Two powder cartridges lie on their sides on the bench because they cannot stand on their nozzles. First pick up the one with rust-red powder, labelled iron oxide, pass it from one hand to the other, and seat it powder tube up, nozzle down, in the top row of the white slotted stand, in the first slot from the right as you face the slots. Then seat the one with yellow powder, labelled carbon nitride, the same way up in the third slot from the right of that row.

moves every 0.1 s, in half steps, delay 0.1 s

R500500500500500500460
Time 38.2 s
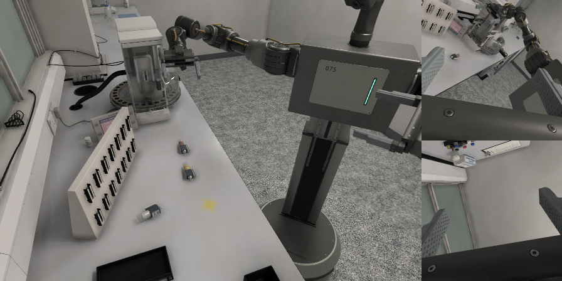C538 R476603472517537409598501518110e513598578 L588579376427508568559458568110e687612350

R498510500505506495460
R494528499512514488460
R488558500522526478460
R480588500533540467461
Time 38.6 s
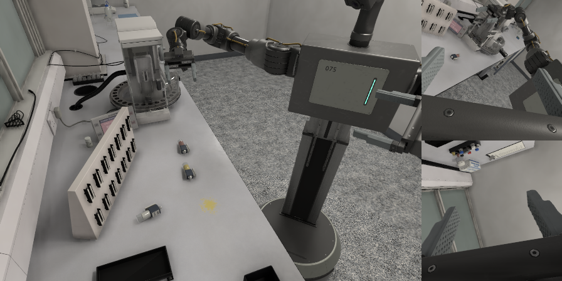C538 R475609472512542410599492510069e513597578 L588579376427508568559458568110e686612350

R474610501538552462500
R472620503540560462500e486494492
R472624505539562468500
R473622507538562475500
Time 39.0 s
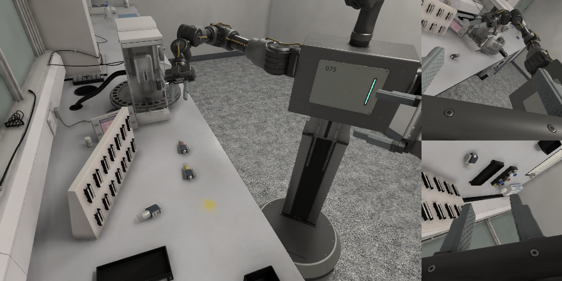C538 R471628472496561421592472474044e512595578 L588579376427508568559458568110e686612350

R473622509537562481500
R474622511536562485500
R476620513533560492500e444496450
R476622515532558498500e435502435
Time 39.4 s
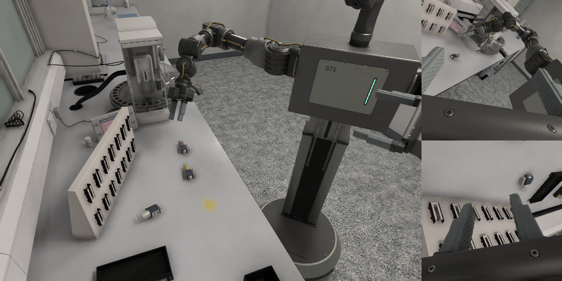C538 R465652474477579443569472433044e505592572 L588579376427508568559458568110e686612350

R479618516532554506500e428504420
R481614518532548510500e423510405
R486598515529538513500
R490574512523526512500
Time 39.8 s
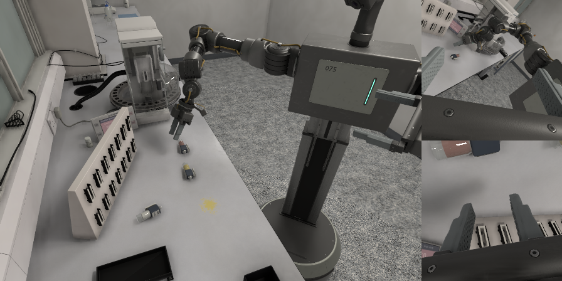C538 R461677477457587475539493408044e488594553 L588579376427508568559458569110e687612350

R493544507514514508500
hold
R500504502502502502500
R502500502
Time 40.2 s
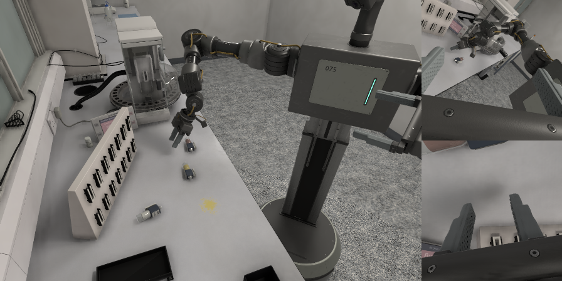C538 R460683478453587483533500406044e484596546 L588580376427508568559458568110e687612350

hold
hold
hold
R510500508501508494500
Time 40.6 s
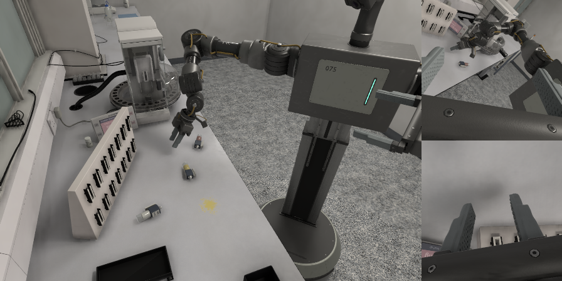C538 R460683478453587484533500406044e484596546 L588580376427508568559458568110e687612350

R524502518502516487500
R542502531501528475500
R557504542504538467500
R564502549505544462500
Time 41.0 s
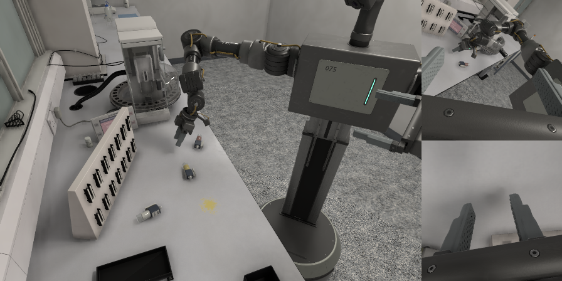C538 R467683484463593492517498401044e484596545 L588579376427508568559458568110e687612350

R566502549505544462500
R554502539504536469500
R540502527504524477500
R521502514502512487500
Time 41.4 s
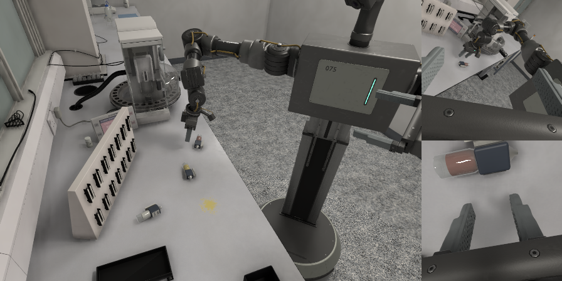C538 R477684491481598500494499400044e484595546 L588579376427508568559458568110e687612350

hold
hold
hold
R500508500
R500518500
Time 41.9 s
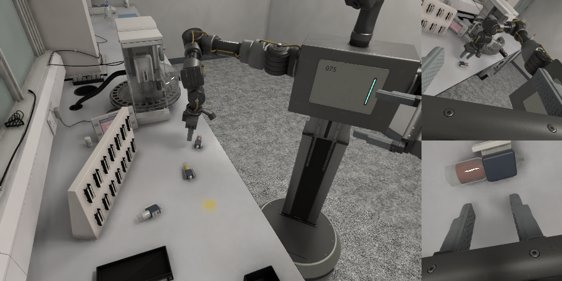C538 R479684492485599501490500400044e485595547 L588579376427508568559458568110e687612350

R502532502
R506540501500502500500
R516536501500510500500
R526524499500518500500
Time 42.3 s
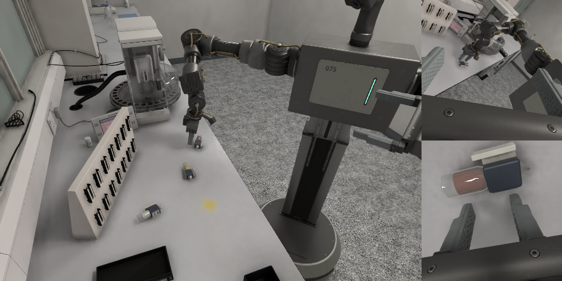C538 R480691492485599502488500401044e483596544 L588579376427508568559458568110e687612350

R533510502500536500500
R535504504500552500500
R535500502500566500500
R533500500500570498500
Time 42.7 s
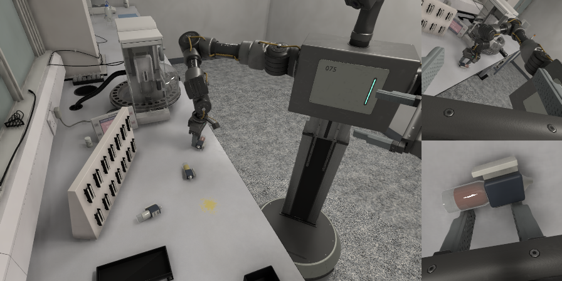C538 R486693492486599506463500407044e482597541 L588579376427508568559458568110e687612350

R532500496497570494500
R533500494495570493500
R532500488490570492500
R532500484488568490500
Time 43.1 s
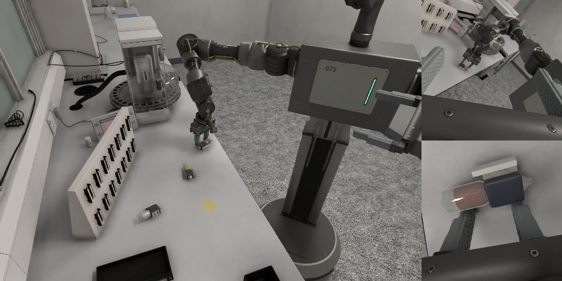C538 R493693491493599508421500439044e480598537 L588579376427508568559458568110e687612350

R527502479486562490500
R523502471484552493500
R521500461485536495500
R519498452485520495500
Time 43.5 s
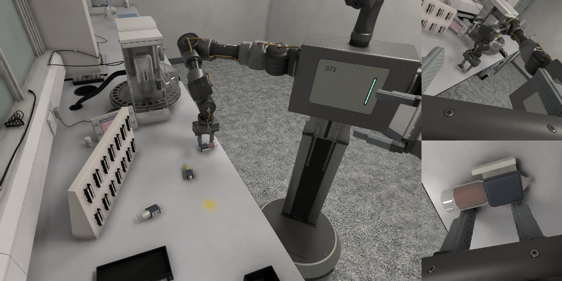C538 R497693487500600501405500469044e480598538 L588579376427508568559458568110e687612350

R516498446487506494500
R516498442487502496500
R516498442487500496500
R516498442487500496500
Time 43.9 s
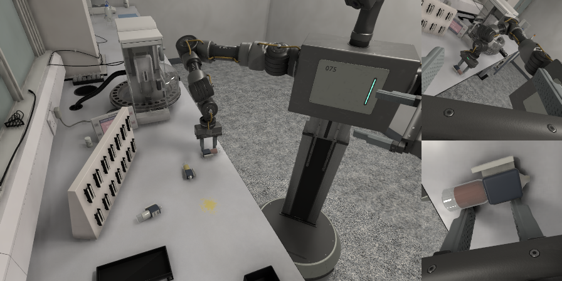C538 R500693476502600492403500474044e479599535 L588579376427508568559458568110e687612350

R514498444489500496500
R516498444489500498500
R516498444489500498500
R516500446489498498500e489506465
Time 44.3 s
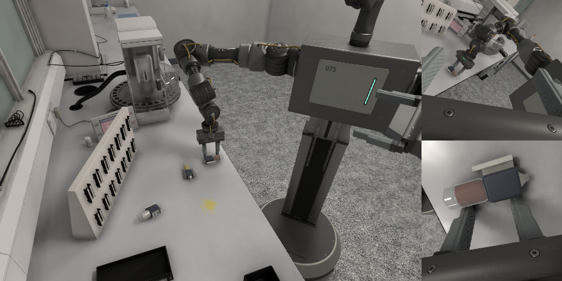C538 R503692465504599484403500474044e477602529 L588579376427508568559458568110e687612350

R516500444489500496500e491502463
R516498444489500498500
R516498446489504498500
R515498450487510498500
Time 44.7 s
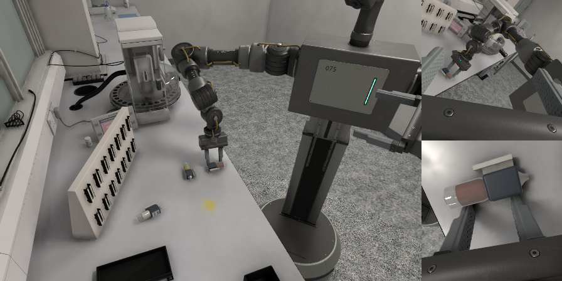C538 R506692455506597478403500474044e475603522 L588579376427508568559458568110e687612350

R515498459483528497500
R516498466481540497500
R512498477486542499500
R510498486491532498500
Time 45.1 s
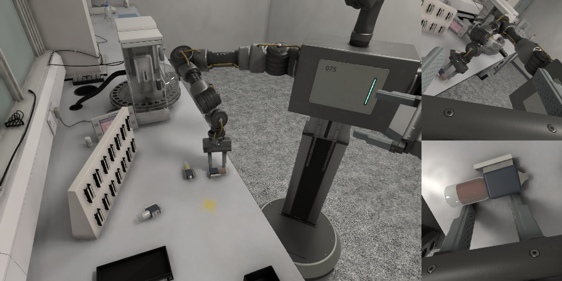C538 R510692446501594466400500497044e475605517 L588579376427508568559458568110e687612350

R505498493496520499500
hold
R500500500
hold
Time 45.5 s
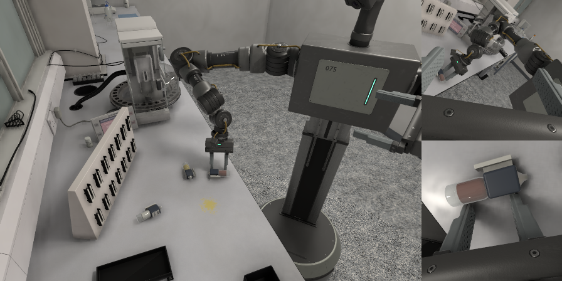C538 R510692445498593464400500506044e474606516 L588579376427508568559458568110e687612350

hold
R501496506 L491514508498500498460
R500490512 L477530517495498497460
R499476516500498502500 L457554530491496494460
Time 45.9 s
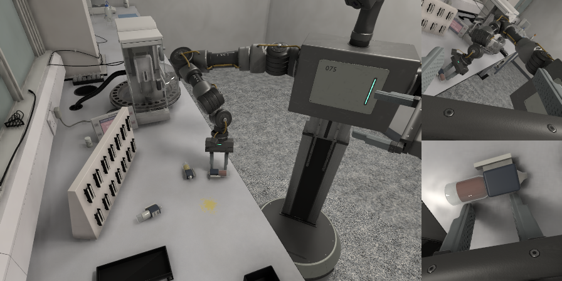C538 R510692446498593464400500505044e475606517 L587581376427509568559458569106e686612350

R497460517500496502500 L445570541488494492461
R488444502499490504500 L436584549486494490500
R478438482496480509500 L434586549486494490500
R459442453492468520500 L434586549486492488500
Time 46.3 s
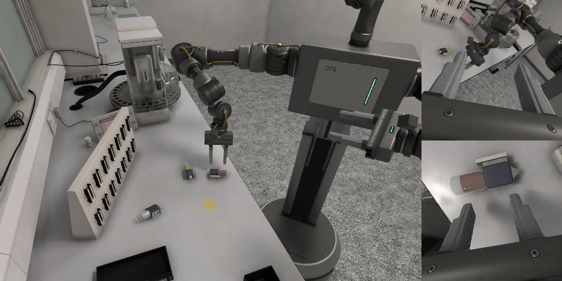C538 R508681447498593463400497498044e475601521 L574597386425520564554461575060e678618352

R444452431488458533500 L436586549484492489500
R435466415482454544500 L436588549484492491500
R434478409477456553500 L436588549484492491500
R434490407477460559500 L436588551486492490500
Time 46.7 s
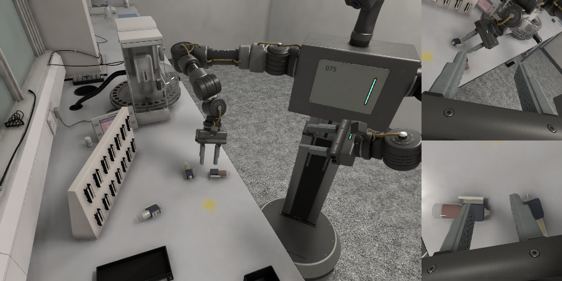C538 R498675434489587453407474475044e474601519 L563612394424530558548465580060e671621353

R439496412479464561500e498516476 L438586550484492491500
R448500430485474552500e498516480 L439588552484492491500
R464500450489484537500 L441588552484490491500
R481500477493492520500 L441586552484490491500
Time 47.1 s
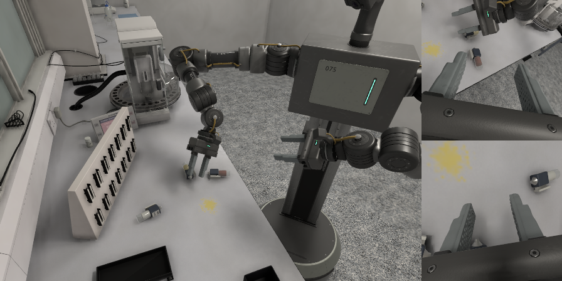C538 R486674417470573438432438461044e474605513 L549632406424541549541472587060e657628359

R495500493 L443588553484490491500
R500498500 L443586555484490491500
L445588555482490489500
L445586553482490489500
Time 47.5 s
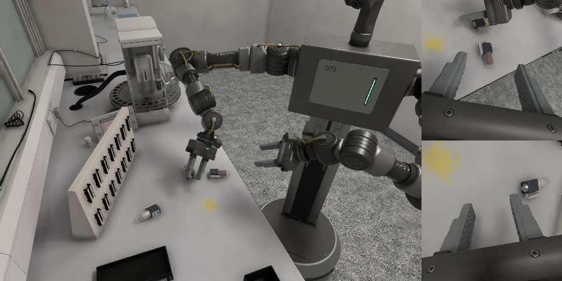C538 R485674416468571437434435461044e474605514 L538649416424551540534479592060e645634367

L445586555482488491500
L447588555482488491500
L450588556482488491500
L450586556482486489500
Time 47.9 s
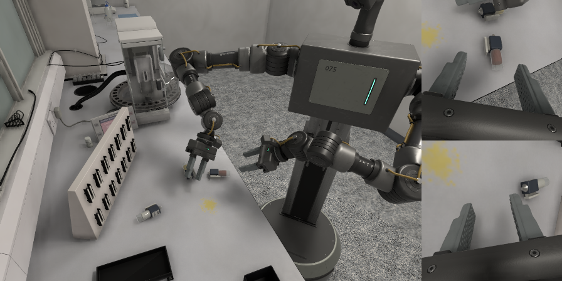C538 R485674416468571436434435461044e474605514 L527666427425560527526489596060e632639377

L453582554484486491500
L463564542486488492500
L475548529491492494500e470518546
L486524515e483512528
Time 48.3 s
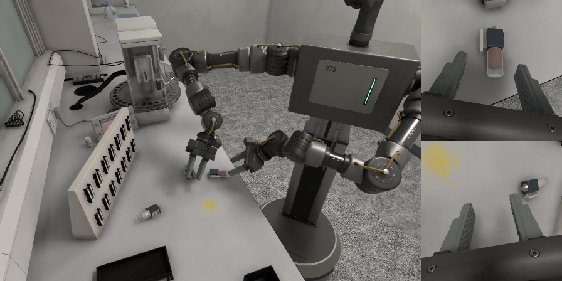C538 R485674416468570436434436461044e474605514 L519679436427566516518497598060e623642389

Le494508511
hold
hold
hold
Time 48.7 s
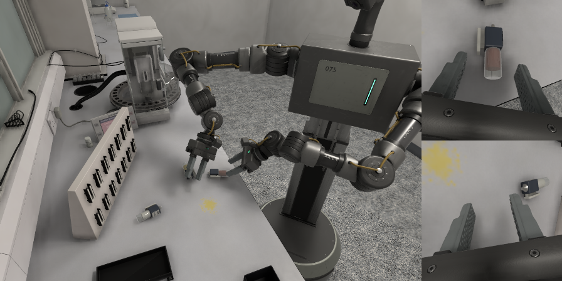C538 R485674416468571436434436461044e474605514 L519681437427567515518497598060e622643390

L498506500
L494516501500498500500
L490528502
L489536504
L489538504
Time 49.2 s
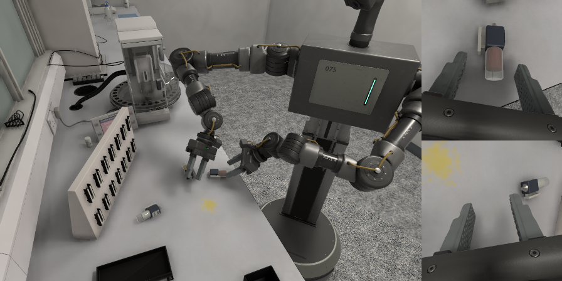C538 R485674416468570436434435461044e474605514 L518683437427567515517497599060e622644391

L489534504
L492524501
L496516501
hold
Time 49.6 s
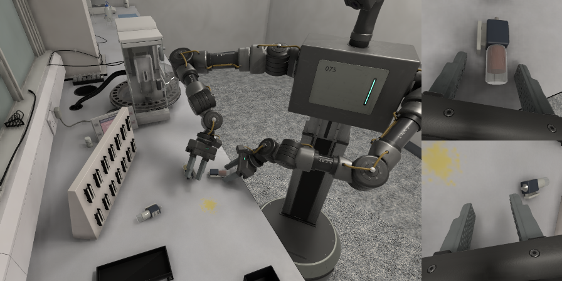C538 R485674416468570436434436461044e474605514 L515690438427567515517497598060e621646394

hold
hold
L500500498500500502460
L500500498500500502460
L500500500500500500460
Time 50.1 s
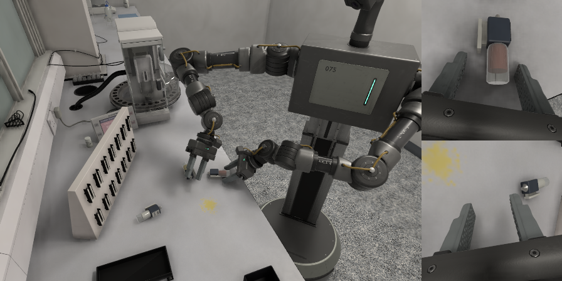C538 R485674416468570436434435461044e474605514 L515691438427567515517497599060e622647394

L500498502500500500460
L500498500500500500464
hold
hold
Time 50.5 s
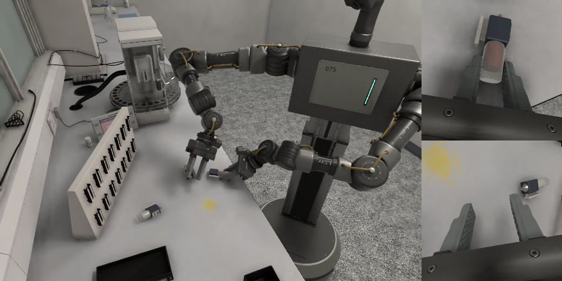C538 R485674416468570436434436461044e474605514 L515691437427567515517497599024e622647394

hold
R500496500 L500496500
R500486500e500486498 L500486500e500488502
R502472500e500472498 L500472502e500472502
R502458500e500458498 L502458502e500458500
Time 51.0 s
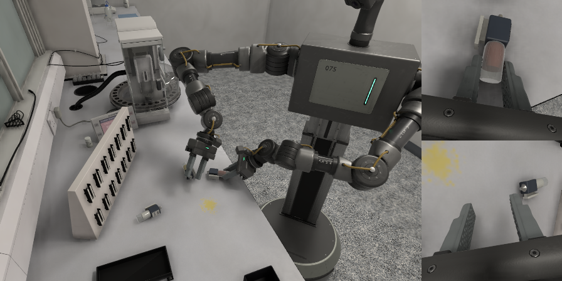C538 R485672416468571436434436461044e474605514 L515689437427567515517497599024e621646394

R502448502e500452498 L502448502e500452498
R500444500e500450498 L502444500e500450498
R500446500e500452498 L500446500e500450498
R500456500e500456498 L500454500e500456500
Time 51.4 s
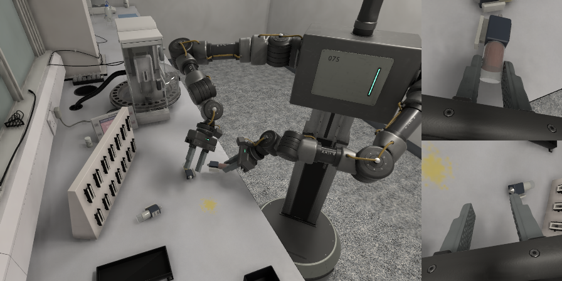C538 R485661416468570437434435461044e474593514 L515678438427567515517497599024e621635394

R502458500e500458498 L500456500e500458500
R502460500e500460498 L502460500e500460502
R502458500e500458498 L502458500e500456500
R500454500e500456500 L502456500e500456500
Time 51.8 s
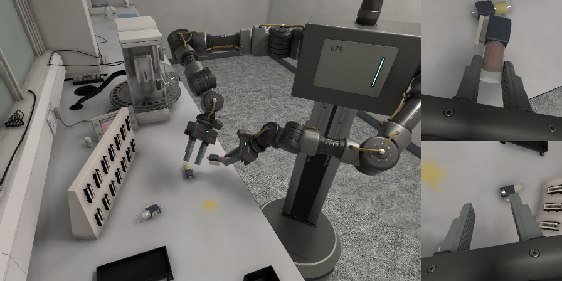C538 R485654416468571436434436461044e474587513 L515671438427567515517497598024e621629394

R500454500e500456500 L500454500e500456500
R500458502e500458500 L500458500e500458502
R500460502e500458498 L500458500e500458502
R500460500e500458498 L500460500e500458500
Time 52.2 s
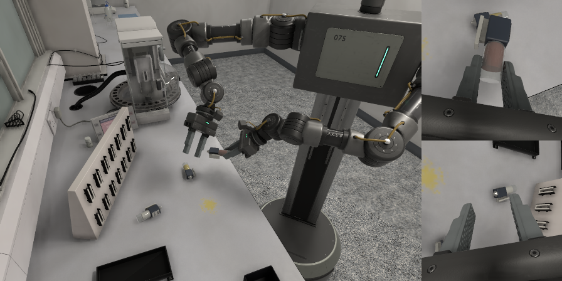C538 R485644416468571437434436461044e474577514 L515661438427567515517497599024e621618394

R502466500e500462498 L500466500e502462502
R502480500e500476498 L502480500e503474504
L502494500
R500500500
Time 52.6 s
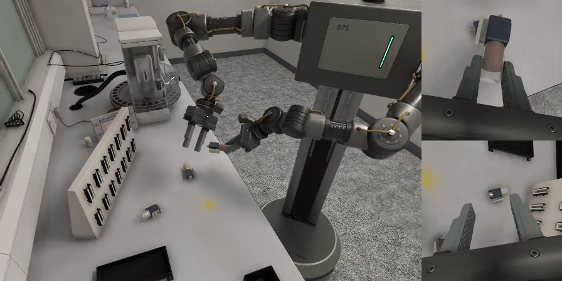C538 R485640416468571437434436461044e474571514 L515657438427567515517497598024e622613394

hold
hold
hold
R502498500500500500503 L510500488504500499500
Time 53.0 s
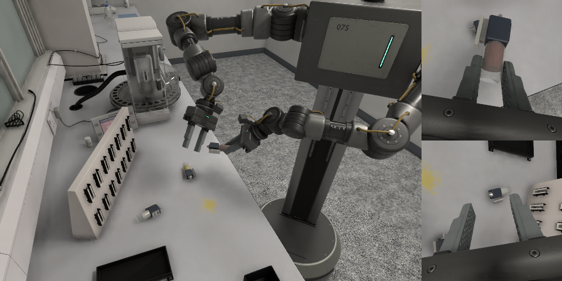C538 R485640416469571436434436461044e474571514 L515657437427567515517497599024e622613394

R502500502500500502500 L519504472512500500500
R513504502503492507500 L529510448526496495500
R527512503507480517495 L532516433541488488500
R548522505514462532500 L529518425553476480500
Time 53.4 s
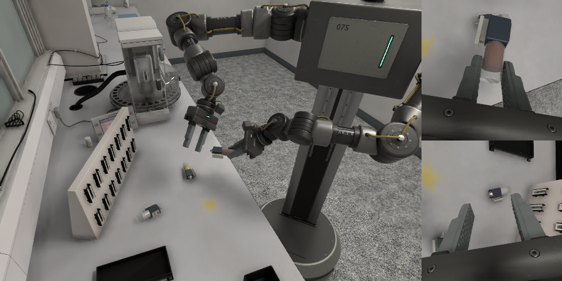C538 R487641416469570436440433456047e474572513 L520659429429566522513481597024e628615389

R565532510518450543500 L524520430558468473500
R580536513519444547500 L519518437559464469500
R586540514519446545500 L516516446555464469500
R594544513517460536500 L512512457544470475500
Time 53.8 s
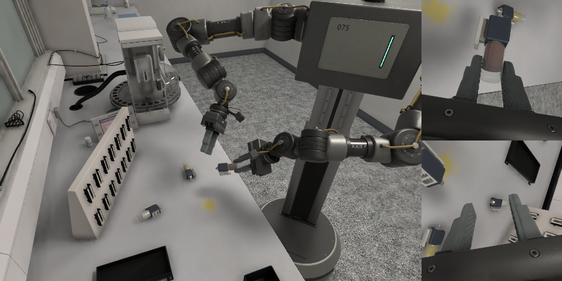C538 R499647418470569434475428435042e474576511 L523662417435568533489449585024e631616387

R597546508513476524500 L511508470529478482500
R581546497507494507500 L507504484515488491500
R555544488501506496500e527582479 L503500493
R525534481499508494500e524564489
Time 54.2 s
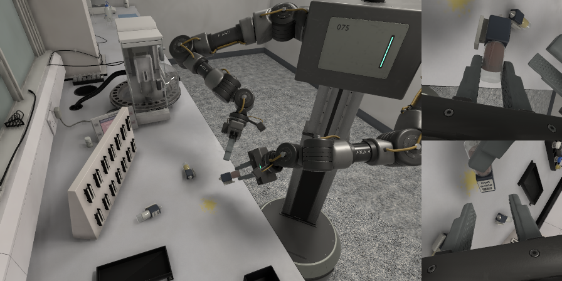C538 R516656419470571436493431428042e477590504 L525664412437569537472436572024e630615387

R505526485e516542497
R495508487e505512495
Re502502498
hold
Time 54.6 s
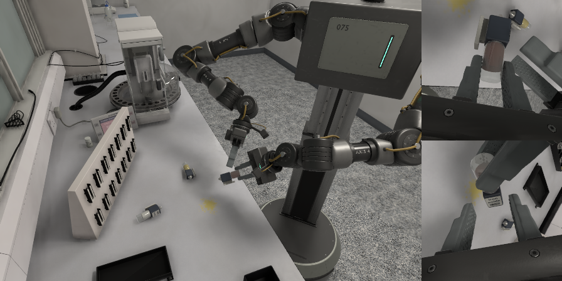C538 R518660416470571437490431428042e480599502 L525664412437569536472436572024e630615387

hold
R500500500
hold
hold
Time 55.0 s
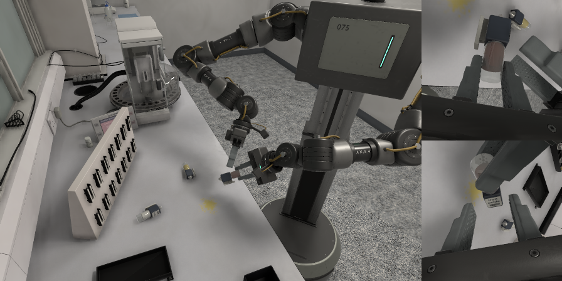C538 R518660416470571436490431428042e480599503 L525664412437569536472436572024e630615387

hold
R499504494498502500500
R496508491e504508497
R493518483e504510491
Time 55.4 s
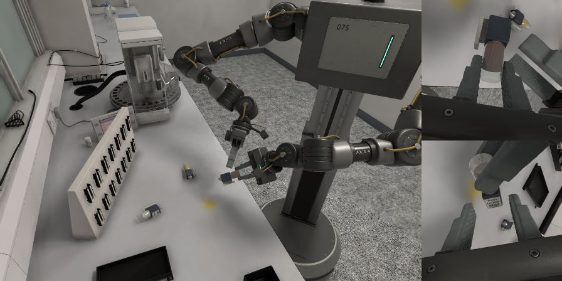C538 R518661415470571436489431428042e481601503 L525664412437569536472436572024e630615387

R490520478498502498500e506510487
R489526476498502498500e506514489
R490524478
R492518481
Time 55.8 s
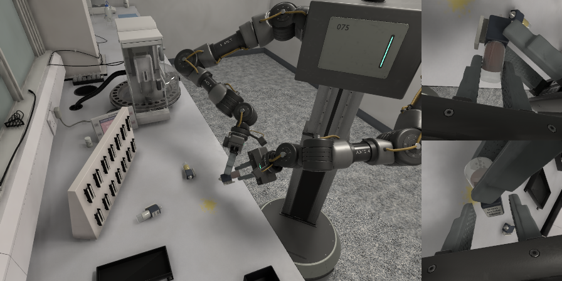C538 R515665412469570436488430429042e482602501 L525664412437569536472436572024e630615387

R496510489
R499504494
R500502498
hold
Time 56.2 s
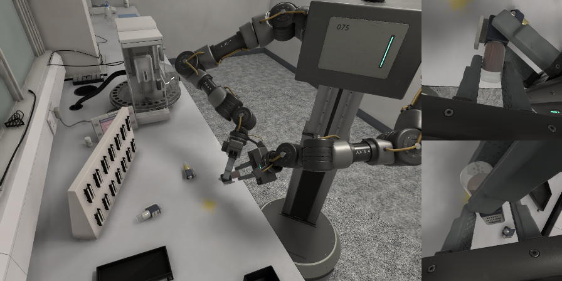C538 R515668409469570436488430430042e482603499 L525664412437569536472436572024e630615387

hold
R500500500500500500460
R500500502500500500460
R500500502500500500460
R502498502500500500460
hold
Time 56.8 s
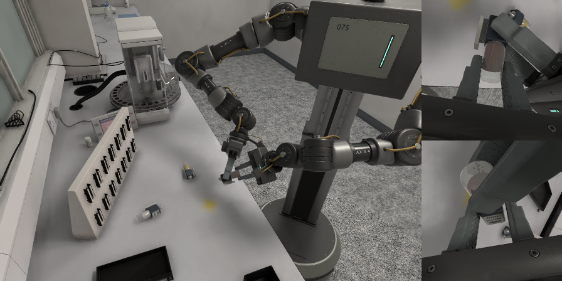C538 R515668409469570436488430430024e482603499 L525664412437569537472436572024e630615387

hold
hold
L500500500
R500500500
hold
hold
L500500500500500500514
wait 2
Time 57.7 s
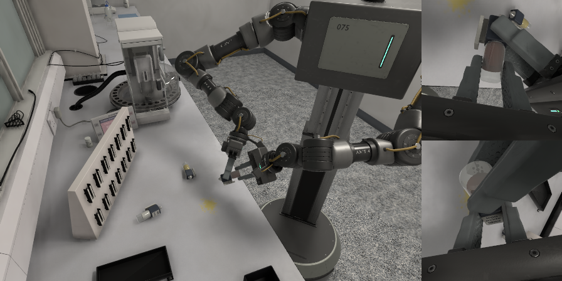C538 R514668409469570436488430430023e482603499 L525664412437569537472436572024e630615387

hold
hold
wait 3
L506494497
L513486493
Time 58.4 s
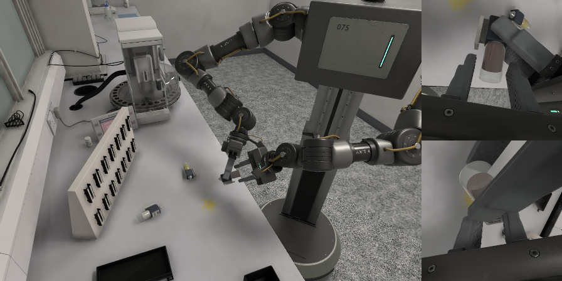C538 R514668409469570436488430430023e482603499 L525664412437569536472436572038e630615387

L522476486
R500500500500502500500 L528468476502496500500
R491500504497512494500 L524456463510488498500
R477500506492526489500 L513446453516480499500
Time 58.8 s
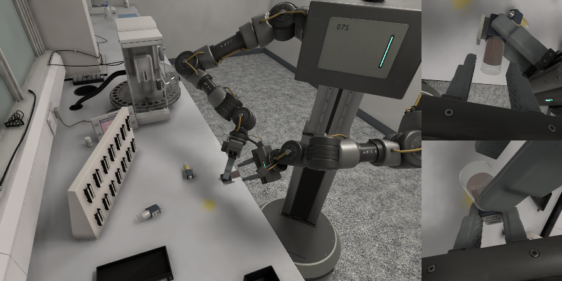C538 R514668409469570436487430430023e482603499 L529659409437569536471436571038e635615382

R454500513485546483500 L491430453524474499500
R437500520479562475500 L474418460527472501500
R427498524474572472500 L457406479525474503500
R422498527472574471500 L452402495523476506500
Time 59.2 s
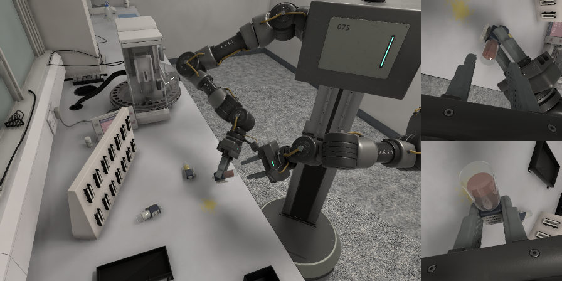C538 R507668411460569439462427443023e483605502 L528647401431564535461427556038e636612380

R422496527469574473500 L450402505520480507500e463476511
R420494529467574476500 L452410507518482507500
R418490532463574476500 L461428507513486506500
R415488536461574479500 L472450505511490504500
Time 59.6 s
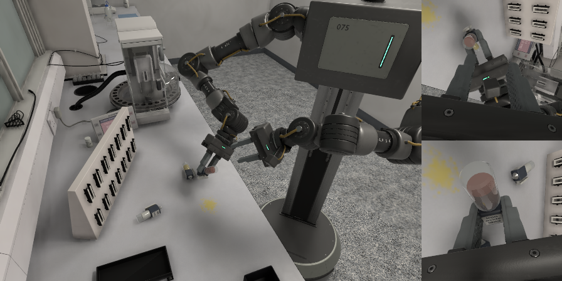C538 R492667417444566450430430486023e485608507 L519629401424556533457419540038e630607381

R412482543460574481500 L487474505
R411478547458572481500
R407474556456570484500
R404470563455568488500 L502500500
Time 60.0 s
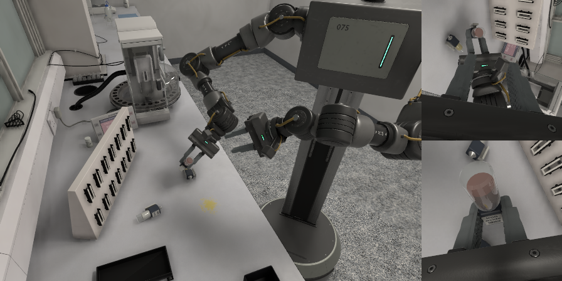C538 R475664425432563463427445540023e486610512 L515622401422554532457416534038e627605382

R403462569454566492500
R406458573456562494500
R410454576459556498500
R413452579462554501500
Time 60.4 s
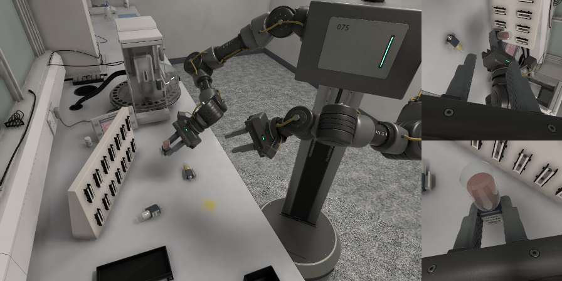C538 R458658438423560477451469581023e490612522 L515622401422554532457416534038e627605382

R416446583466550502500
R422444584472548501500
R427444587478544502500
R428442581482540503500
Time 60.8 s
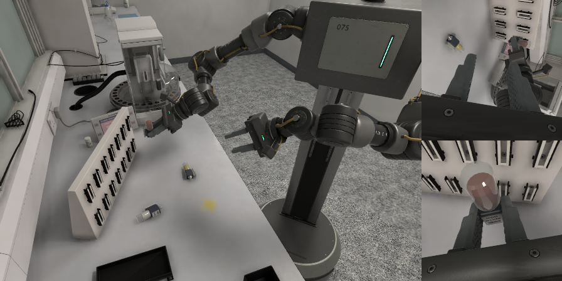C538 R440647456418556493487493599023e494613531 L515622401422554532457416534038e627605382

R435456567488532500500
R440468550494524499500
R454484527498512500500
R466492513500504502500
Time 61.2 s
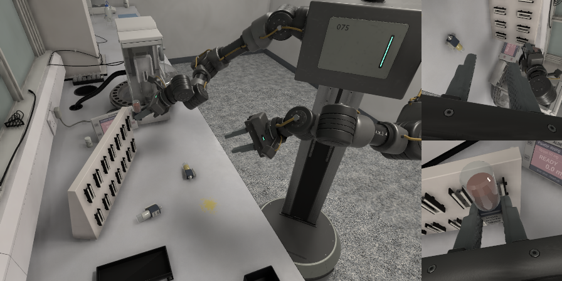C538 R429640468417556504506500600023e496617531 L515622402422554532457416534038e627605382

R484500503
hold
hold
hold
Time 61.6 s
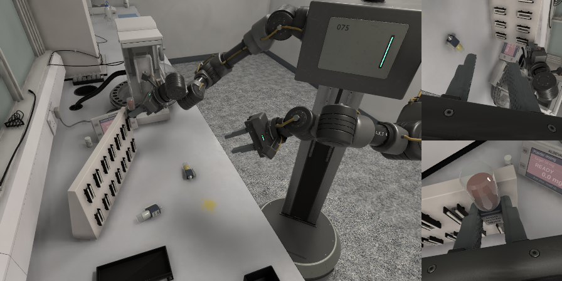C538 R425639470417556506508500600023e500623528 L515622401422554532457416534038e627605382

hold
hold
R502500498
hold
hold
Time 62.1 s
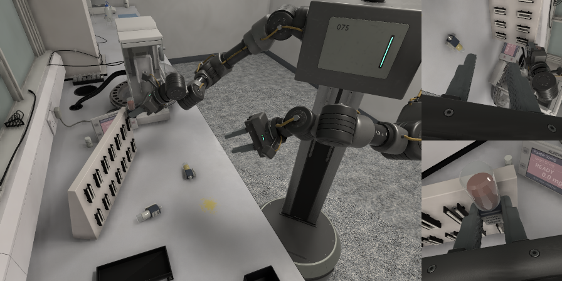C538 R425639470417556506507500600023e500622528 L515622401422554532457416534038e627605382

hold
R498500500
R496502499
R494506499500500498500
R494508501
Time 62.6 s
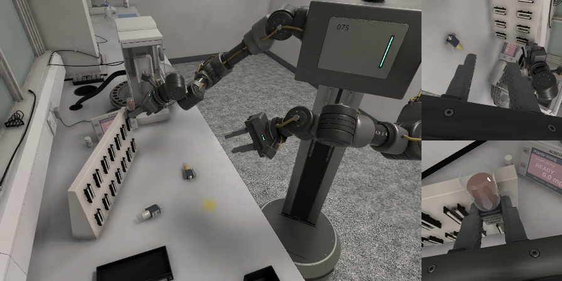C538 R424639469417556506507500600023e501625527 L515622401422554532457416534038e627605382

R496510501
R500512500
R500510500
R500508500
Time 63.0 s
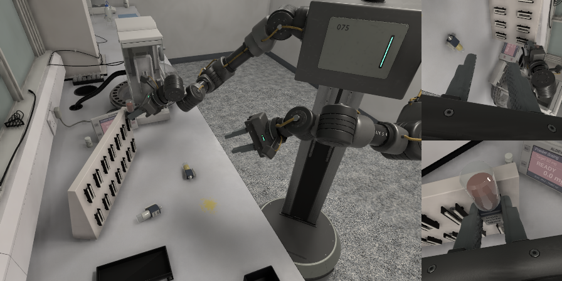C538 R423641469418556506507500600023e504627526 L515622401422554532457416534038e627605382

hold
hold
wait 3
R500500502
hold
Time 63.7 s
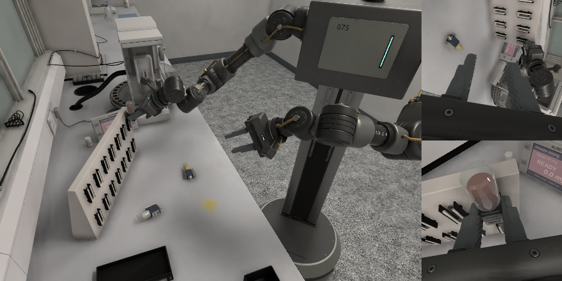C538 R423642469418556506507500600023e505629525 L515622401422554532457416534038e627605382

hold
hold
R500506500
R500516500e507504503
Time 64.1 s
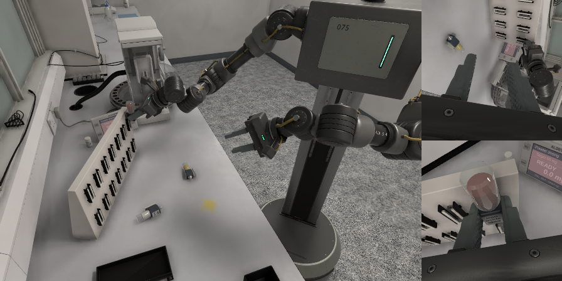C538 R423643470418556506507500600023e505629525 L515622401422554532457416534038e627605382

R502530500e516514499
R502538502
R502542502500500500500
R502538500
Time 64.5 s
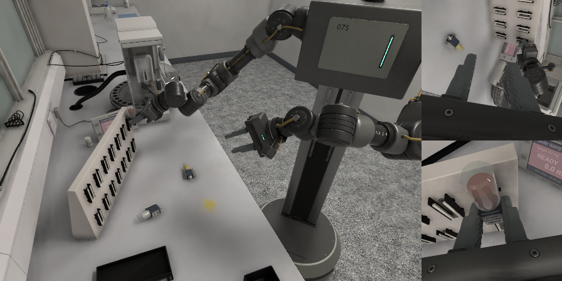C538 R423650470418557506508500600023e509633524 L515622402422554532457416534038e627605382

R502528500
R502516500
hold
R500502500
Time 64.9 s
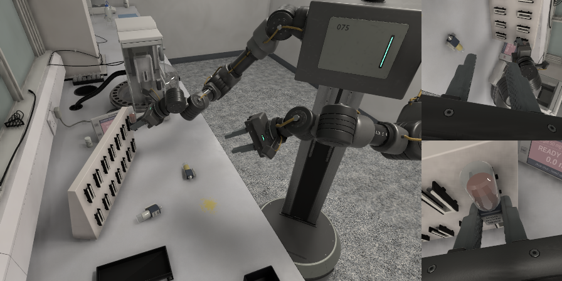C538 R424654470418556506508500600023e512635523 L515622401422554532457416534038e627605382

hold
hold
hold
R500500500500500498519
hold
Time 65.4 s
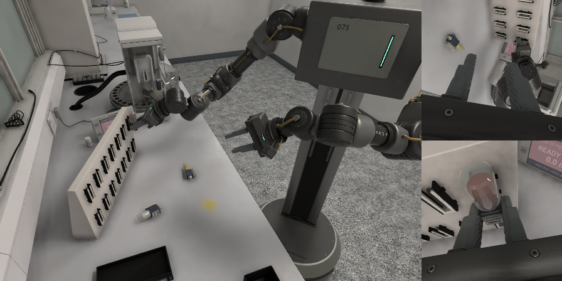C538 R424654470417556506508500600023e512635523 L515622401422554532457416534038e627605382

hold
hold
hold
hold
R508494499500500500509
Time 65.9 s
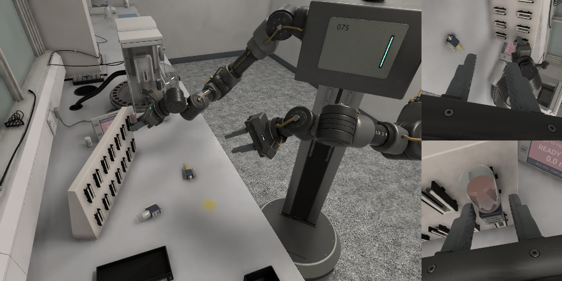C538 R424654470418557506508500600042e512636523 L515622401422554532457416534038e627605382

R516488499
R530478496500500502500
R540474497502498502500
R548480493513488502500
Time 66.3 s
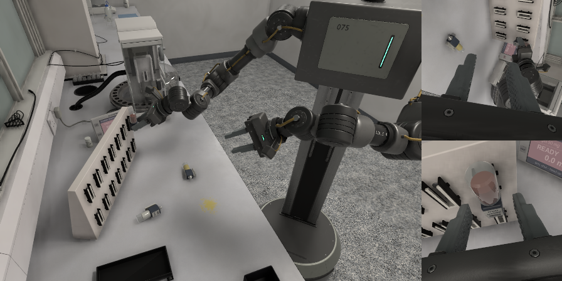C538 R427651469417556506508500600051e509632526 L515622401422554532457416534038e627605382

R547494491527474501500
R547510489541460502500e452418537
R548522485551450503500
R546526483558444505500
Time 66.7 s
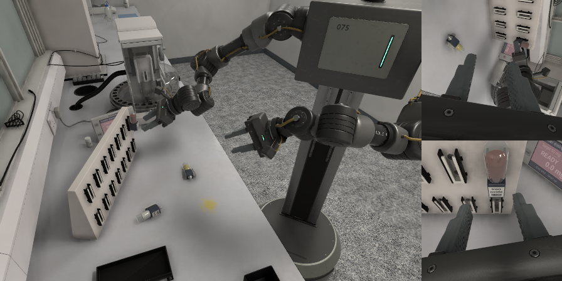C538 R436650467416554501488480597051e496615533 L515622401422554532457416534038e627605382

R541526482560440507500
R536524483563440509500e490468520
R532524484561442509500e493474516
R528522485559442509500
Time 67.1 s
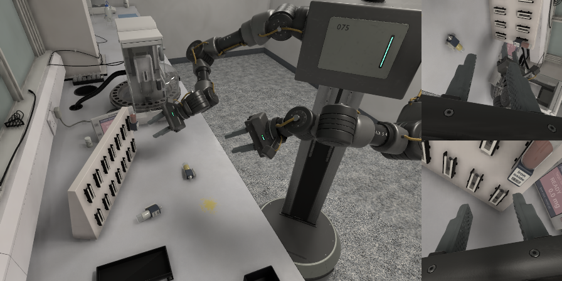C538 R444656464415552489456444570051e491605537 L515622401422554532457416534038e627605382

R526520487559440511500
R526522487557440512500
R526520487556440514500
R524520487556438516500
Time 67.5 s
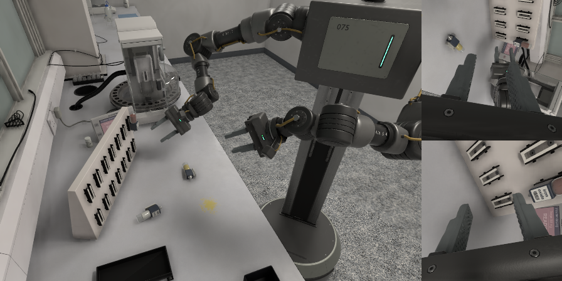C538 R449660461419552474443419515051e488596539 L515622402422554532457416534038e627605382

R524520487554436516500
R522520488552436517500
R522520490550436517500
R522520490548434519500
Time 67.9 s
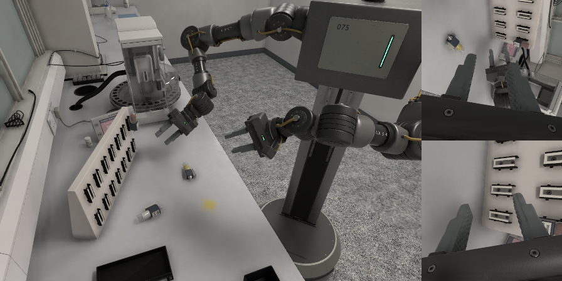C538 R453664459426555461455417468051e486590540 L515622401422554532457416534038e627605382

R522520488544434520500
R522520490543432521500
R522520490541430521500
R522518490537428524500
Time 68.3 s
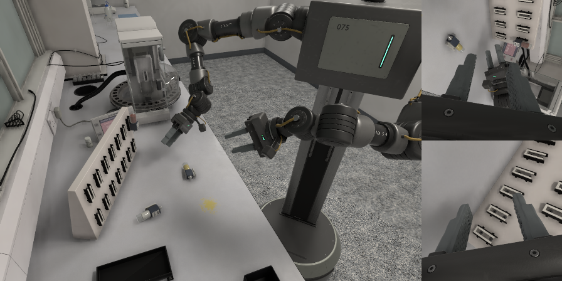C538 R457668457441560446496431428051e483582540 L515622401422554532457416534038e627605382

R524518489533428524500
R524518489529426525500
R525518491525426526500
R525518493521424527500
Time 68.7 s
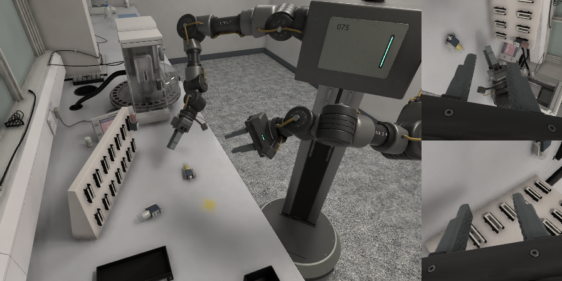C538 R462672455460564434544450425051e482578540 L515622401422554532457416534038e627605382

R527516493517424527500
R531516492513420528500
R531516494508420529500
R532516496501422528500
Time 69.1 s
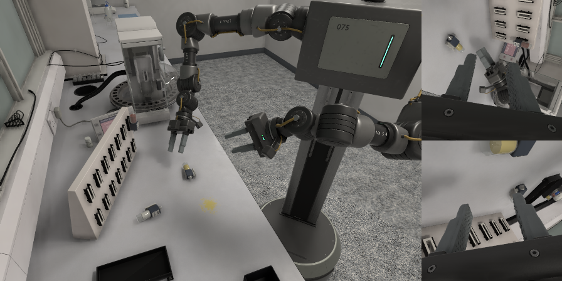C538 R467675453482565426580467451051e482577539 L515622401422554532457416534038e627605382

R534518498497422529500
R534518498493424530500
R534518498489428529500
R528514499488442523500
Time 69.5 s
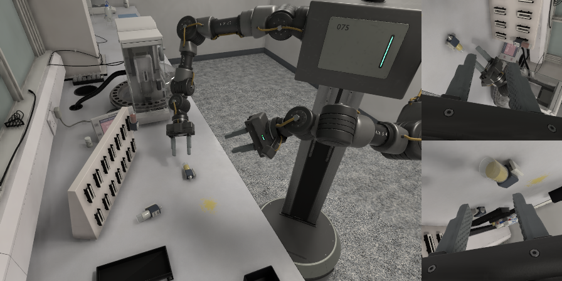C538 R474679453512562422599487505051e483582538 L515622401422554532457416534038e627605382

R520510500491458516500
R510506500496478509500
R504502499
hold
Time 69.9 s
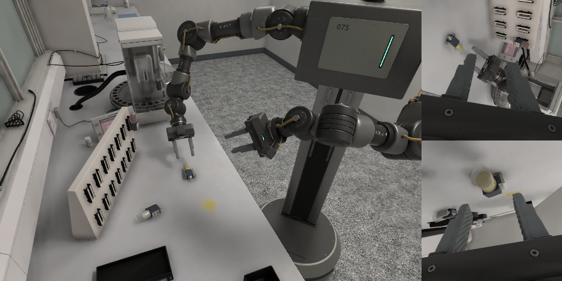C538 R477681453523560423597495525051e483585537 L515622401422554532457416534038e627605382

R500498500500500500500
hold
R500502498
R501510496
R504520491
R506532489
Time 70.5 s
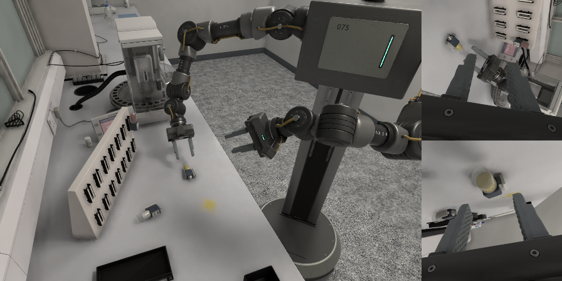C538 R477682452523560423597495525051e483587537 L515622401422554532457416534038e627605382

R506538487
R504536487
R502528489
R503520493
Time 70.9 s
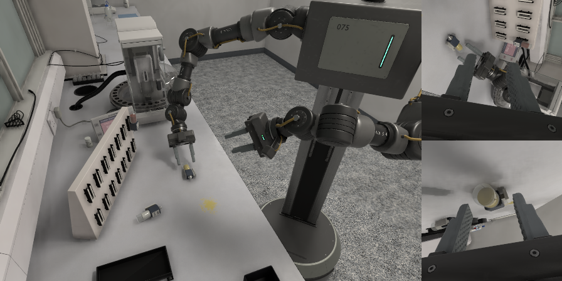C538 R477688450523560423597495525051e484593535 L515622401422554532457416534038e627605382

R503510495
R502504498
hold
hold
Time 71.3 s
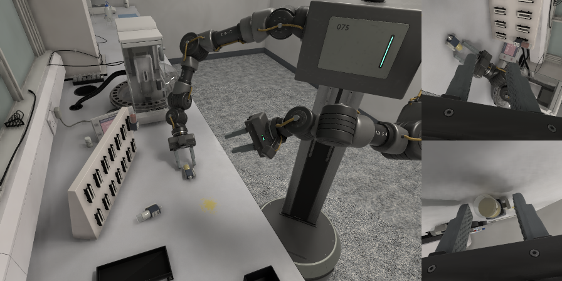C538 R478691449523560423597495525051e485595534 L515622401422554532457416534038e627605382

hold
R500498500500500500460
R500498500500500500460
R500500500500500500460
R500500500500500500460
R500500500500500500466
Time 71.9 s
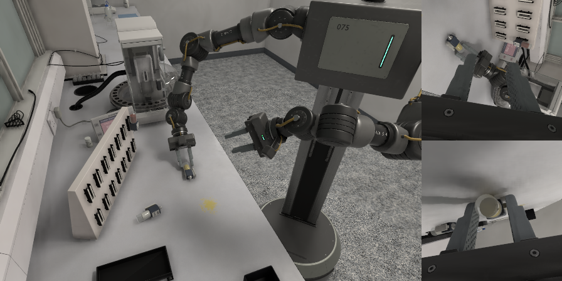C538 R478691449523560423597495525027e485595534 L515622401422554532457416534038e627605382

hold
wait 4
R502488500
R500474500
R496454499503504495500
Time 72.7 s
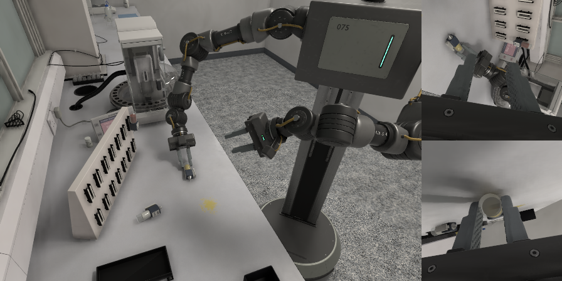C538 R478689449523560423597495525025e485593534 L515622401422554532457416534038e627605382

R491442496506512487500
R478434492514526475500
R465434488519538462500
R454436484524548453500
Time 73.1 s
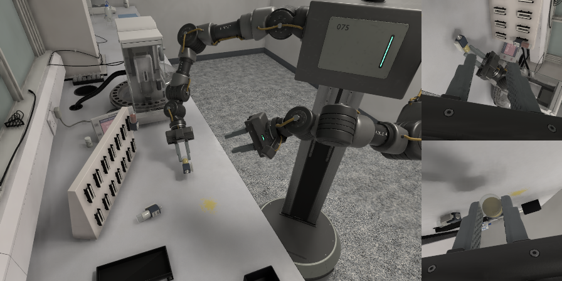C538 R474678448521562425598483512025e482583536 L515622402422554532457416534038e627605382

R452436483525554449500
R452436483525558449500
R454438484525558450500
R454440484523560451500
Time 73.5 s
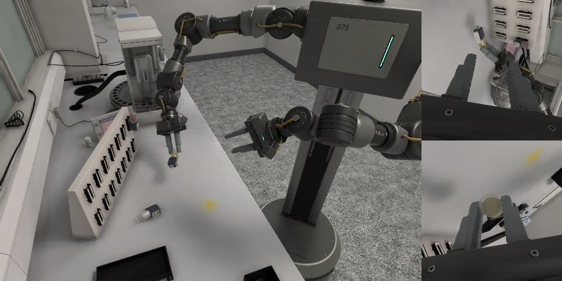C538 R466668445517568428587455478025e480576536 L515622401422554532457416534038e627605382

R457442486519562452500
R457444488517564452500
R461448489516564454500
R461450489515566452500
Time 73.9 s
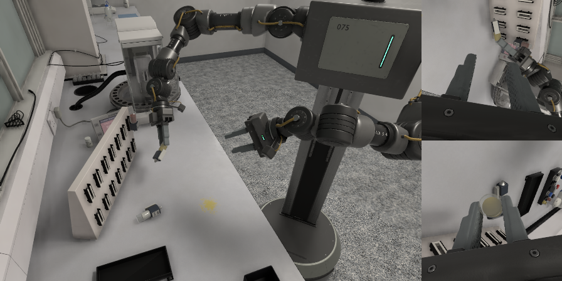C538 R458656442511573433551438441025e479571535 L515622401422554532457416534038e627605382

R464454491513566453500
R468458492510566453500
R470462491508568454500
R470464493508568454500
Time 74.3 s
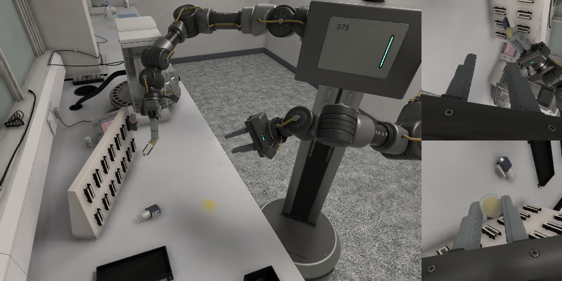C538 R450647441506576436499436424025e479569534 L515622401422554532457416534038e627605382

R471464495505568452500
R473466495504566455500
R473468495504568455500
R471468497502568455500
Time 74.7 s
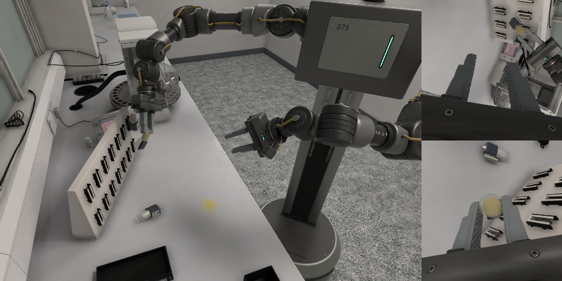C538 R444640439500578438441450437025e478570532 L515622401422554532457416534038e627605382

R471466497500568455500
R469466498500568455500
R467464496498570456500
R461464497497570460500
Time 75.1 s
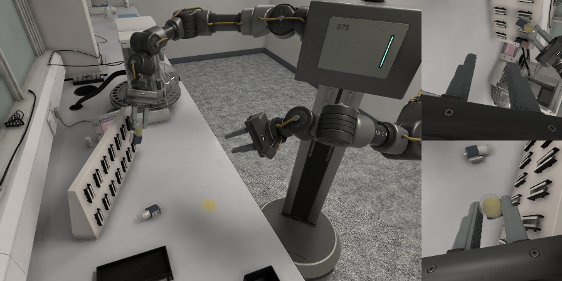C538 R438634439496579439410470467025e478571531 L515622401422554532457416534038e627605382

R455462500495566464500
R451470501497554472500
R451478501498540480500
R462492501500520490500
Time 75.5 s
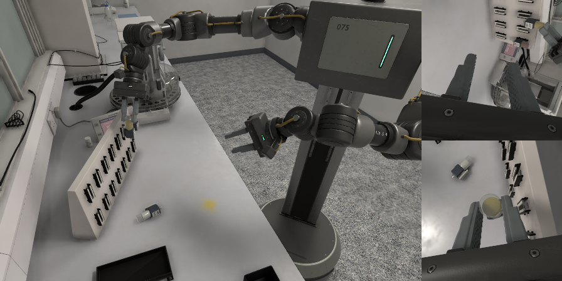C538 R430627439489579440401494510025e477573527 L515622401422554532457416534038e627605382

R472500501
R486502501
R496500501
hold
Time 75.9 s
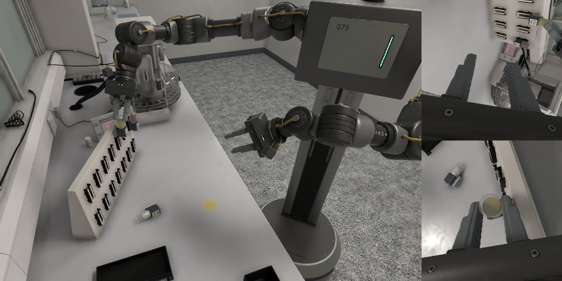C538 R424627439487580441402499519025e476576522 L515622401422554532457417534038e627605382

hold
R502498500500502500500
hold
hold
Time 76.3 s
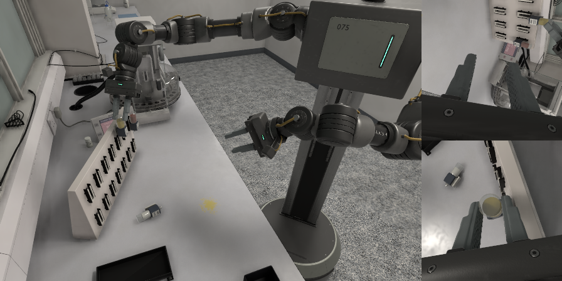C538 R424627439487580441402499520025e476576522 L515622401422554532457416534038e627605382

hold
R498500500
R496502499500498500500
R494504499
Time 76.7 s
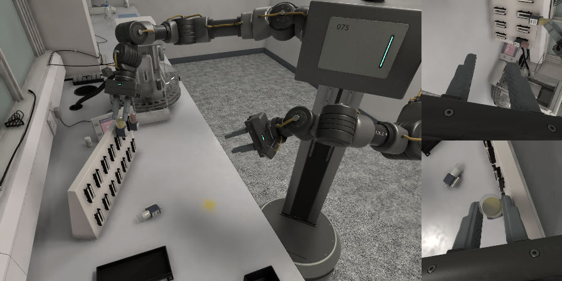C538 R423627439487580441402499520025e476576521 L515622402422554532457416534038e627605382

R493508497
R496512499
R500514500
R500512502
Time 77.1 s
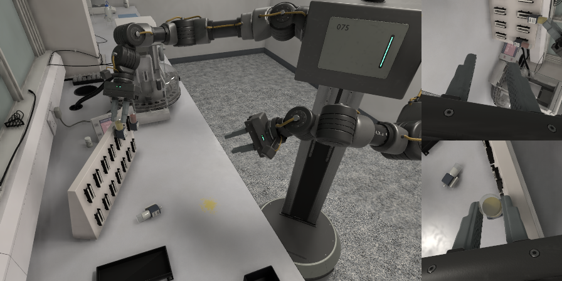C538 R422629439488580441402499519025e476577520 L515622401422554532457416534038e627605382

R500506500500498500500
hold
hold
hold
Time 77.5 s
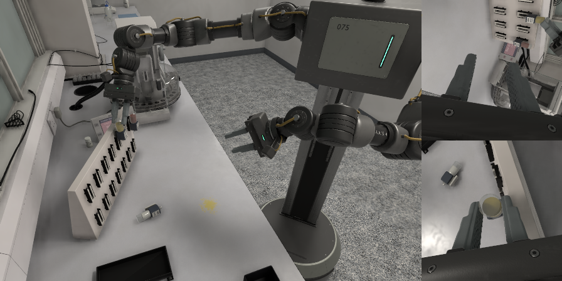C538 R422630439488580441402499518025e476578520 L515622401422554532457416534038e627605382

R502508500
R502516500500500502500
R502530500
R504538499501500504500
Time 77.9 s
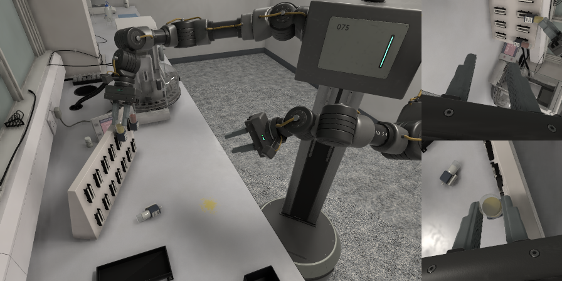C538 R422633439488580441402498518025e476579520 L515622401422554532457416534038e627605382

R504542499501500504500
R504538501501502506500
R504526501
R504516501501500504500
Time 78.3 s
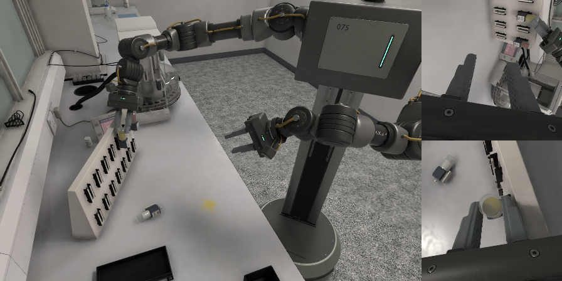C538 R423640439485580442402496519025e477581521 L515622401422554532457416534038e627605382

hold
hold
hold
R502500500500500500514
R502500500500500500505
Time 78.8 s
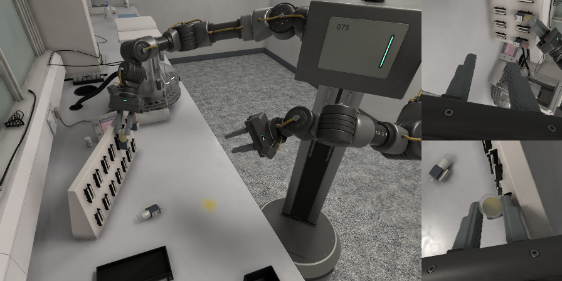C538 R423641439484580442402494518025e477581523 L515622401422554532457416534038e627605382

hold
hold
hold
hold
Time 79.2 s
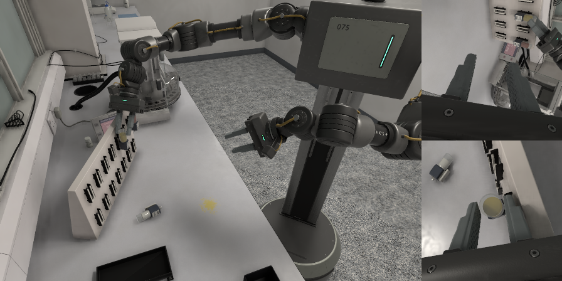C538 R423641439484580442402494519030e477581523 L515622401422554532457416534038e627605382

hold
hold
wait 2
R502494502
R503488504
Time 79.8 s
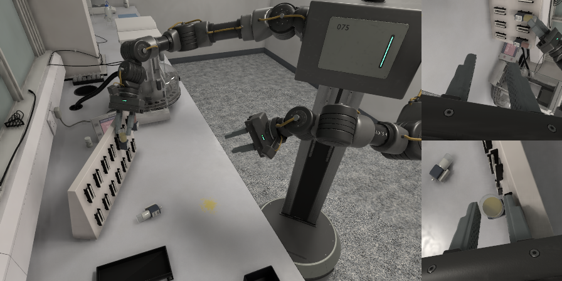C538 R423641439484580442402494518030e477581523 L515622401422554532457416534038e627605382

R504476509
R505464513
R505460515
R504470511
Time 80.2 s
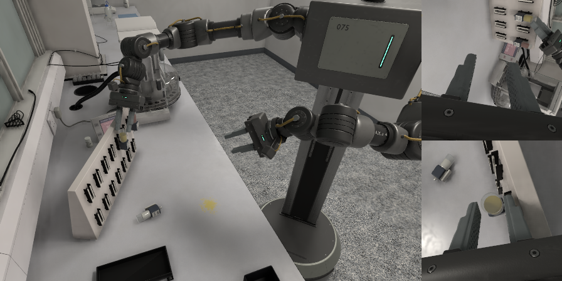C538 R424637440484580442402494519030e477579525 L515622401422554532457416534038e627605382

R503482507
hold
R500498500
hold
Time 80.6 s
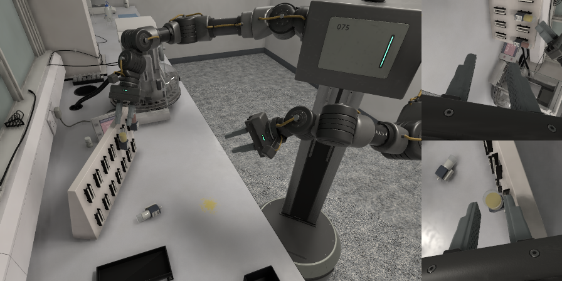C538 R424633442484580442402494519030e477576527 L515622401422554532457416534038e627605382

hold
R502480502498500500540
R503458504496500501540
R500428510494502501540
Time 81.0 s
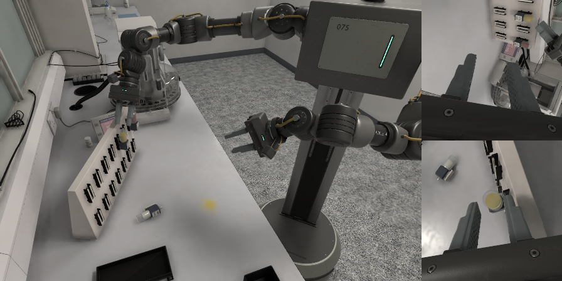C538 R424631442484579441402494519032e477574528 L515622401422554532457416534038e627605382

R495412515493502503540
R491416516493502503536
R492440512494502503500
R495468505
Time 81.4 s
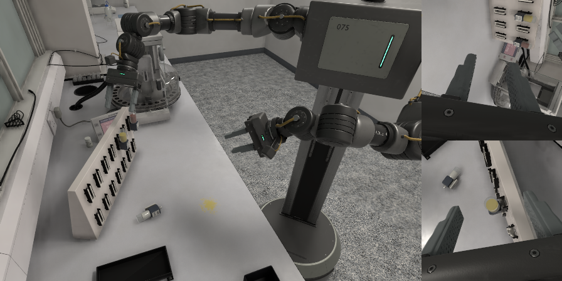C538 R423617444482577438402493520083e478567531 L515622401422554532457416534038e627605382

hold
hold
hold
hold
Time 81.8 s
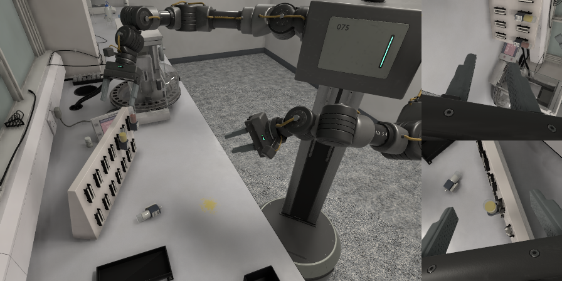C538 R422613445481576438402493521090e478566532 L515622401422554532457416534038e627605382

hold
hold
hold
hold
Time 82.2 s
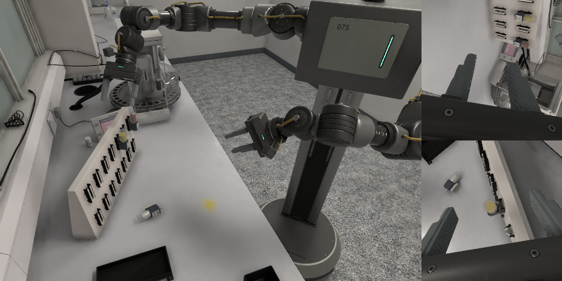C538 R423613445481576438402493521090e478566532 L515622401422554532457416534038e627605382

hold
hold
hold
hold
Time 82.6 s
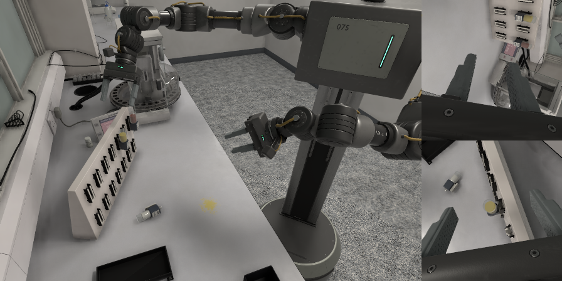C538 R422613445481576438402493521090e478566532 L515622401422554532457416534038e627605382

hold
hold
hold
hold
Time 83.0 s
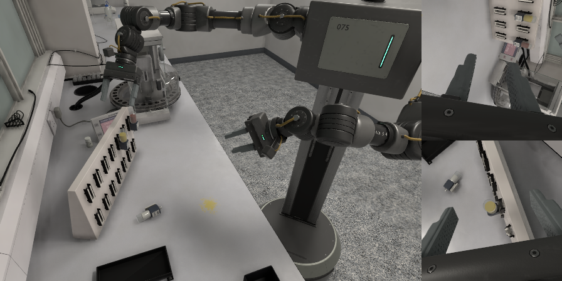C538 R422613445481576438402493521090e478566532 L515622401422554532457416534038e627605382

done
